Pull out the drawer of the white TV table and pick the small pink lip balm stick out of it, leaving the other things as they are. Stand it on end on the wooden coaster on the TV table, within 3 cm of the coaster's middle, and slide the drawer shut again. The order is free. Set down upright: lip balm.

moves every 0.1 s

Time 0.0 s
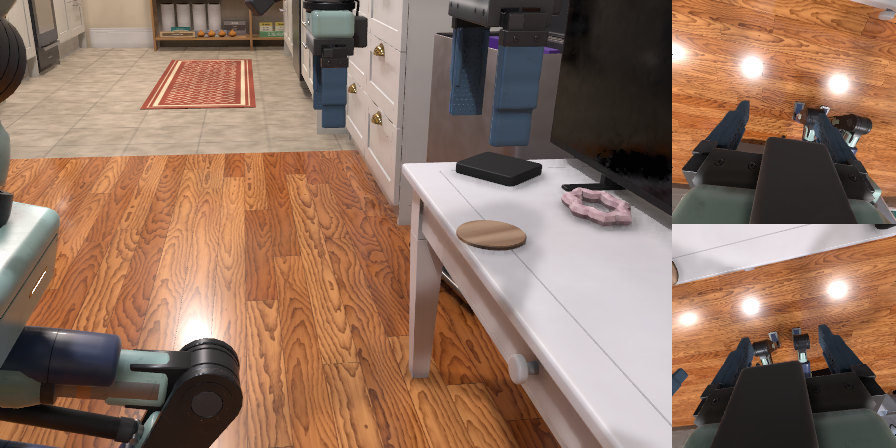C522 R535531387500600500513500401094e472462348 L502547465500600500513500401094e436453459

R500500500500500500464
R501503501500500499500
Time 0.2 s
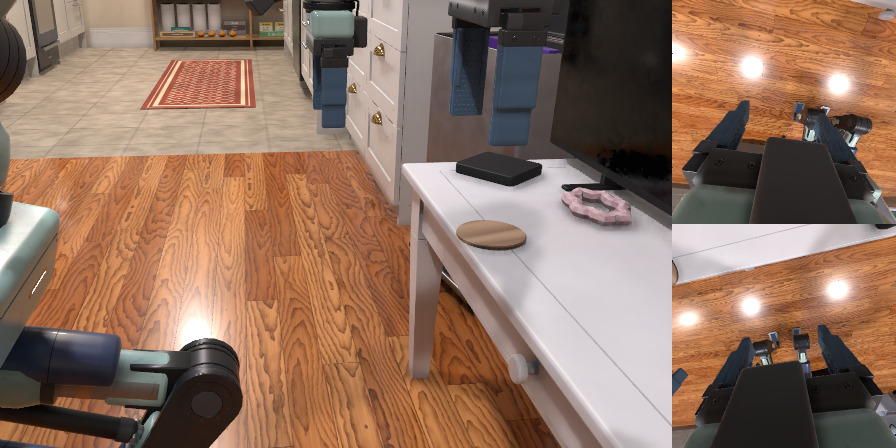C522 R535531387500600500513500401092e472462348 L502547465500600500513500401094e436453459

R502509503500500498500
R504520507501500495500
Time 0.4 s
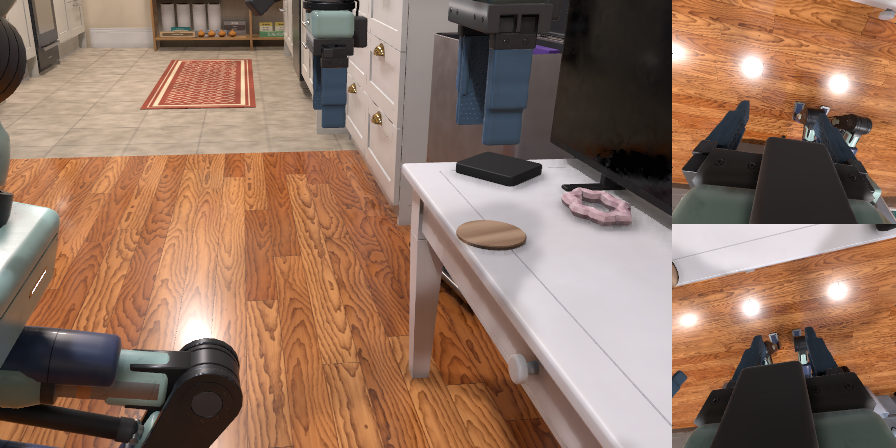C522 R536533388502600500513500401058e472462348 L502547465500600500513500401094e436453459

R507533512501500491500
R509545516502500487500
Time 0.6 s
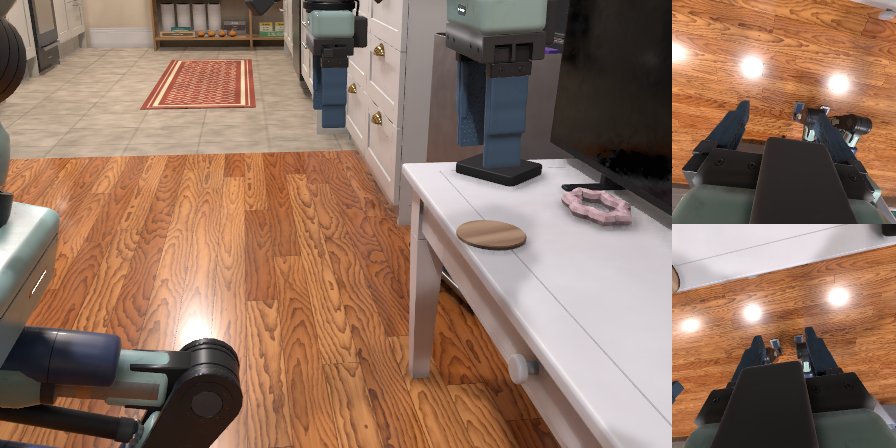C522 R537539390508600501513500401058e472463348 L502547465500600500513500401094e436453459

R511554520502500484500
R512559521502500483500
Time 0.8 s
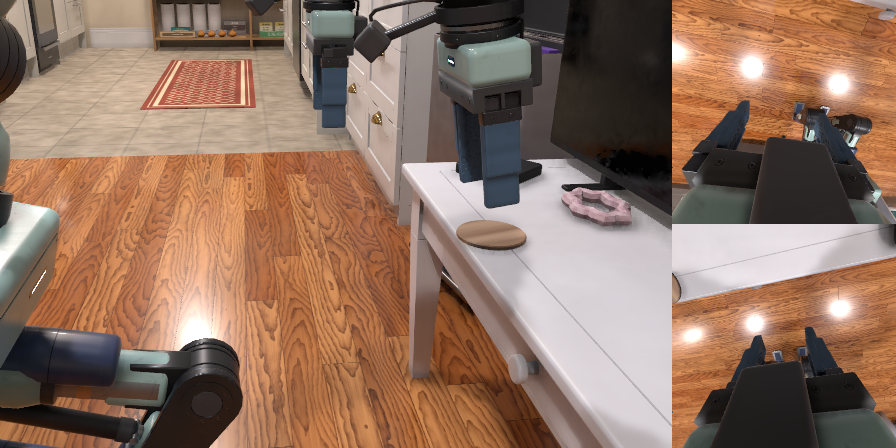C522 R539550394518598502513500401058e473463350 L502547465500600500513500401094e436453459

R513560522502500483500
R513561523503500483500
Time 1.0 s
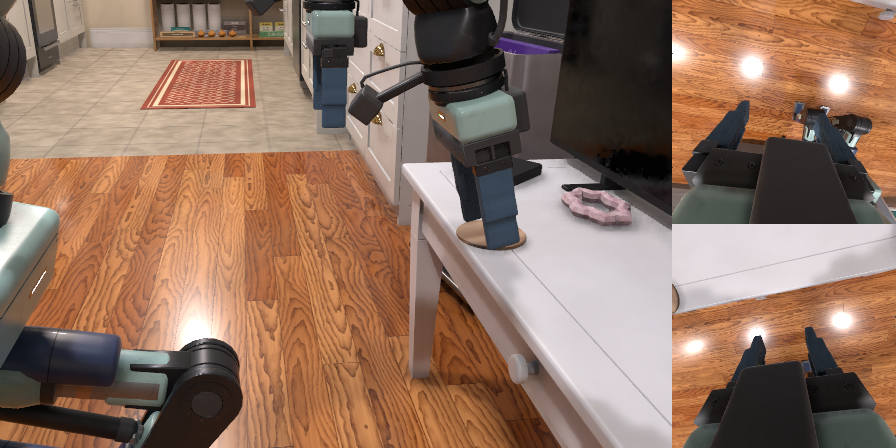C522 R541558396525597503513499401058e474465354 L502547465500600500513500401094e436453459

R513561523503500482500
R512561523503499482500
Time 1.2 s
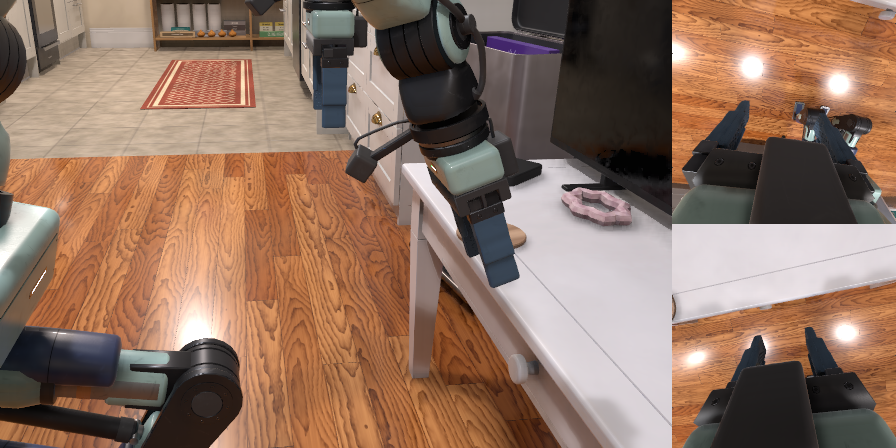C522 R543569401535593504512500401058e476469361 L502547465500600500513500401094e436453459

R511561522502499482500
R511559521502500483500
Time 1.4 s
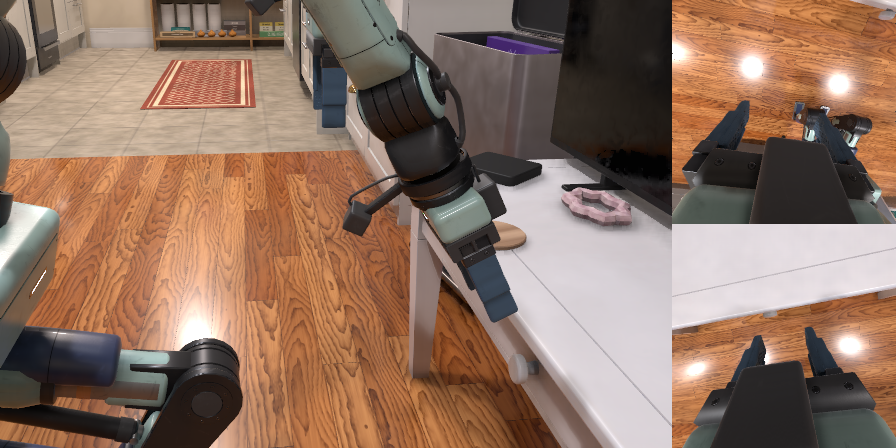C522 R546583405547588506513500401058e475474373 L502547465500600500513500401094e436453459

R511555520502500484500
R514548520502500485500e465571587
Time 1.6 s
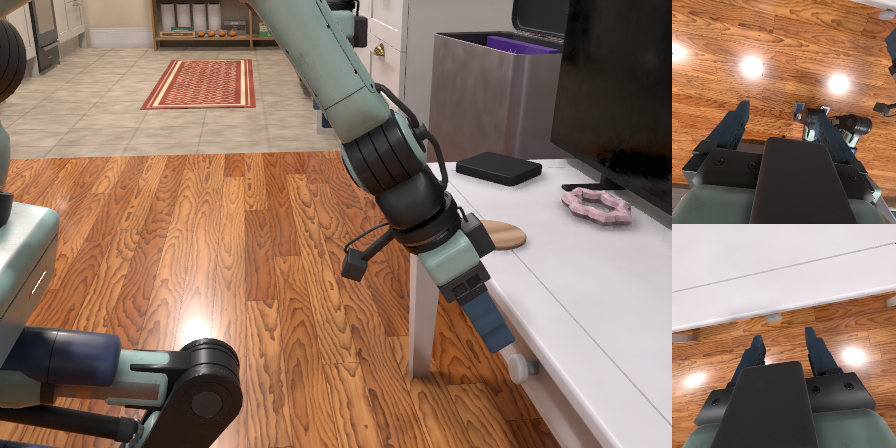C522 R547593409555583507513500401058e470483391 L502547465500600500513500401094e436453459

R518543518502499486500e472573564
R521538515502499489500e485565538
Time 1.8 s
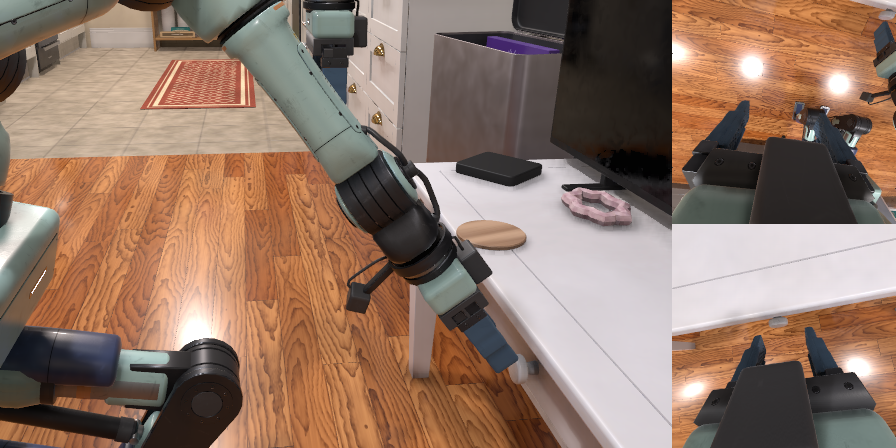C522 R551601412561579508513500401058e465496403 L502547465500600500513500401094e436453459

R523532510
R522525507501500496500
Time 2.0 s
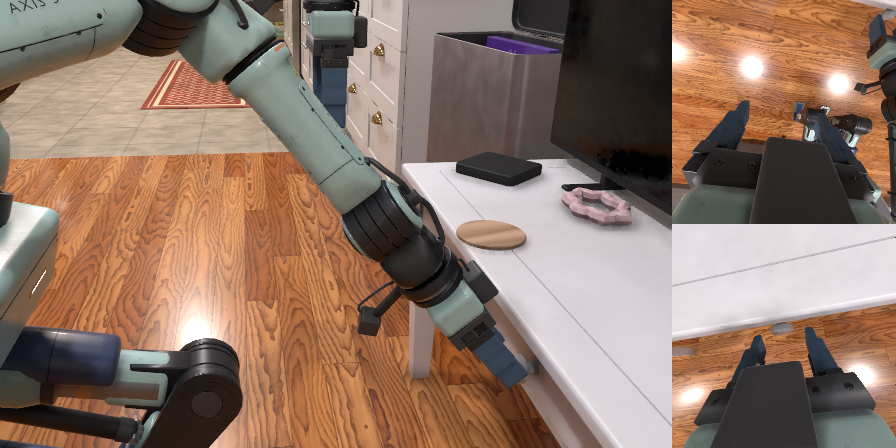C522 R555607414564576509513500401058e465506407 L502548465500600500513500401094e436453459

R520517504
R514512503500500499500
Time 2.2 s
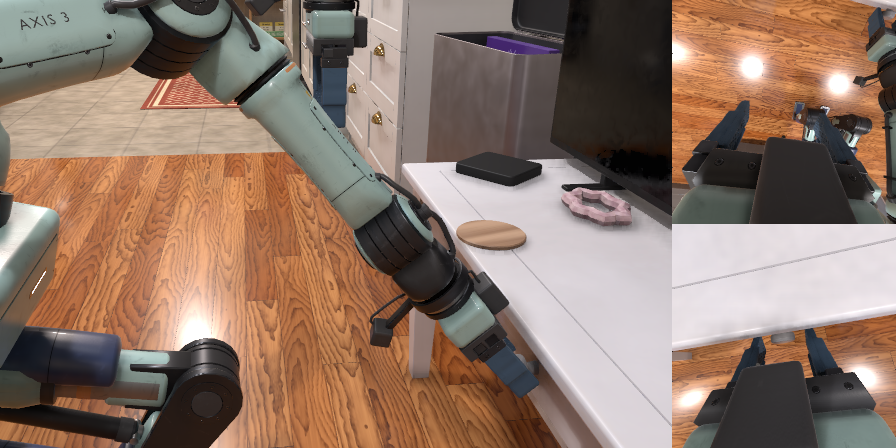C522 R557609414565576509513500401058e467511406 L502547465500600500513500401094e436453459

R508506501
hold
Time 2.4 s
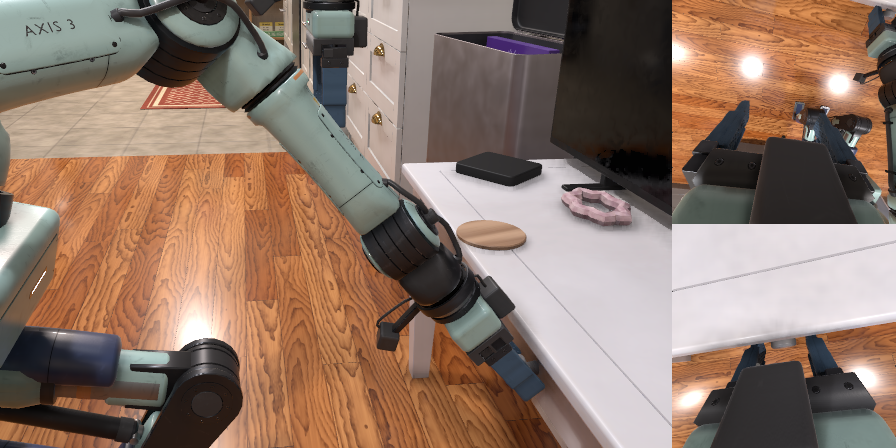C522 R559611415565576509513500401058e469513405 L502547465500600500513500401094e436453459

hold
R501500500500500500460
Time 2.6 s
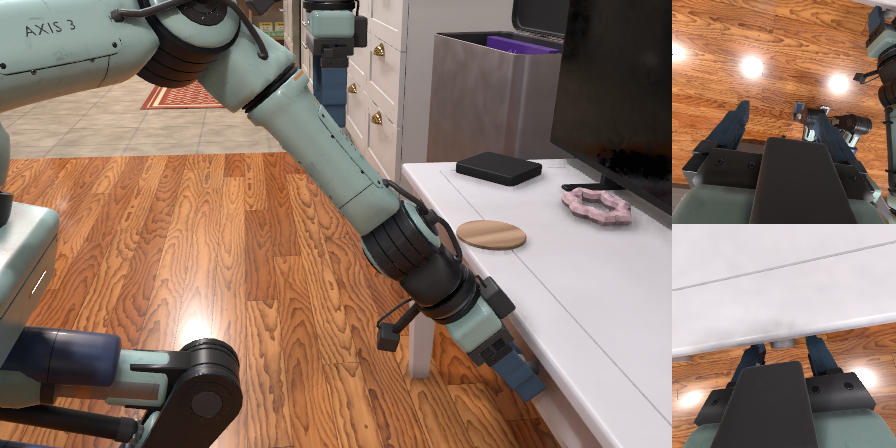C522 R559611415565576509513500401057e469513405 L502547465500600500513500401094e436453459

R501500500500500500460
R500500500500500500460
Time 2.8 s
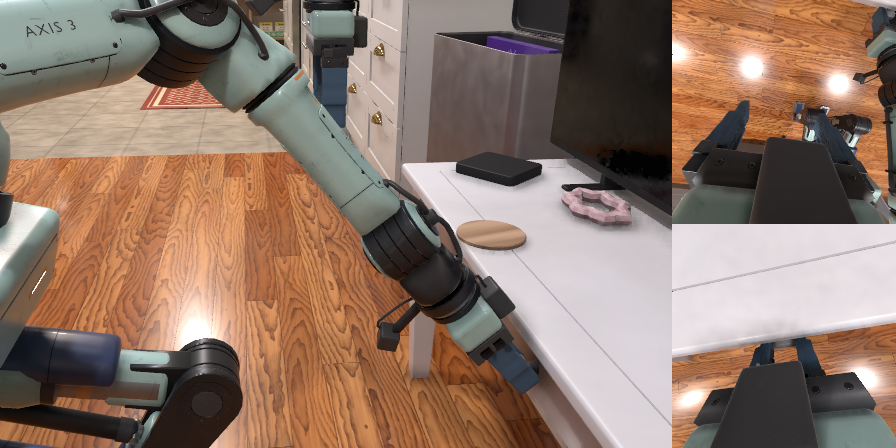C522 R559611415565576509514500401033e469513405 L502547465500600500513500401094e436453459

R501500498500500500490
R501500499500500500490
R501500499500500500490
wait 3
Re502499498
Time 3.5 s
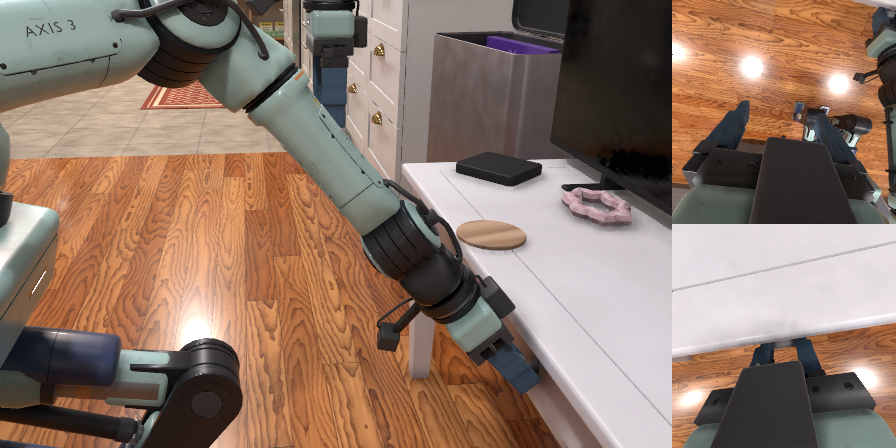C522 R559611415565576509514500401033e469513405 L502547465500600500513500401094e436453459

Re504497496
Re506495494
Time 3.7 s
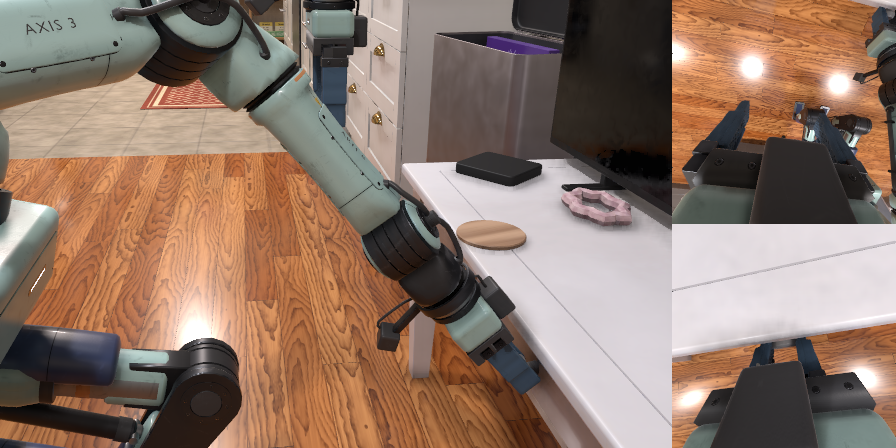C522 R559611415565576509514500401033e470512404 L502547465500600500513500401094e437453459

hold
Re505496495
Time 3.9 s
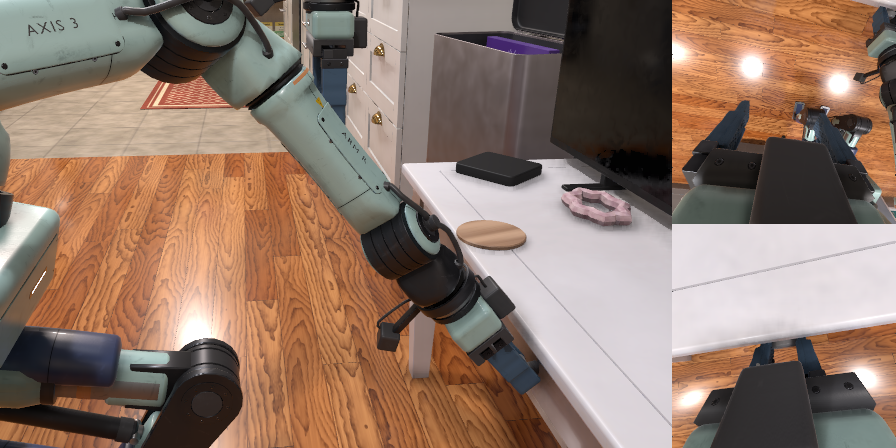C522 R559611415565576509514500401033e470512403 L502548465500600500513500401094e436453459

Re505495494
Re506496494
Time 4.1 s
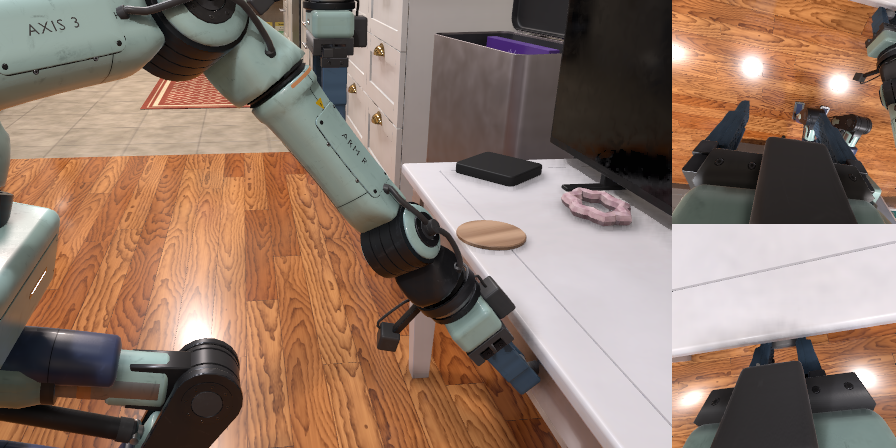C522 R559611415565576509514500401034e471511403 L502547465500600500513500401094e436453459

Re506495494
R500500499
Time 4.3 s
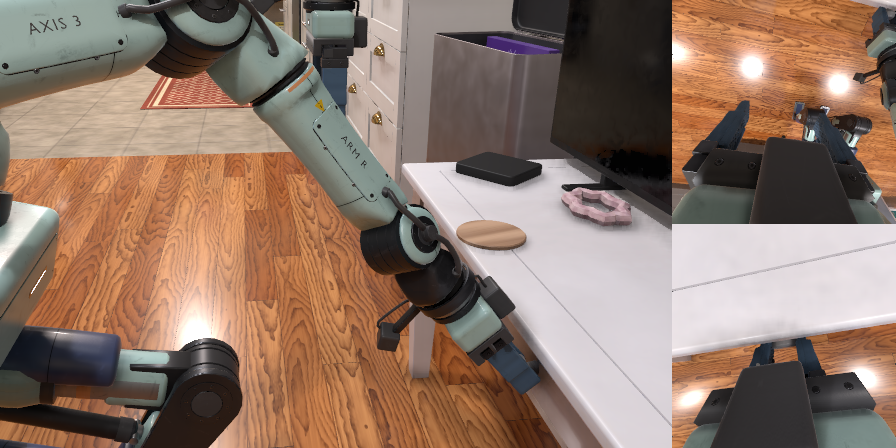C522 R559611415565576509514500401034e472510402 L502547465500600500513500401094e436453459

R496500498e501495498 Le499500500
R490500497e497493501
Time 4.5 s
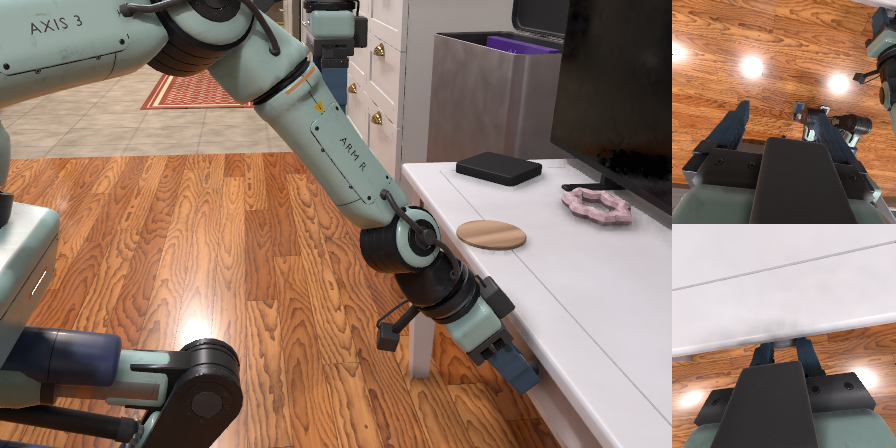C522 R559611415565575509514500401034e472510401 L502547465500600500513500401094e436453459

R477500496e491489506
R465500494e484484510
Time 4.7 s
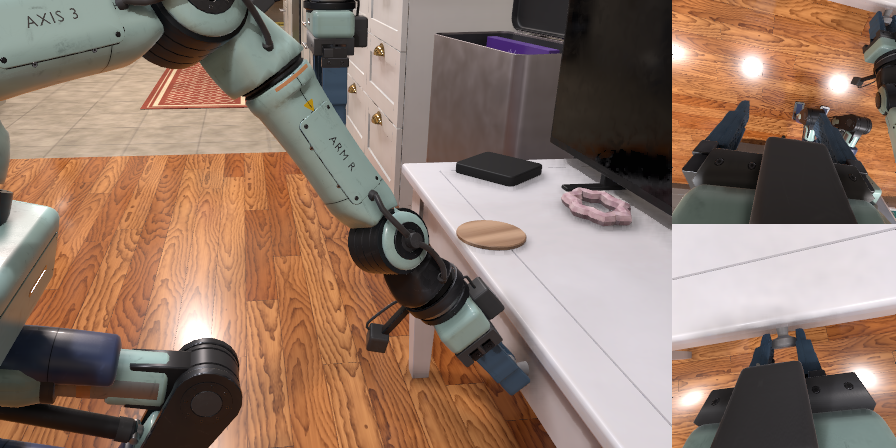C522 R555611414565575509514500401034e471508402 L502548465500600500513500401094e436453459

R453500493e477481514
R446500492e474481515
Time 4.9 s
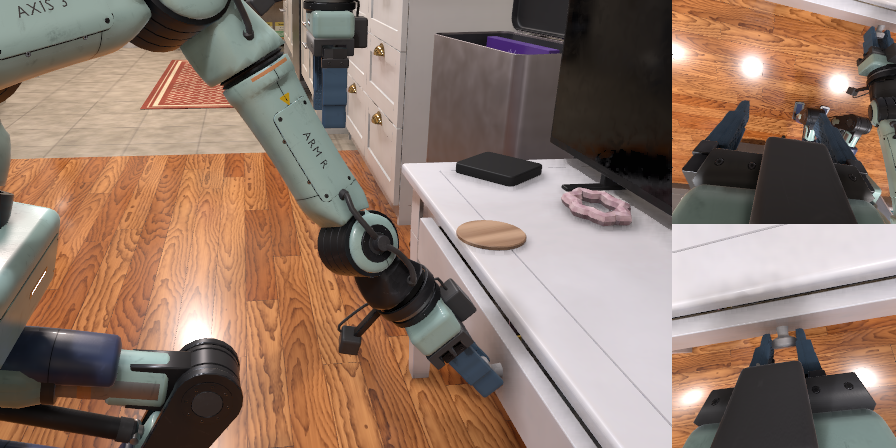C522 R546611413565575510514501401034e467505405 L502548465500600500513500401094e436453459

R443500492e470481516
R442500491e469485516
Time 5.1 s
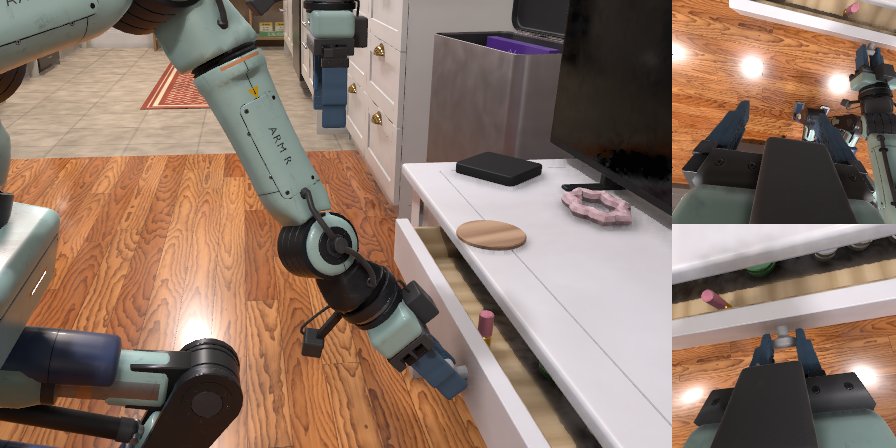C522 R536611412565575510514501401034e462502407 L502547465500600500513500401094e436453459

R442500492e466488517
R442500492e467490515
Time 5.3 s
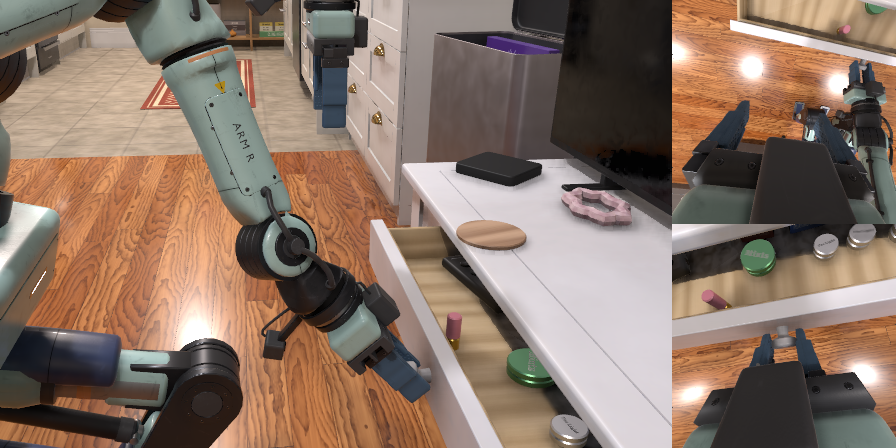C522 R525611410565575510514501401034e457499410 L502547465500600500513500401094e436453459

R442500492
R442500492
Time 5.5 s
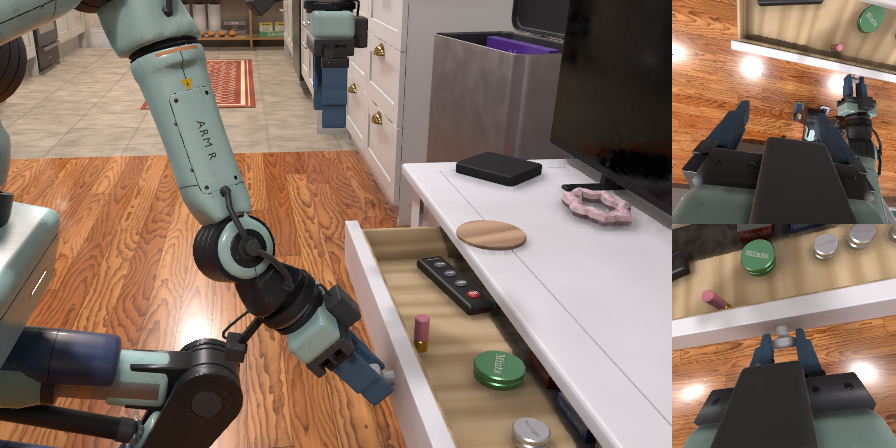C522 R515611409565575510514501401034e451498413 L502548465500600500513500401094e436453459

R443500492
R445500492
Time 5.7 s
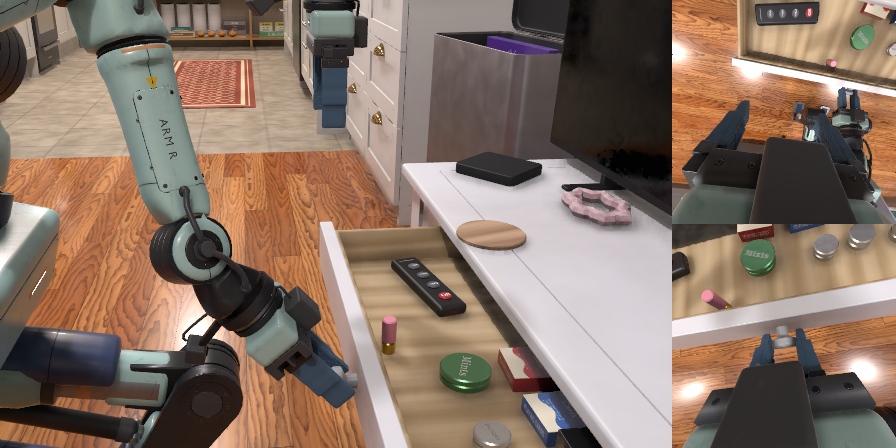C522 R505611408565575510514501401034e444497415 L502547465500600500513500401094e436453459

R452500493
R461500494
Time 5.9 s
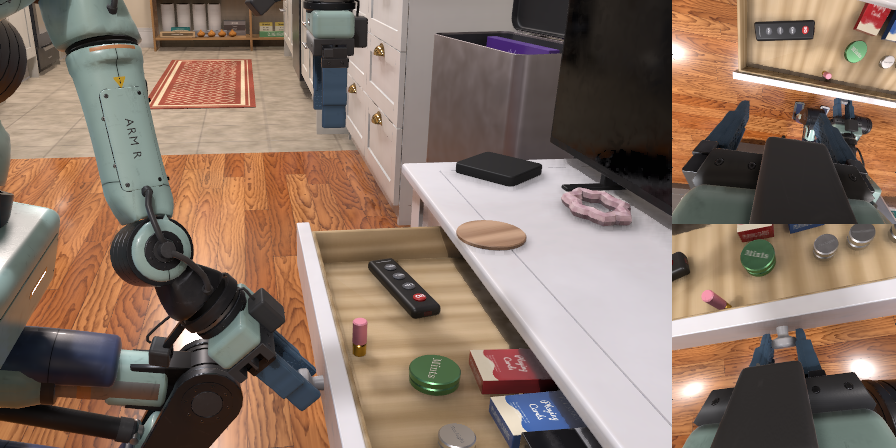C522 R498611407565575510514501401034e438496417 L502547465500600500513500401094e436453459

R474500496
R485500497
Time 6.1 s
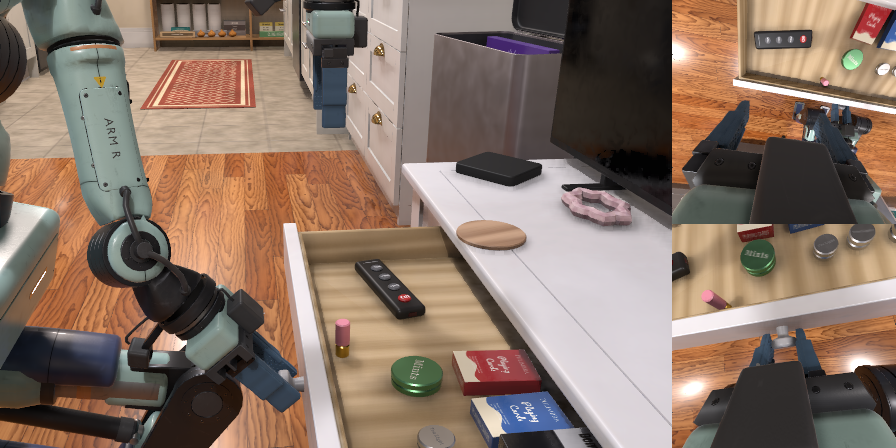C522 R492611406565575510514501401034e435496418 L502547465500600500513500401094e436453459

R493500498
hold
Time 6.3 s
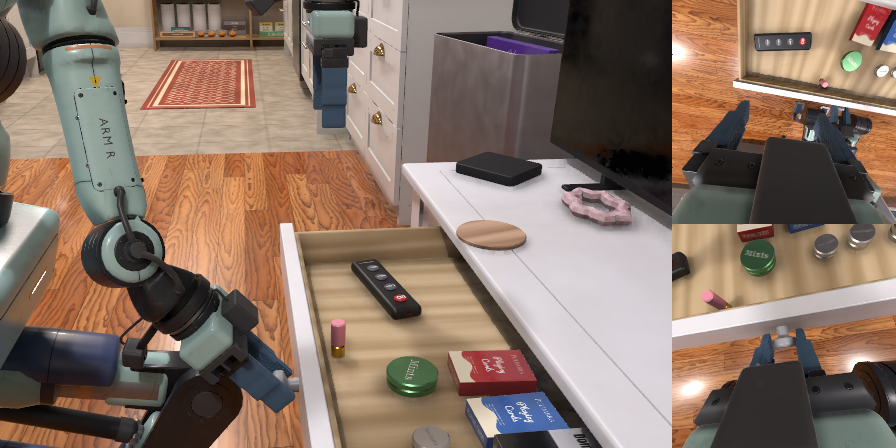C522 R491611406565575510514501401034e434496418 L502547465500600500513500401094e436453459

hold
hold
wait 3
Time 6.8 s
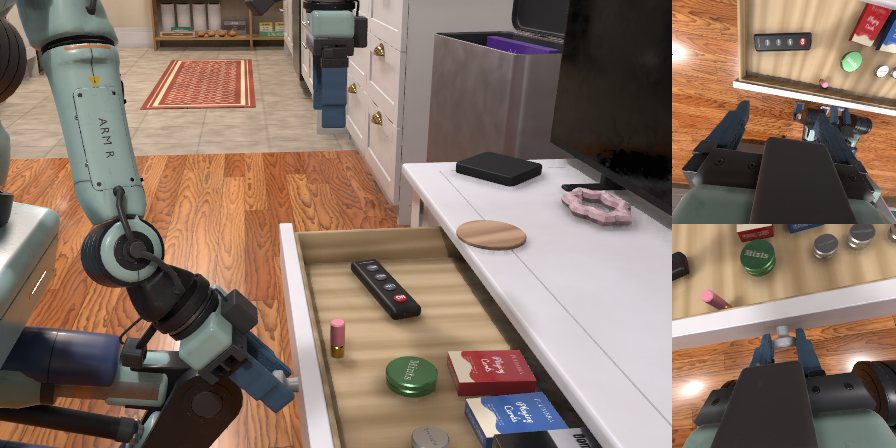C522 R491611406565575510514501401033e433496418 L502547465500600500513500401094e436453459

Le499501505
hold
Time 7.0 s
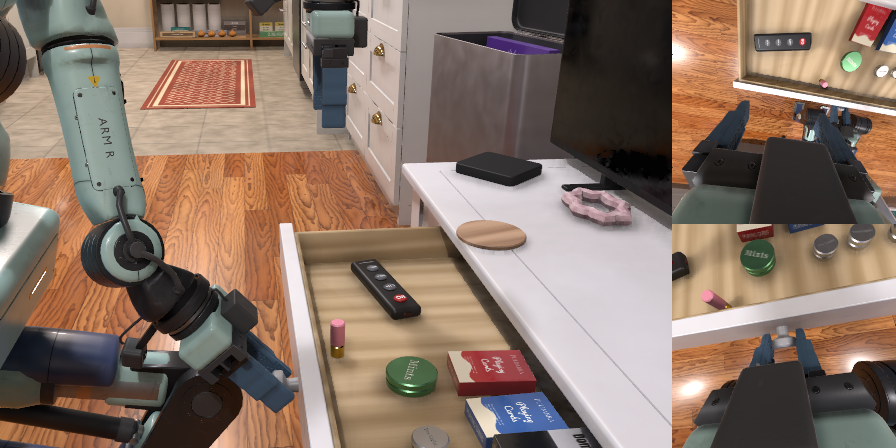C522 R491611406565575510514501401033e433496418 L502547465500600500513500401094e436453460

hold
Le498502505
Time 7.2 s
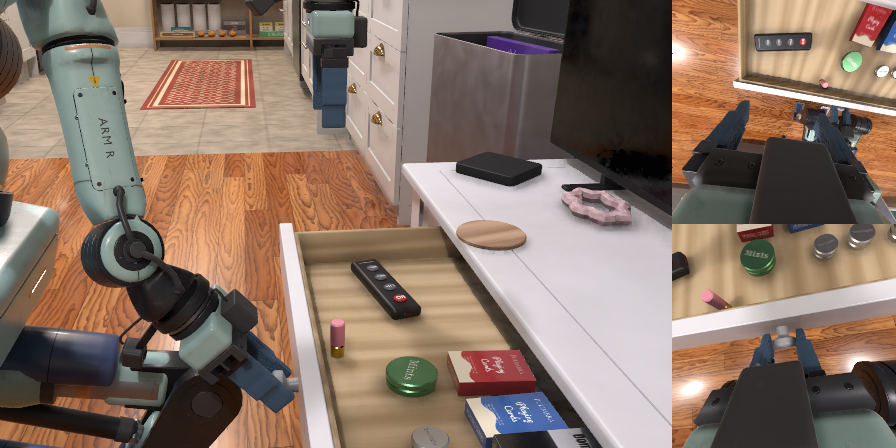C522 R491611406565575510514501401033e434496418 L502547465500600500513500401094e436454461

hold
hold
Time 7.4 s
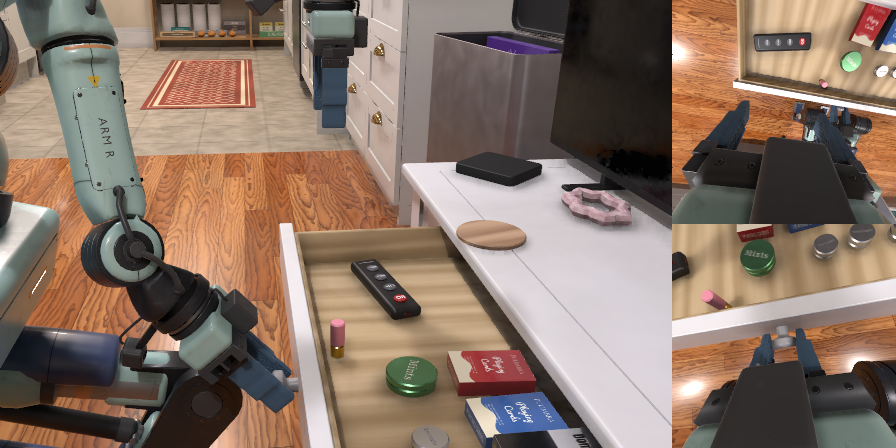C522 R491611406565575510514501401034e433496418 L502547465500600500513500401094e436454462

Le498502506
hold
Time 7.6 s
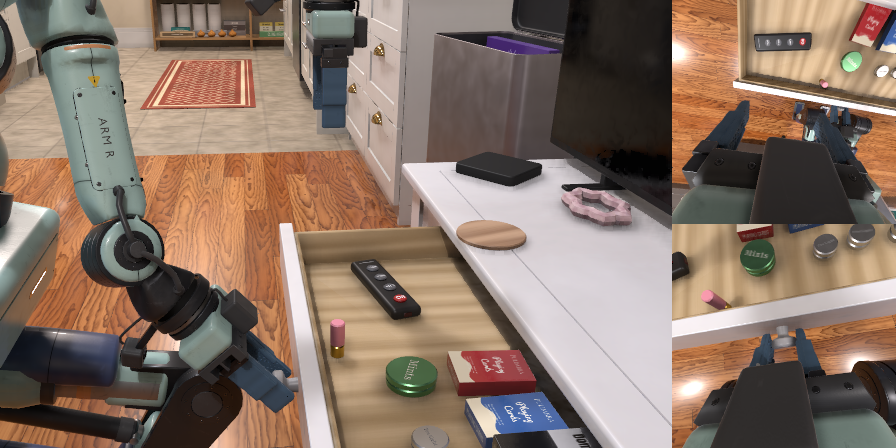C522 R491611406565575510514501401034e433496418 L502547465500600500513500401094e436454462

Le498503508
hold
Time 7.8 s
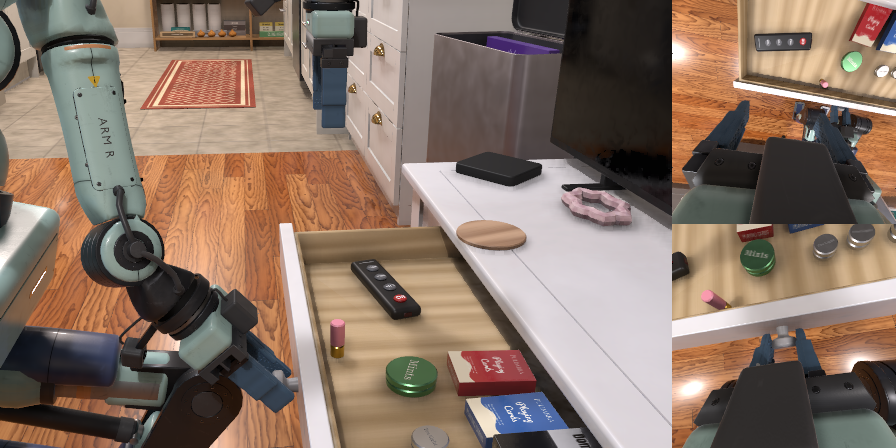C522 R491611406565575510514501401034e433496418 L502547465500600500513500401094e435455463

L500501499500500500460e499503507
L500506496500500499460
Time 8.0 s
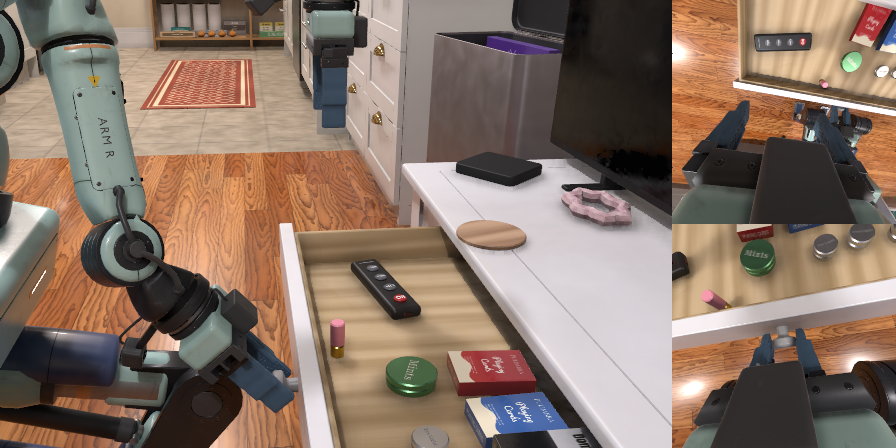C522 R491611406565575510514501401034e433496418 L502547465500600500513500401088e435455464

L500513491500500498460
L501524483500501497487
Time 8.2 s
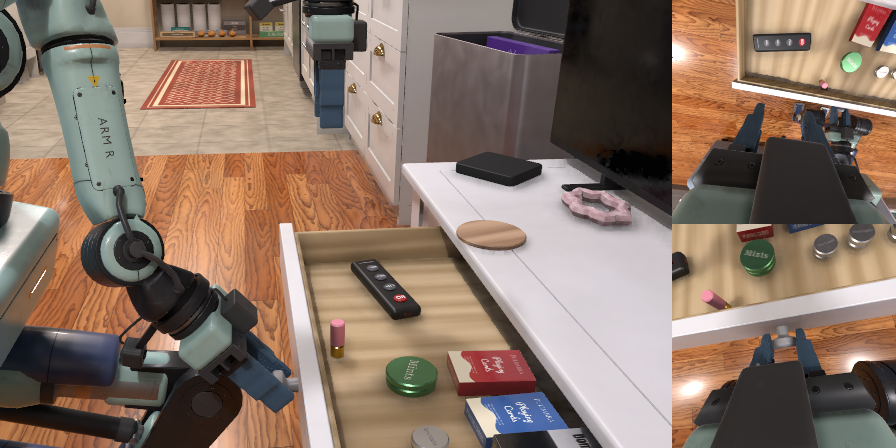C522 R491611406565575509514501401034e433496418 L502549465501600500513500401054e435456465

L502535475500501496500
L503545469501501494500
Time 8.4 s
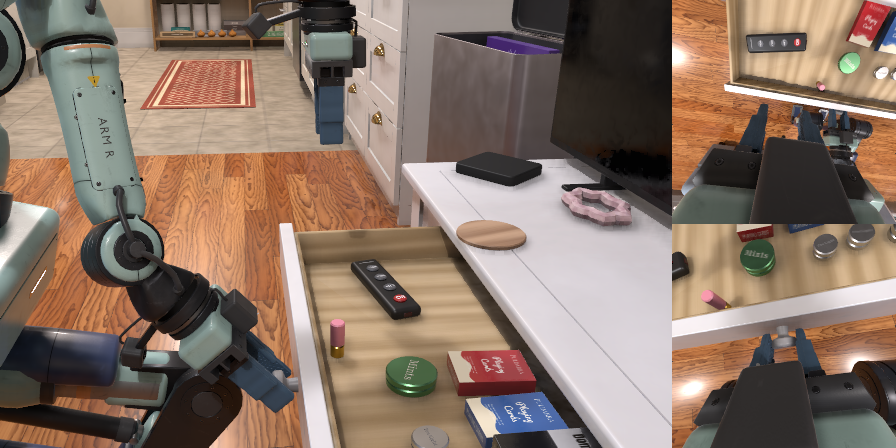C522 R491611406565575509514501401034e433496418 L503555460503600500512500401045e437457466

L503551465501501493500
L503553463501502492500
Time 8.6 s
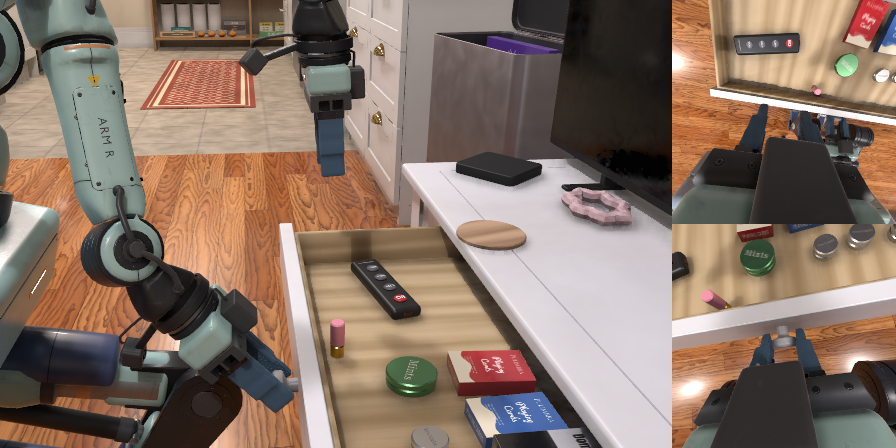C522 R491611406565575509514501401034e433496418 L503564454507600501512500401045e441460468

L503554462500502492500
L503553461500502492500e537528500
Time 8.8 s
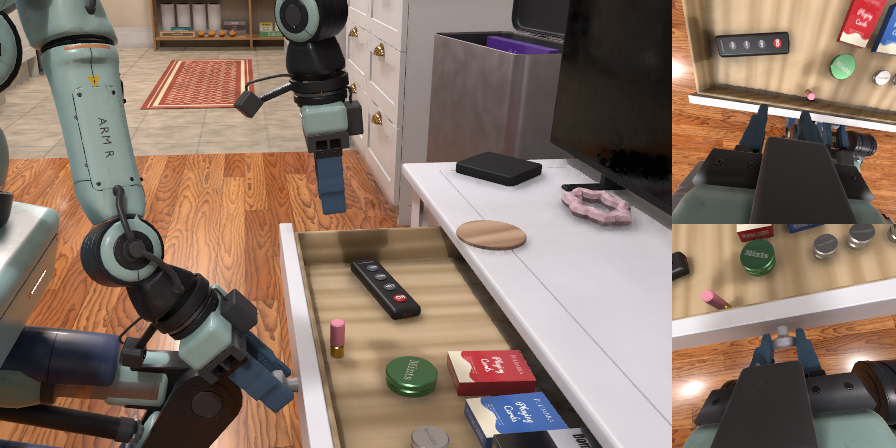C522 R491611406565575509514501401034e433496418 L504574448512599502510500401045e447464469

L503552462500501493500e538533500
L502547465501501494500e536537503
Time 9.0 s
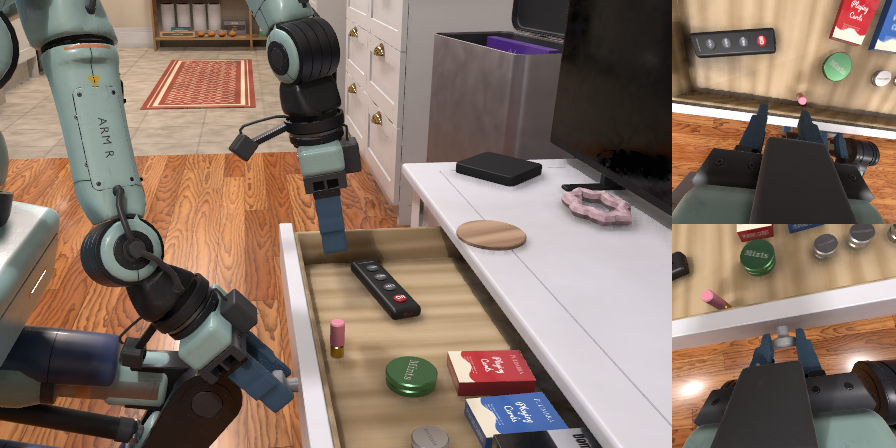C522 R491611406565575510514501401034e433496418 L504584441516599501509500400045e454470469

L502540471501501494500e531536503
L502528479500501495500e522529503
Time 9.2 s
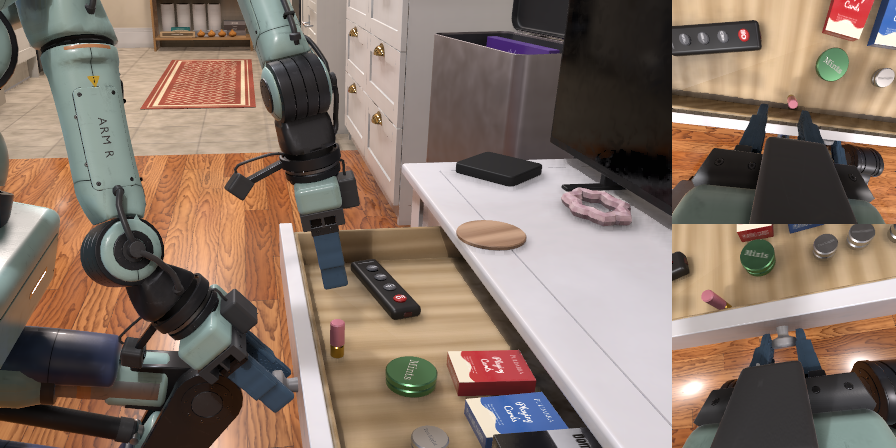C522 R491611406565575510514501401034e433496418 L504590436518598502509500400045e460477469

L502518486e514520502
L501509493500500498500
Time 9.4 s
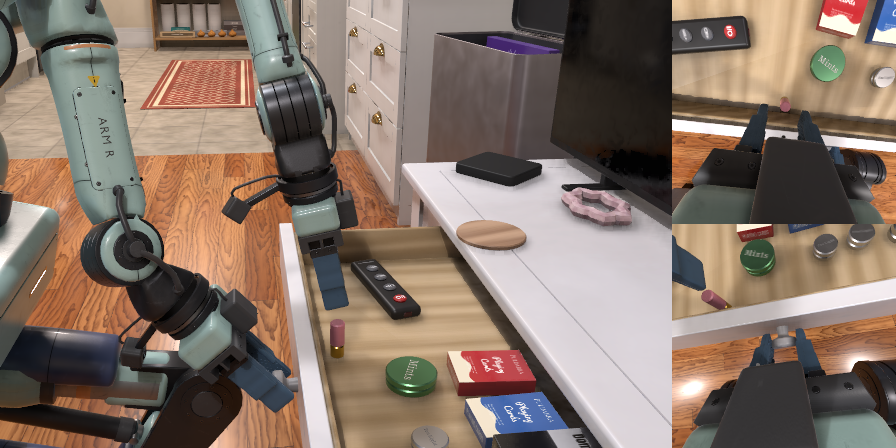C522 R491610406565575510514501401034e433496418 L505595432521598502508500400045e463481470

hold
hold
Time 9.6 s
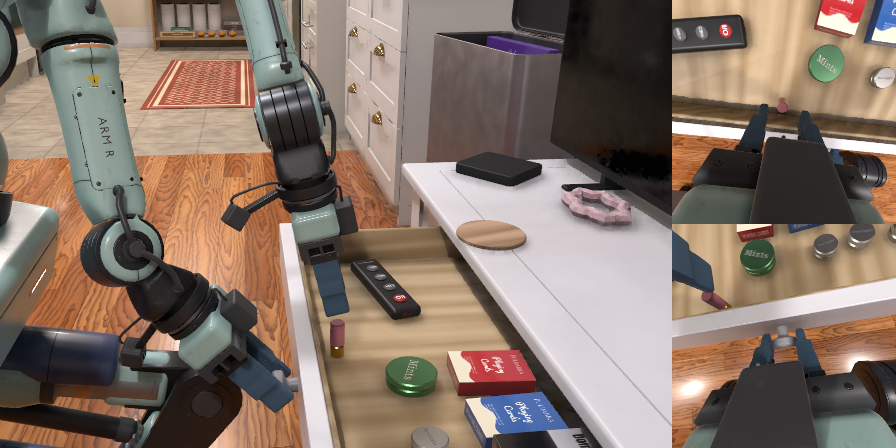C522 R491610406565575510514501401034e433496418 L505597431523597502508500400045e464482470

hold
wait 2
L501503501
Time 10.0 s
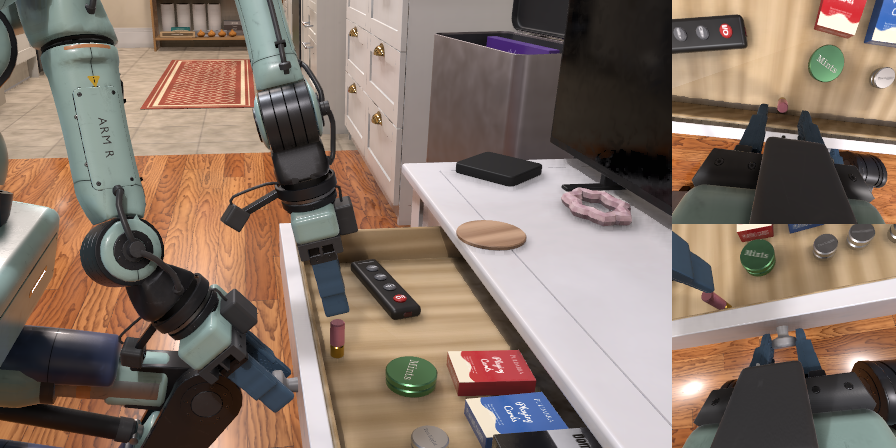C522 R491610406565575510514501401034e433496418 L505597431523597502508500400045e464482470

L502507501
L503515501
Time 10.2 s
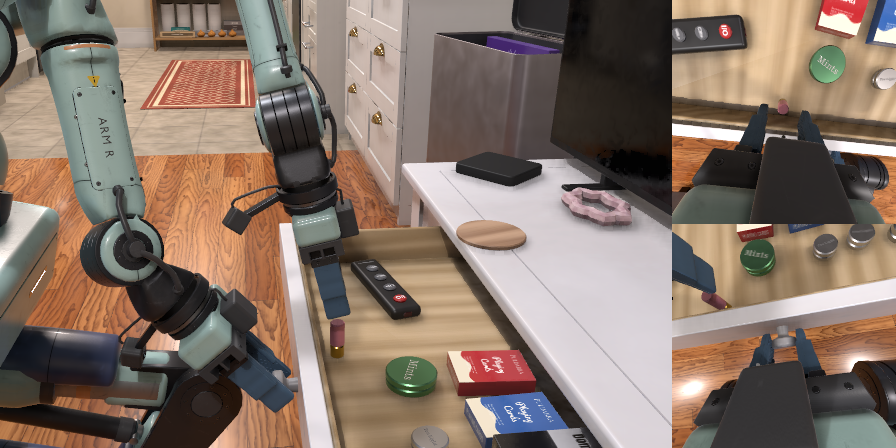C522 R491610406565575510514501401034e433496418 L505598431523597502508500400045e464483470

L504521501
L505526501
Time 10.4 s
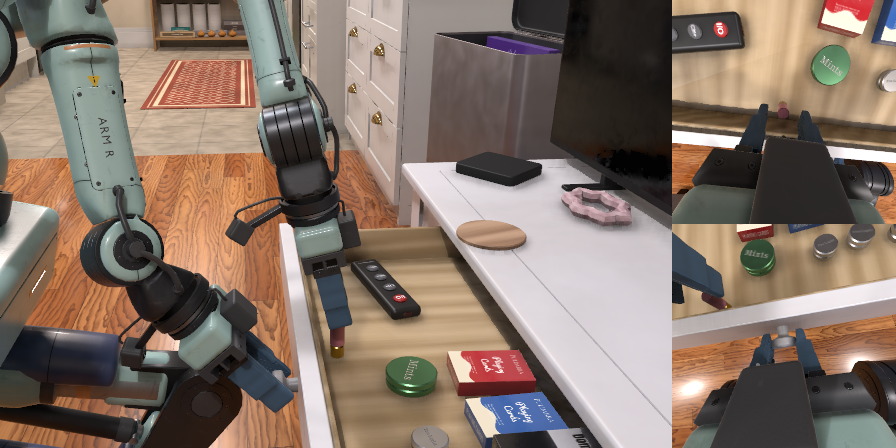C522 R491610406565575510514501401034e433496418 L506602432523597502508500400045e466486470

L506528501
L504524500
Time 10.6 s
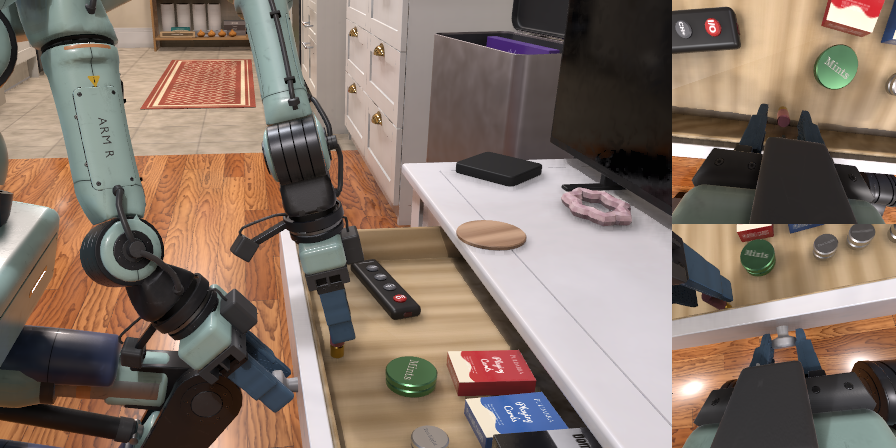C522 R491610406565575510514501401034e433496418 L507607432522597502508500400045e468491470

L503517500
L502509500
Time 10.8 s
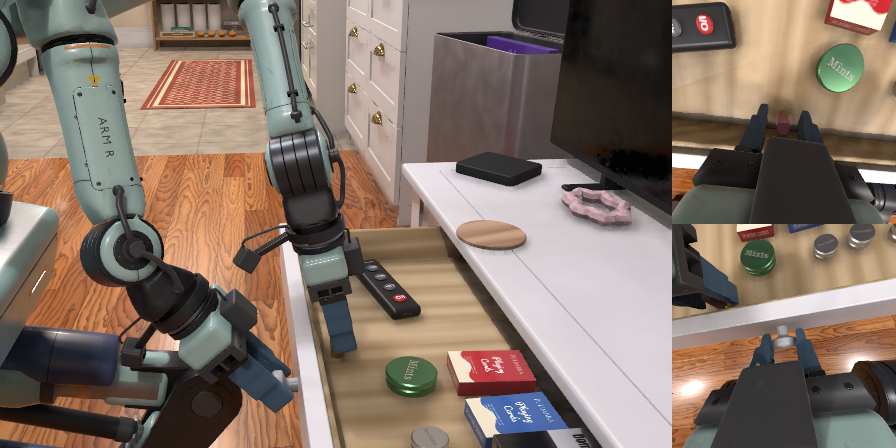C522 R491610406565575510514501401034e433496418 L508610432523597502508500400045e470494470

hold
hold
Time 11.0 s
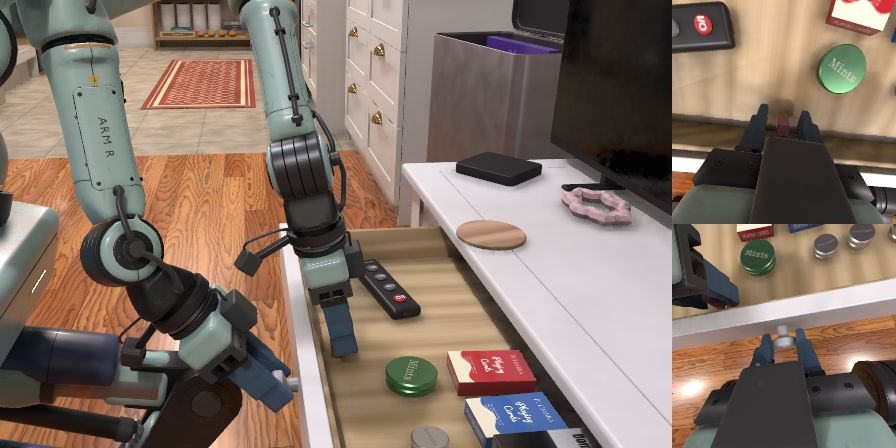C522 R491610406565575510514501401034e433496418 L508611432523597502508500400045e470495470

L500501500
L500500500500500500460
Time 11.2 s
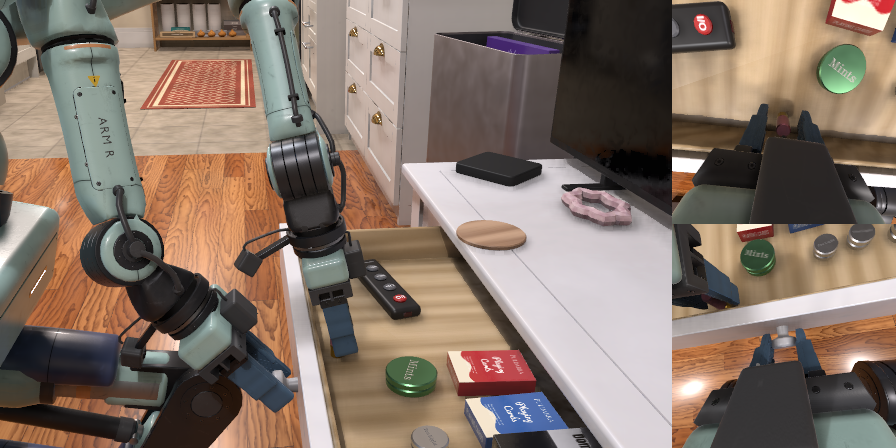C522 R491610406565575510514501401034e434496418 L508611432523597502508500400043e470495471

L500500500500500500460
L500500500500500500471
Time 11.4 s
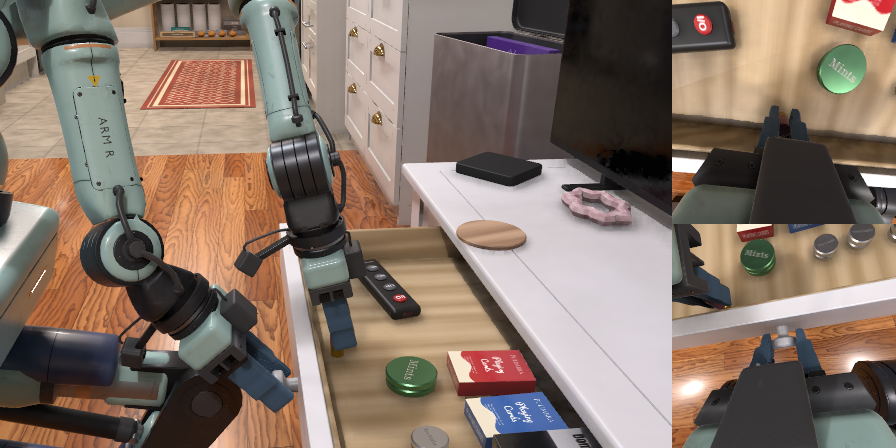C522 R491610406565575510514501401034e434496418 L508611432523597502508500400017e470495471

L500500500
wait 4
L500496500
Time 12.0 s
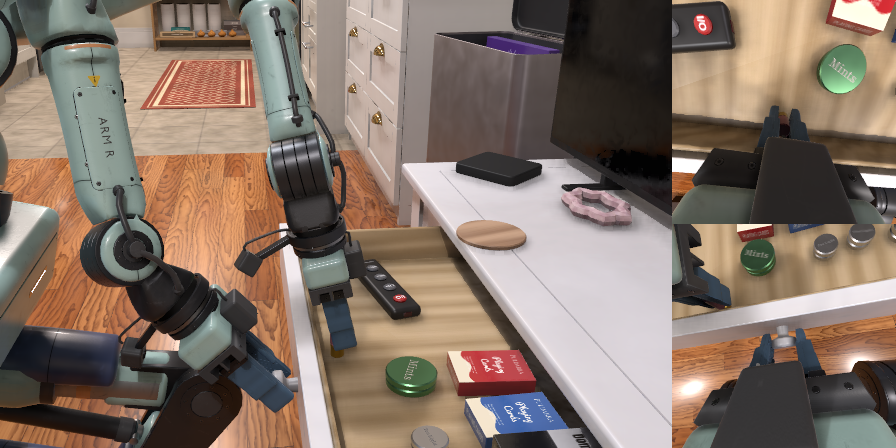C522 R491610406565575510514501401034e434496418 L508611432523597502508500400016e470495471

L501490500
L501480500
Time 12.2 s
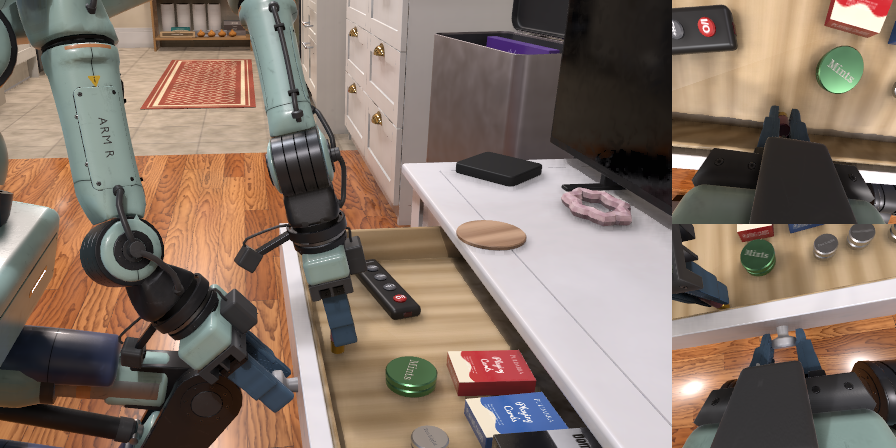C522 R491610406565575510514501401034e434496418 L508609432523597502508500400016e470494470

L501471500
L502460500
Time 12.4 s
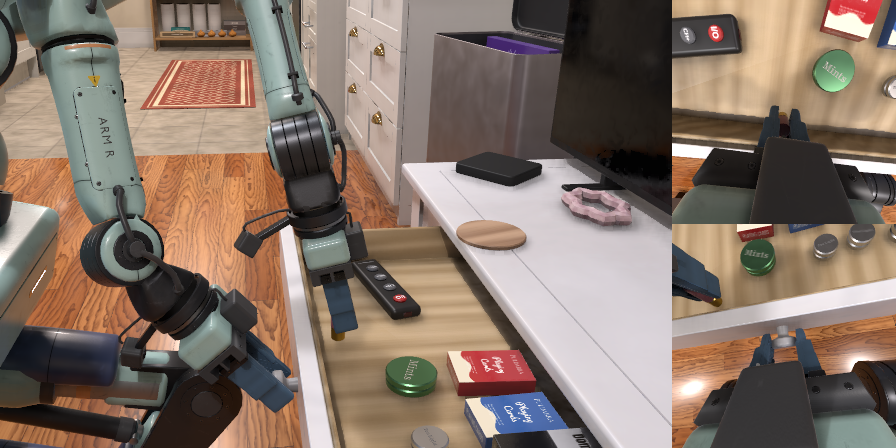C522 R491610406565576510514501401034e434496418 L508605432523597502508500400016e468490470

L503453500
L506451503
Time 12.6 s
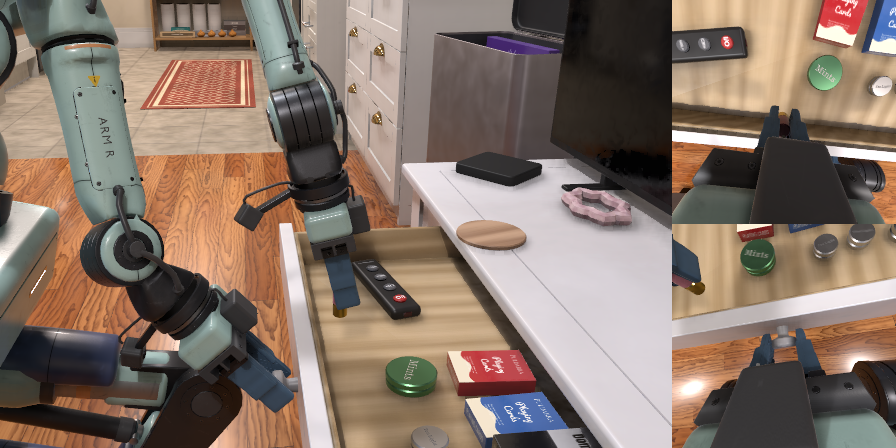C522 R491610406565576510514501401034e434496418 L509594432523597502508500400016e465483469

L511455508
L521466517
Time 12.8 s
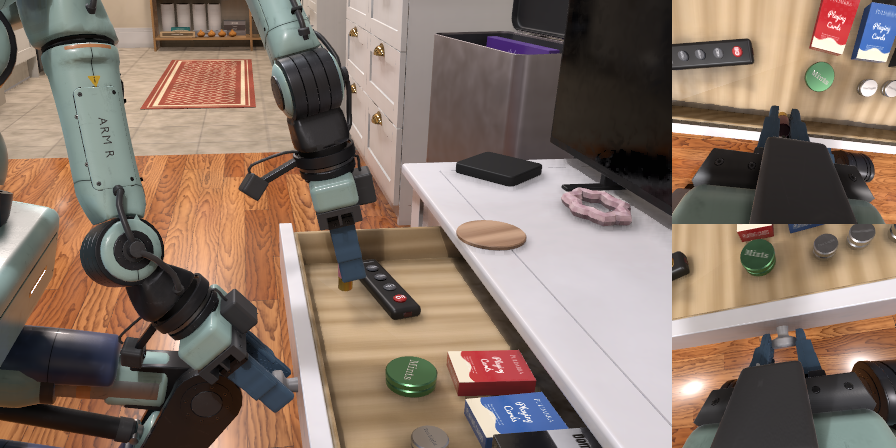C522 R491610406565576510514501401034e434496418 L511586434523597502508500400016e460476469

L532477525e491498509
L542488533e500513513
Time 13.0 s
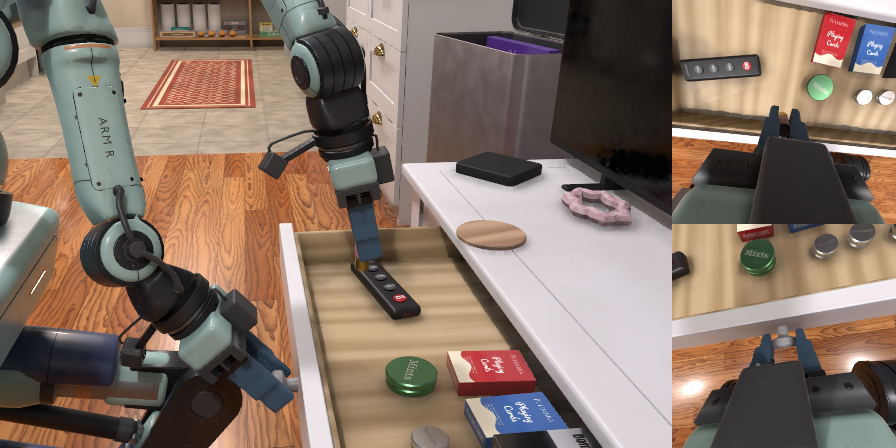C522 R491610406565575510514501401034e434496418 L517582439523597502508500400016e458475470

L548495538e507522514
L551499540e511527513
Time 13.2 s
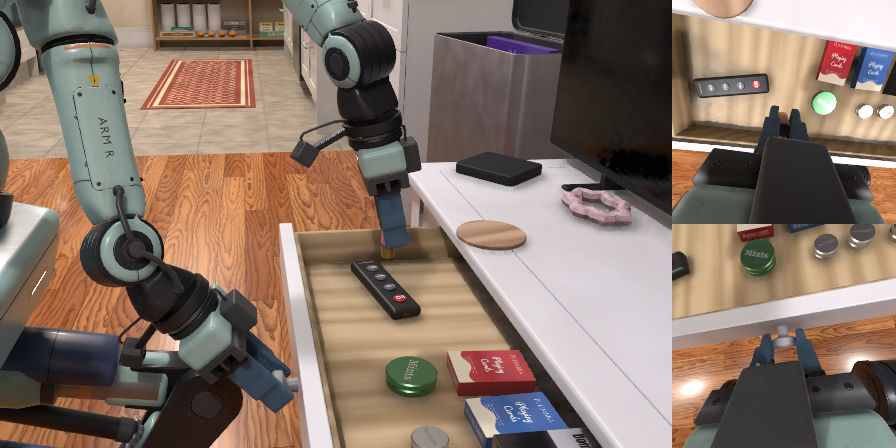C522 R491610406565575510514501401034e433496418 L526582446522598502509500400016e459479472

L552500541e514532511
L552500541
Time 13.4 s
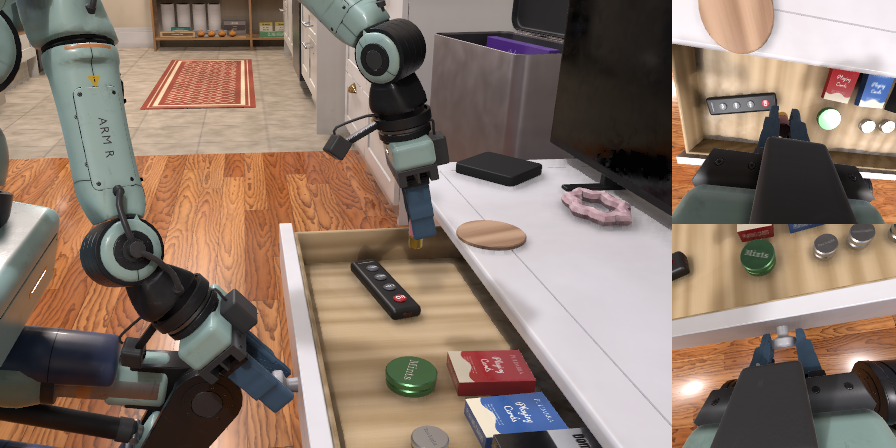C522 R491610406565575510514501401034e434496418 L535582453522598502508500400016e462484474

L552500541
L552499541
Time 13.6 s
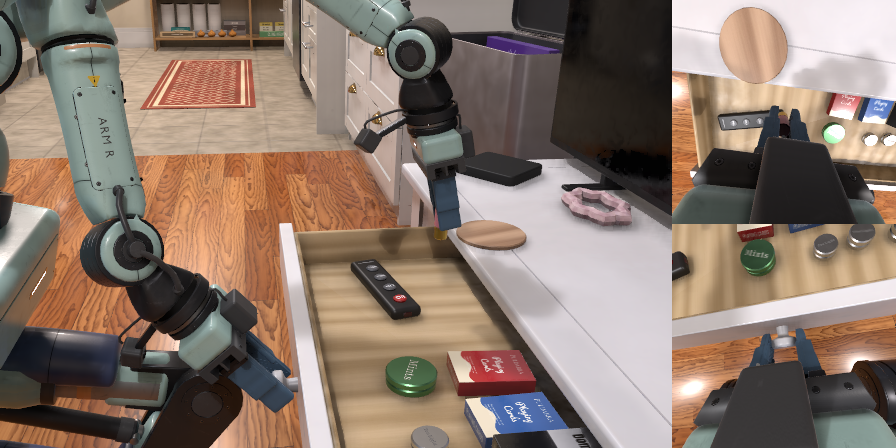C522 R491610406565575510514501401034e433496418 L545582460522598501508500400016e465491475

L552500540
L546500536
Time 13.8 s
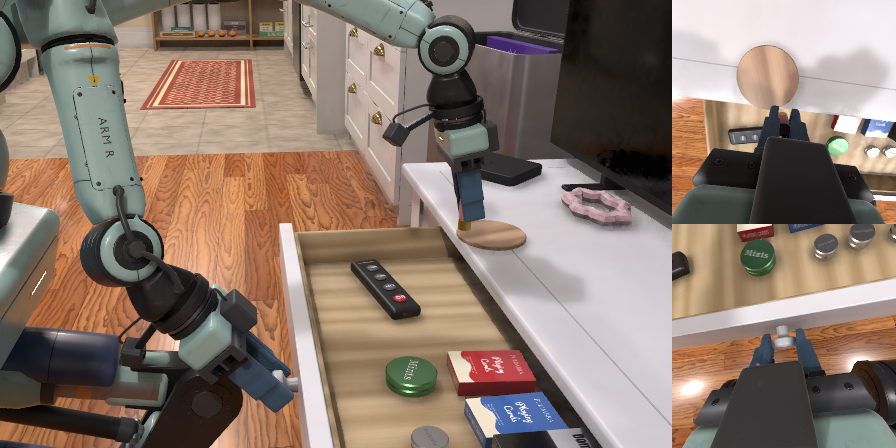C522 R491610406565575510514501401034e433496418 L554582468522598501508499400016e469499474

L539500530
L527500521
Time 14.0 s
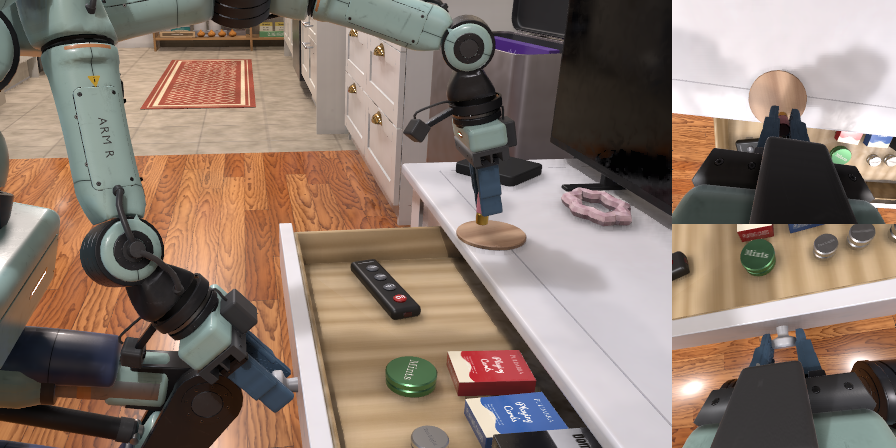C522 R491610406565576510514501401034e433496418 L561582473522598501508499400016e473506471

L517500512
L508500506
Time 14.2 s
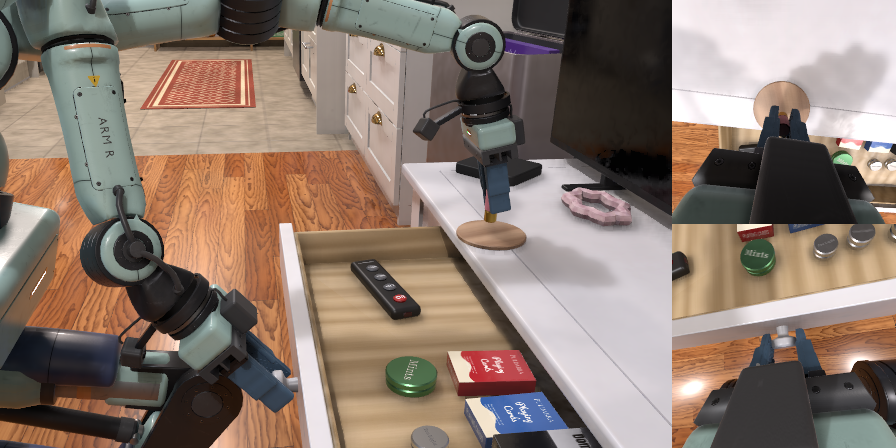C522 R491610406565576510514501401034e433496418 L563582475522597501508499400016e476511468

hold
hold
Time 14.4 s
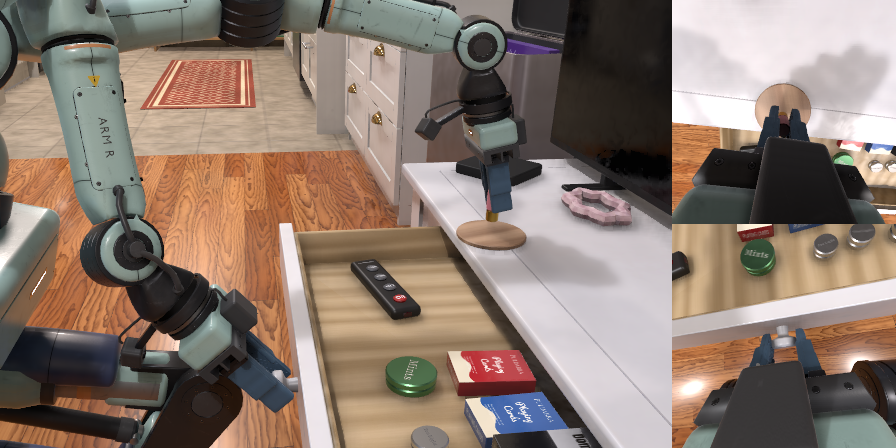C522 R491610406565576510514501401034e434496418 L564582475523597502508500400016e477512467

hold
L500501499
L500503500
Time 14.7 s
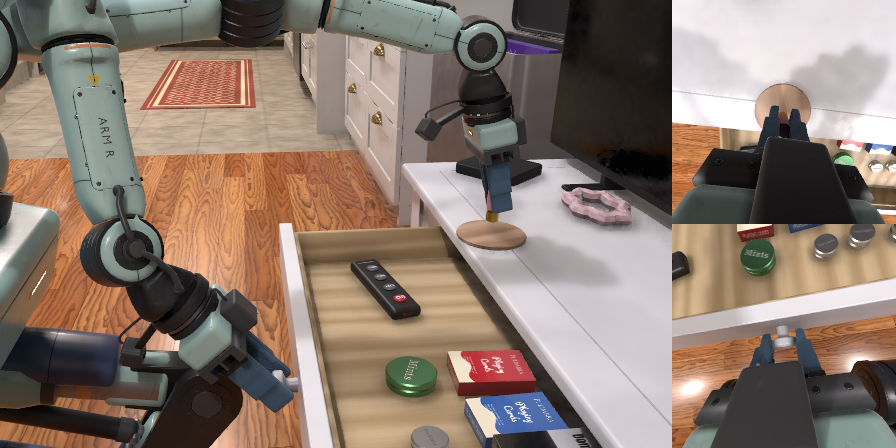C522 R491610406565576510514501401034e434496418 L564582475523597502508500400016e477512467

L500506500
L500509500
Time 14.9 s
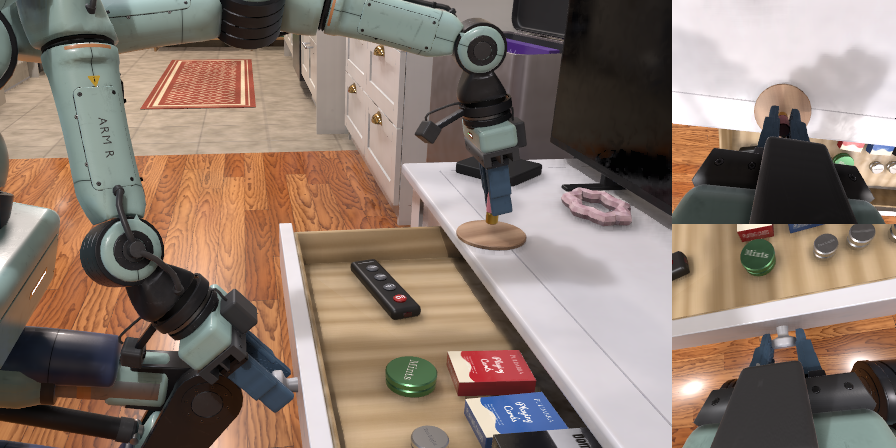C522 R491610406565576510514501401034e434496418 L564583475523597502508500400016e477512467

L500510500
L500509500
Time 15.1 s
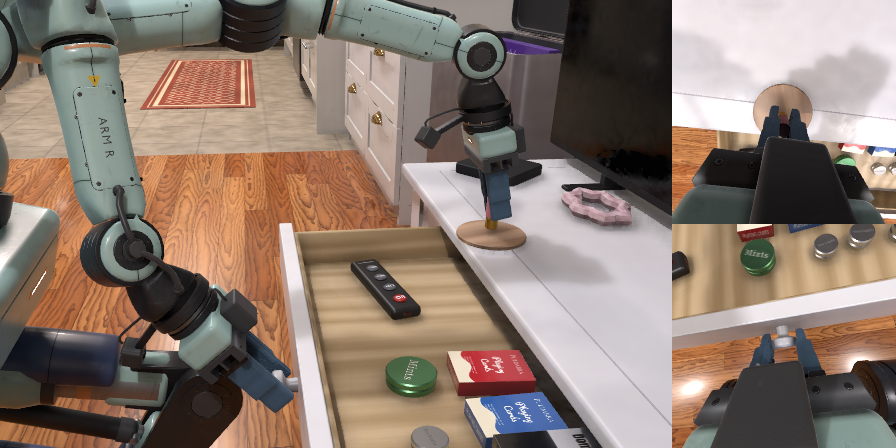C522 R491610406565576510514501401034e434496418 L564585475523597502508500400016e477513467

L500507500
hold
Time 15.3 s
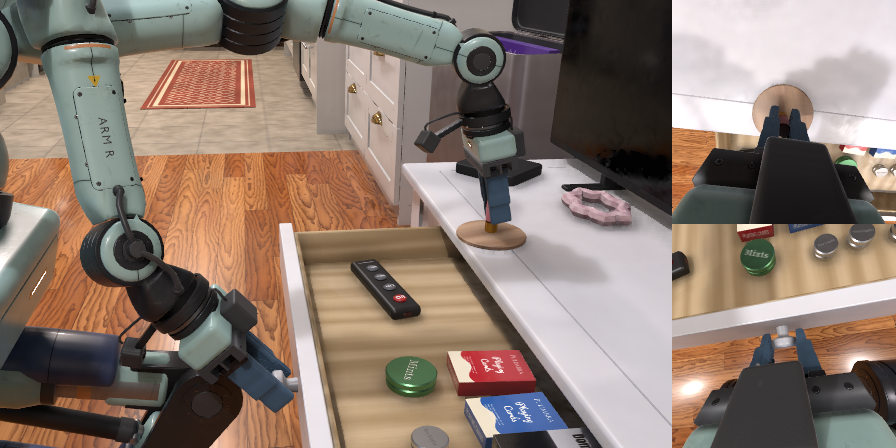C522 R491610406565576510514501401034e434496418 L564586475523597502508500400016e477514467

L500502500
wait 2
L500500500500500500540
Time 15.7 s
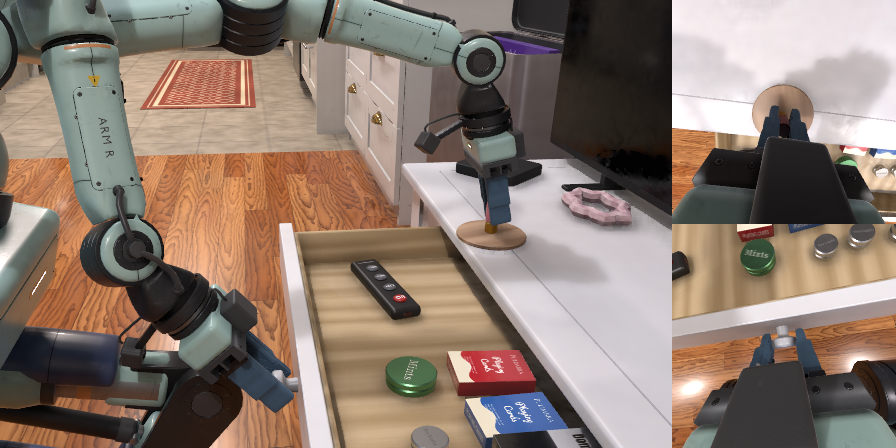C522 R491610406565576510514501401034e434496418 L564586475523597502508500400016e477514467

hold
hold
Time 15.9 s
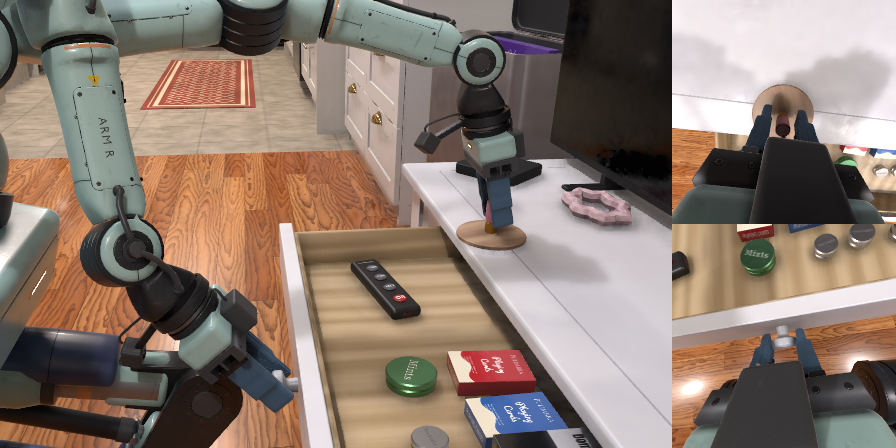C522 R491610406565576510514501401034e434496418 L564586475523597502508500400050e477514467

L500500500
L500498500500500500538
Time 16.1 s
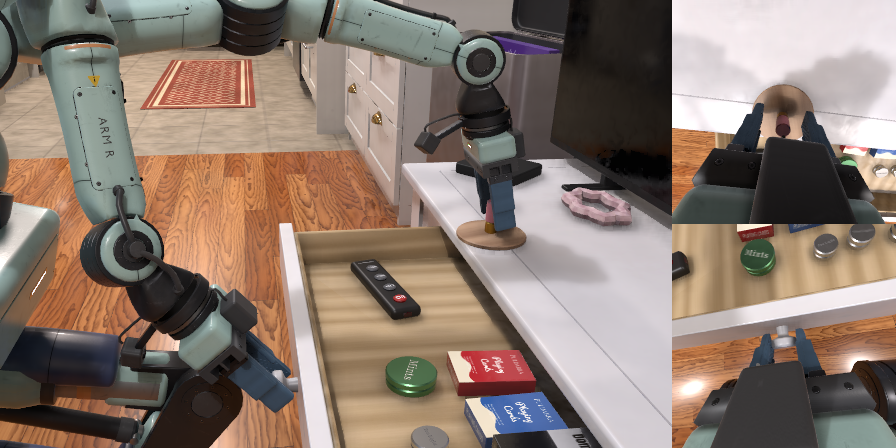C522 R491610406565576510514501401034e434496418 L564586475523597502508500400056e477514467

L499494500
L497486500
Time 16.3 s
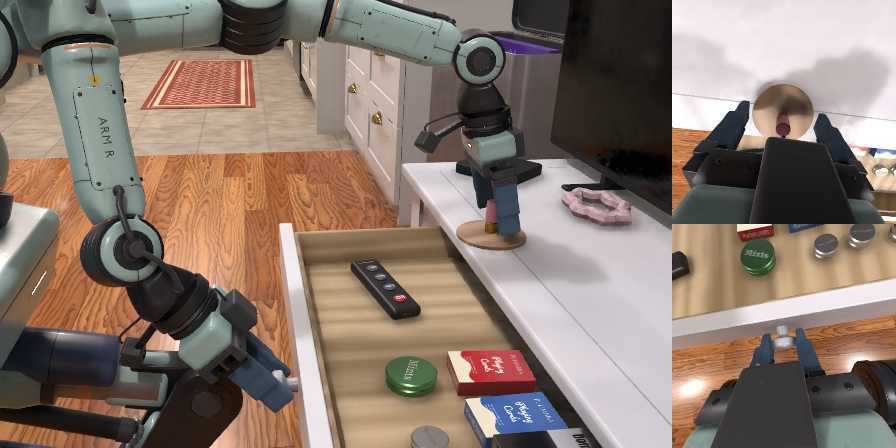C522 R491610406565576510514501401034e434496418 L563586475523597502508500400094e477514467

L494477499
L489468499
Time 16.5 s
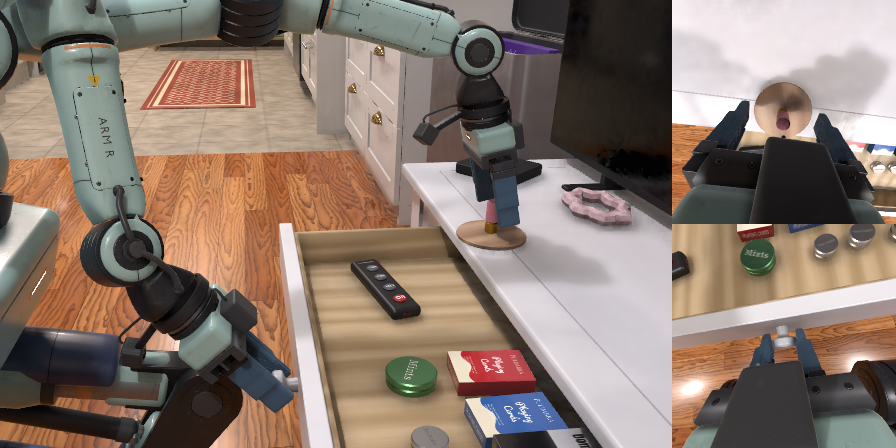C522 R491610406565576510514501401034e434496418 L563582475523597502508500400094e476510469

L481461498e481464518
L474460497
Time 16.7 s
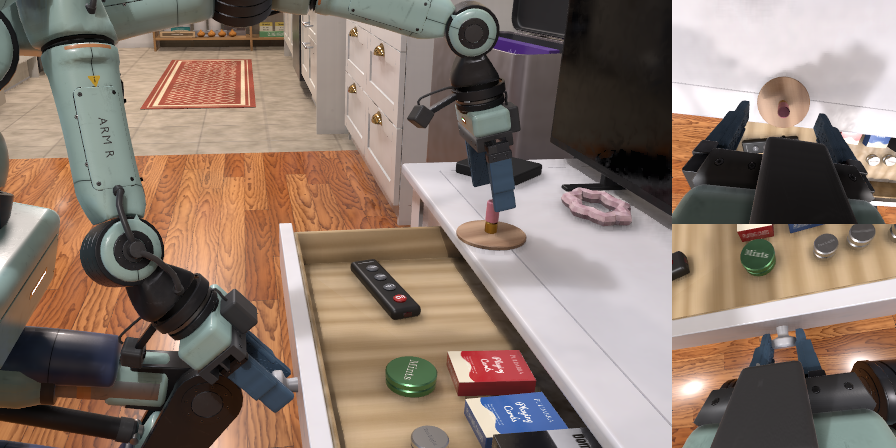C522 R491610406565576510514501401034e434496418 L560576475523597502508500400094e473504471

L469462496
L471469496
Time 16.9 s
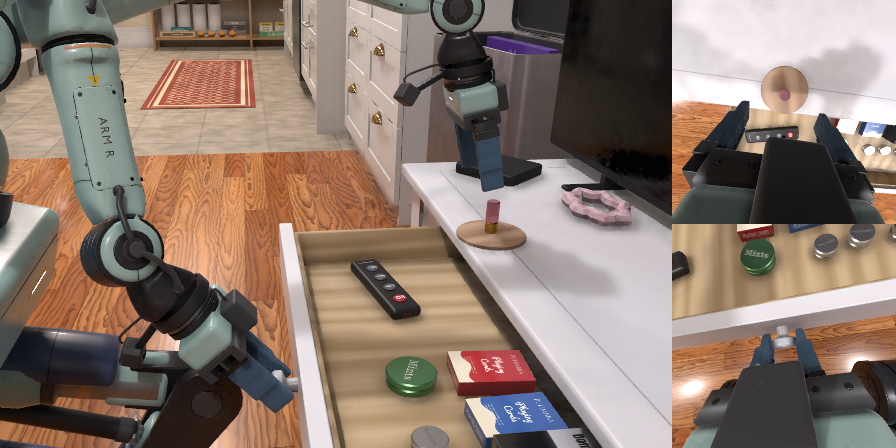C522 R491611406565576510514501401034e434496418 L554568474523597502508500400094e468496475

L476477497
L484487498
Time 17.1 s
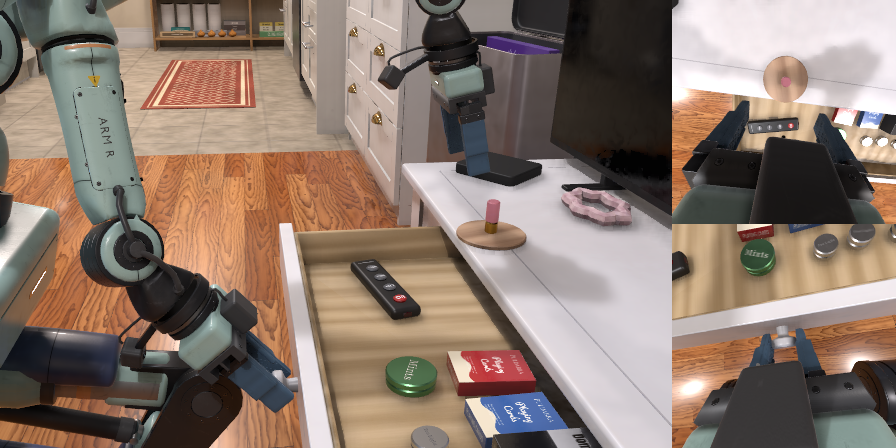C522 R491611406565576510514501401034e434496418 L550564473523597502508500400094e463490477

L492494499
hold
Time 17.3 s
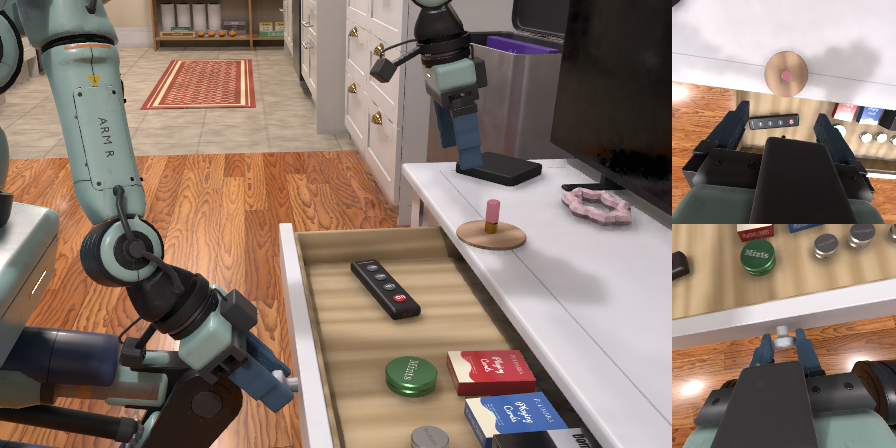C522 R491611406565576510514501401034e434496418 L548562473523597502508500400094e461488477

hold
hold
R505500500
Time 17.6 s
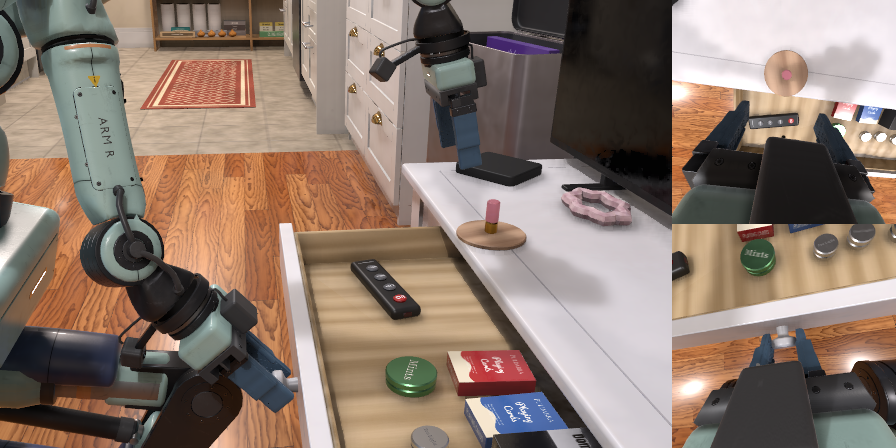C522 R491611406565576510514501401034e434496418 L548562473523597502508500400094e461488477

R512500501
R526500503
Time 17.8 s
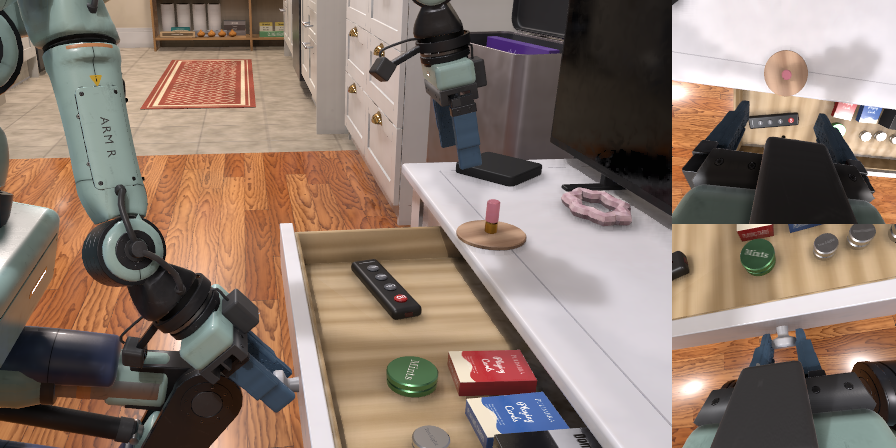C522 R492611406565576510514501401034e435496418 L548562473523597502508500400094e462488477

R540500504
R551501506
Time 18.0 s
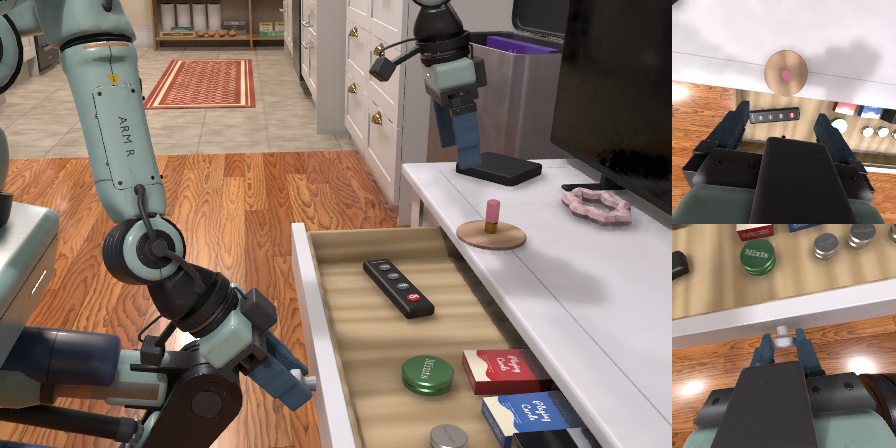C522 R498610407564576510514501401034e439496416 L548562473523597502508500400094e462488477

R558501507
R561501508
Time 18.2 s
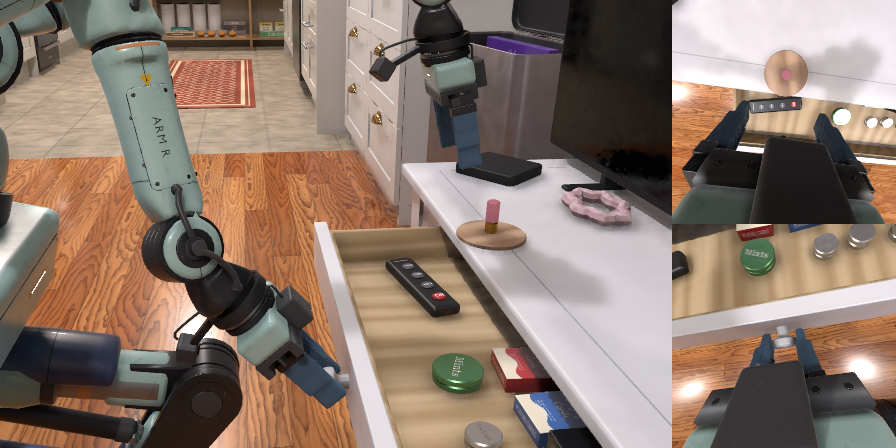C522 R505610408564576510514501401034e446496414 L548562473523597502508500400094e462488477

R563501508
R562501508
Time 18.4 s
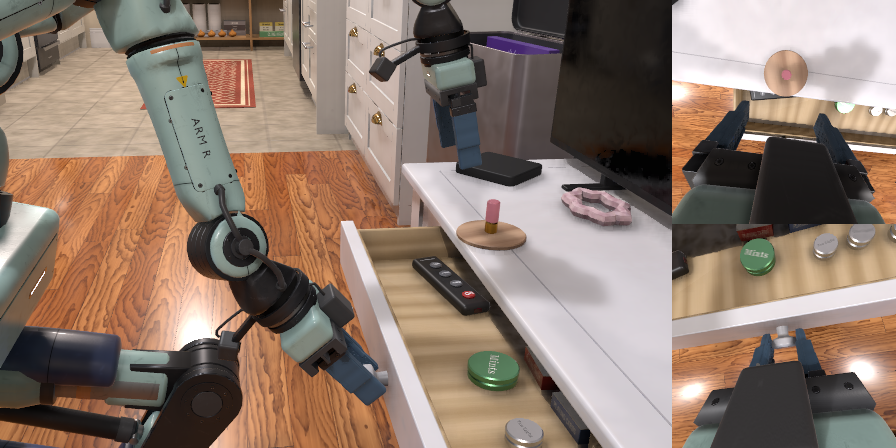C522 R516610409565576509514500401034e452497412 L548562473523597502508500400094e462488477

R562501508
R561501508
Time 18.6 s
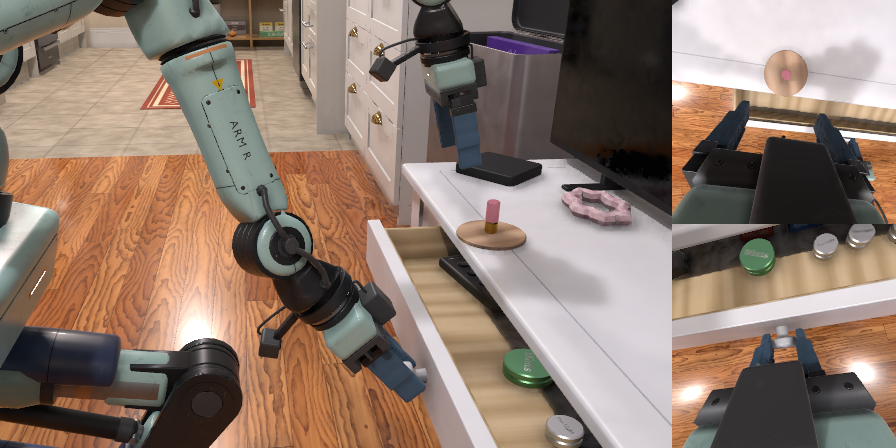C522 R529610411565576509514500401034e459499409 L548562473523597502508500400094e462488477

R561501508
R557501507
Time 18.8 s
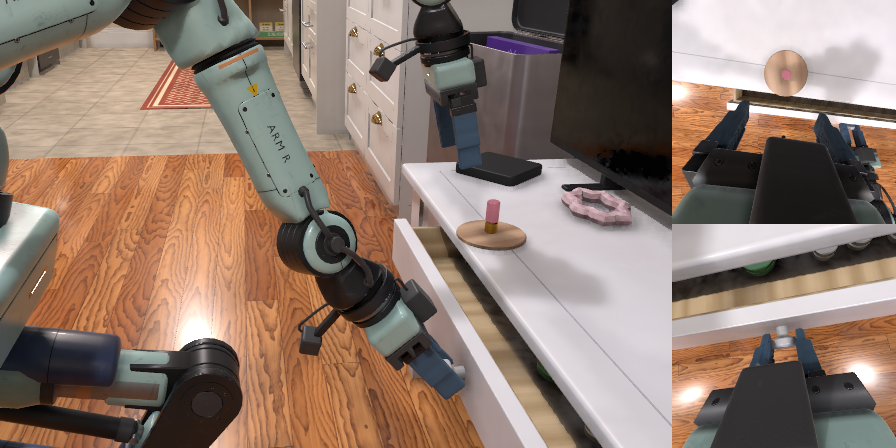C522 R540610412565576509514500401034e464502406 L548562473523597502508500400094e462488477

R551501507
R541501505
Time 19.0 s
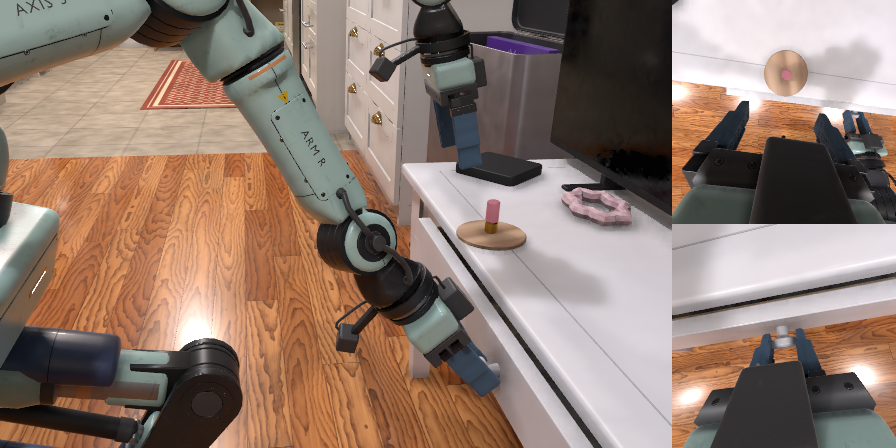C522 R550610414565576509514500401034e469505403 L548562473523597502508500400094e462488477

R532501504
R522501503
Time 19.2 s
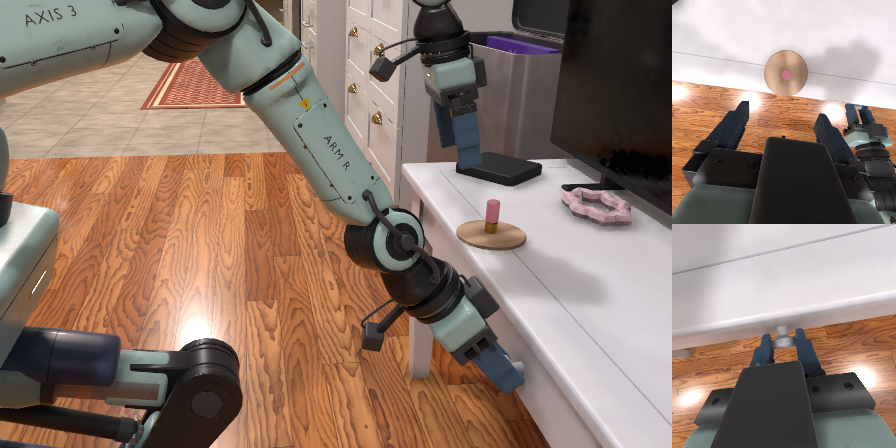C522 R556610414565576509514500401034e472508402 L548562473523597502508500400094e462488477

R515501502
R508501501
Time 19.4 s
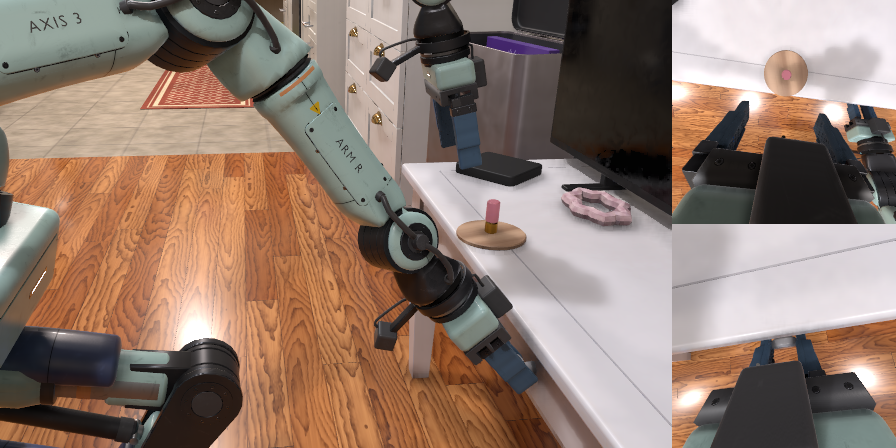C522 R559610415565576509514500401034e473509401 L548562473523597502508500400094e462488477

hold
hold
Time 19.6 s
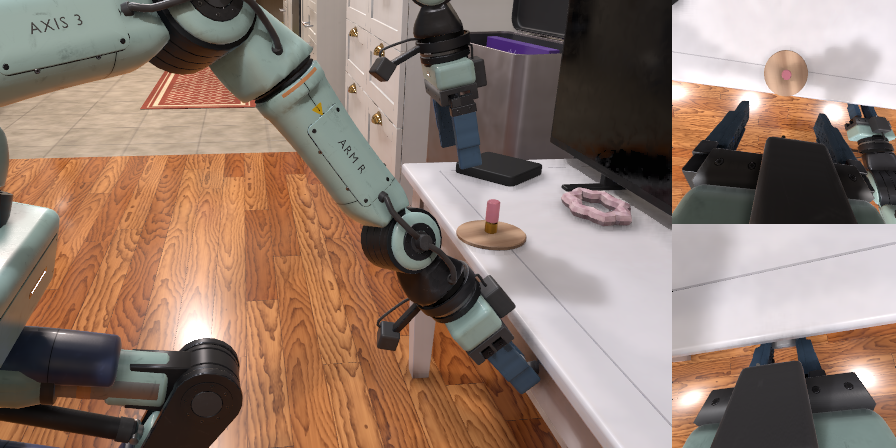C522 R559610415565576509514500401034e473509400 L548562473523597502508500400094e462488477

R503501500500500500525
hold
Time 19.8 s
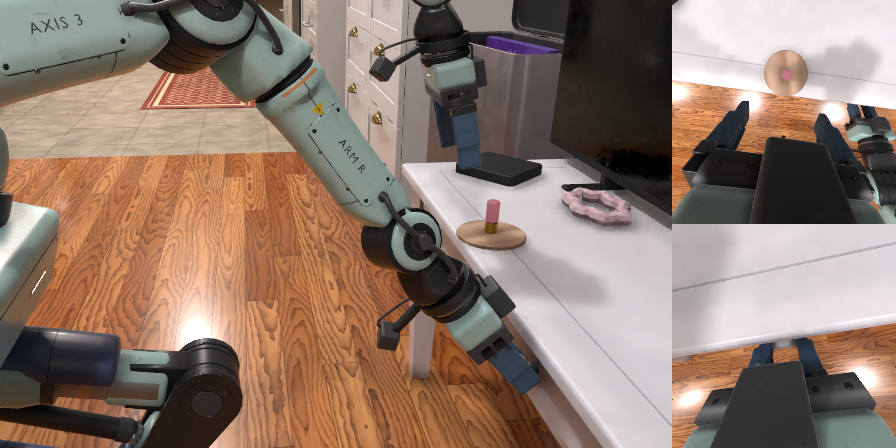C522 R559610415565576509514500401036e473509400 L548562473523597502508500400094e462488477

hold
hold
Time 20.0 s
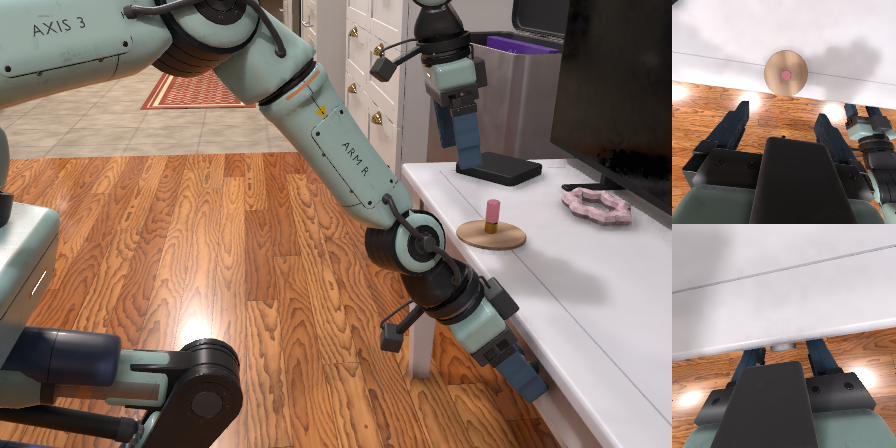C522 R560611415565576509514500401059e474510400 L548562473523597502508500400094e462488477

R499499502
R496496501
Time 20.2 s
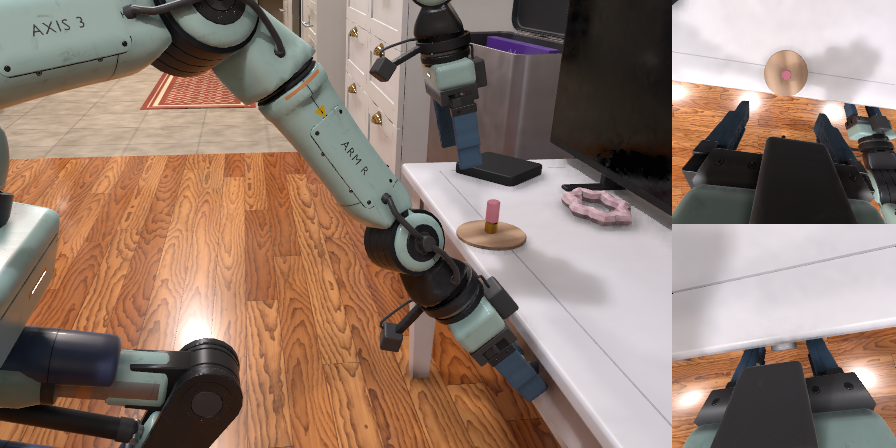C522 R560611415565576509514500401059e474510400 L548562473523597502508500400094e462488477

R492493500
R484485499
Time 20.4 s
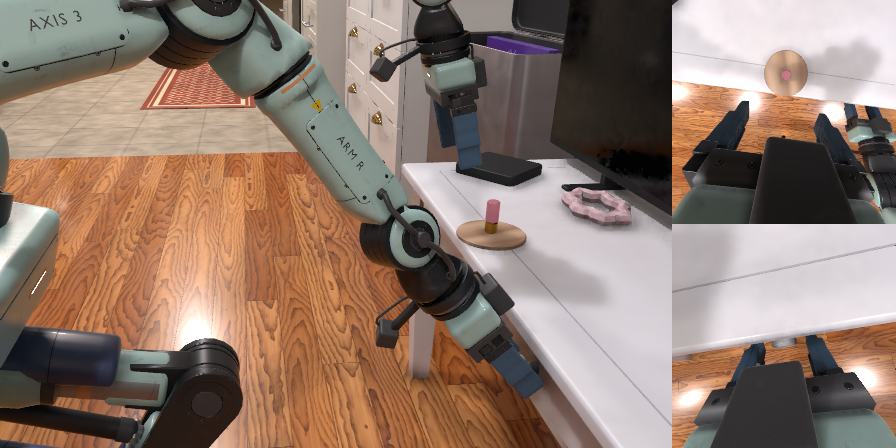C522 R558609415565576509514500401059e473508400 L548562473523597502508500400094e462488477

R476479497500500500536
R469472496
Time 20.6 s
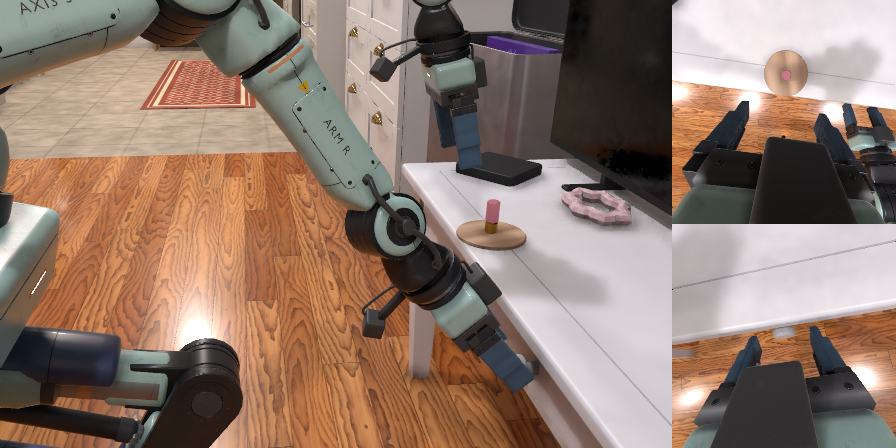C522 R554605414565576509514500401086e471504401 L548562473523597502508500400094e462488477

R465469495
R465469496
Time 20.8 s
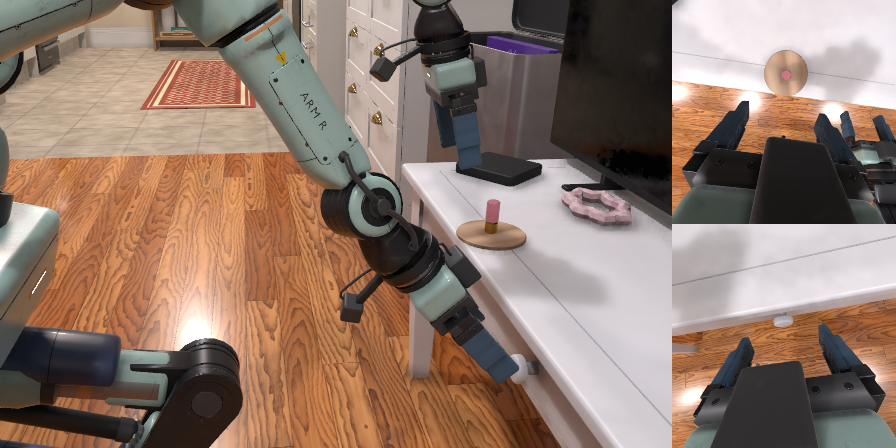C522 R547599413565576509514500401094e467496402 L548562473523597502508500400094e462488477

R469472496
R477480497
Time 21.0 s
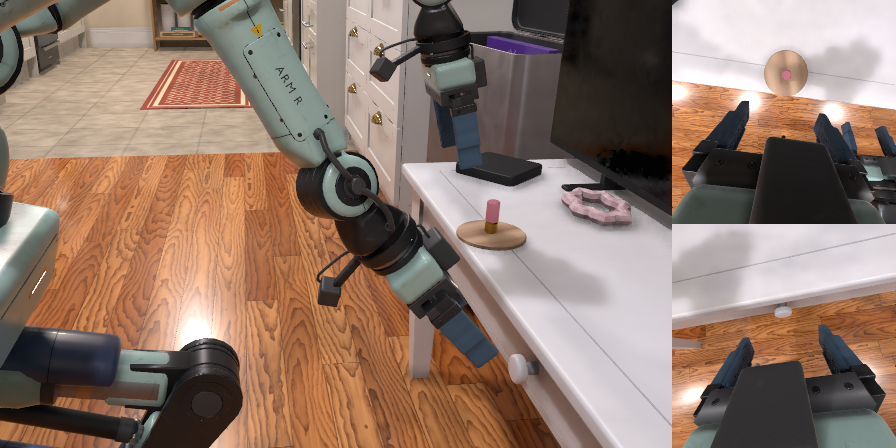C522 R543595413565576509514500401094e462490402 L548562473523597502508500400094e462488477

R485487498
R492494499
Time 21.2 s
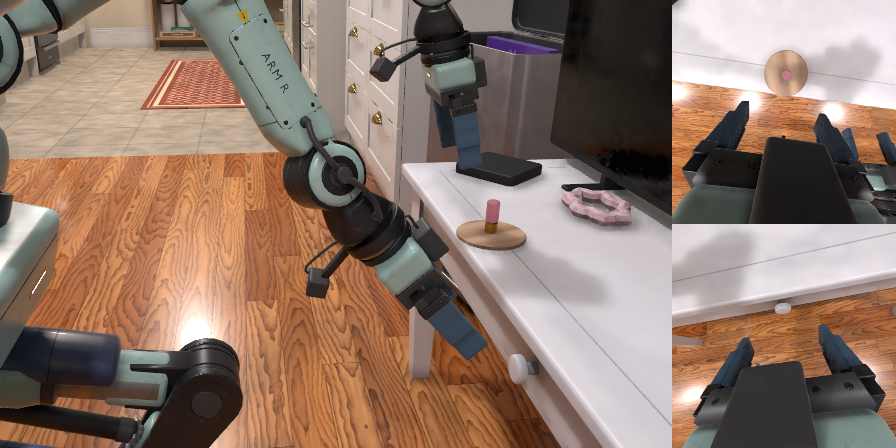C522 R539592412565576509514500401094e459486402 L548562473523597502508500400094e462488477

R497497499
hold
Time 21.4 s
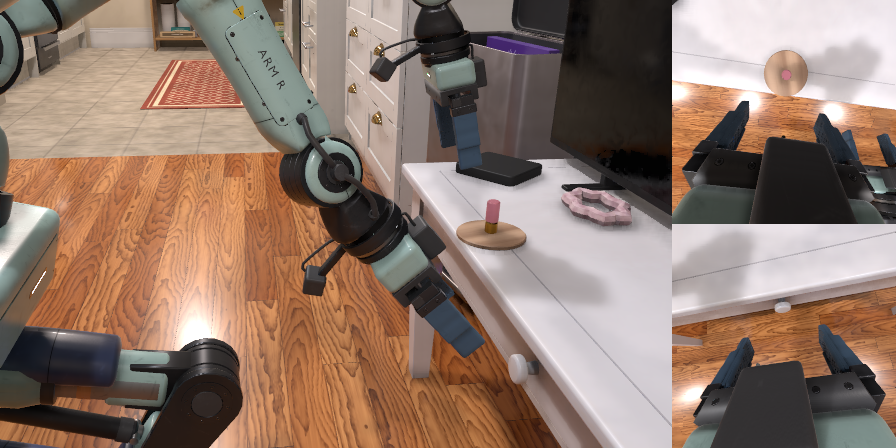C522 R539592412565576509514500401094e459486402 L548562473523597502508500400094e462488477

hold
hold
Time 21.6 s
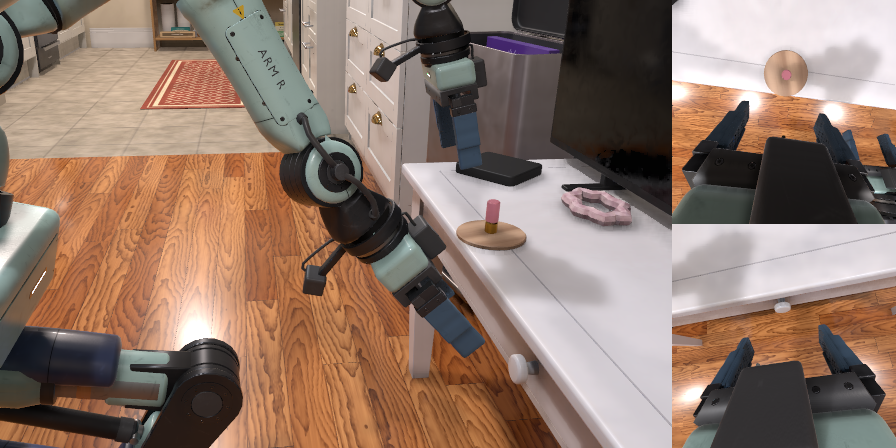C522 R539592412565576509514500401094e459486402 L548562473523597502508500400094e462488477

hold
hold
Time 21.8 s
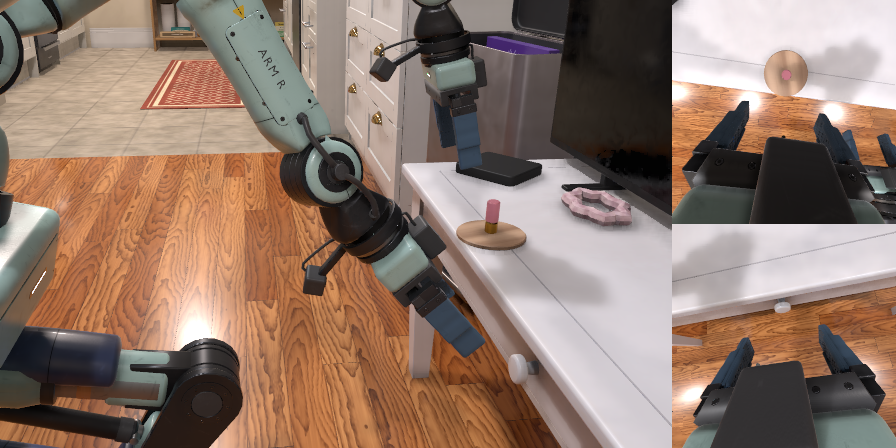C522 R539592412565576509514500401094e459486402 L548562473523597502508500400094e462488477

hold
hold
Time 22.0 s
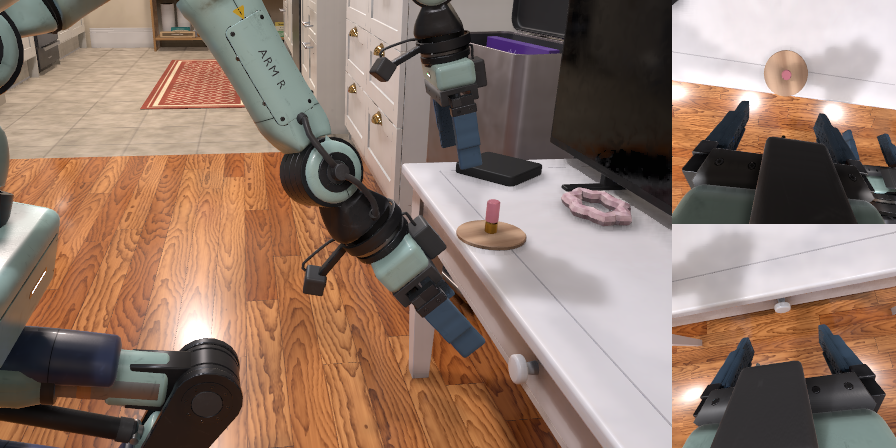C522 R539592412565576509514500401094e459486402 L548562473523597502508500400094e462488477

done
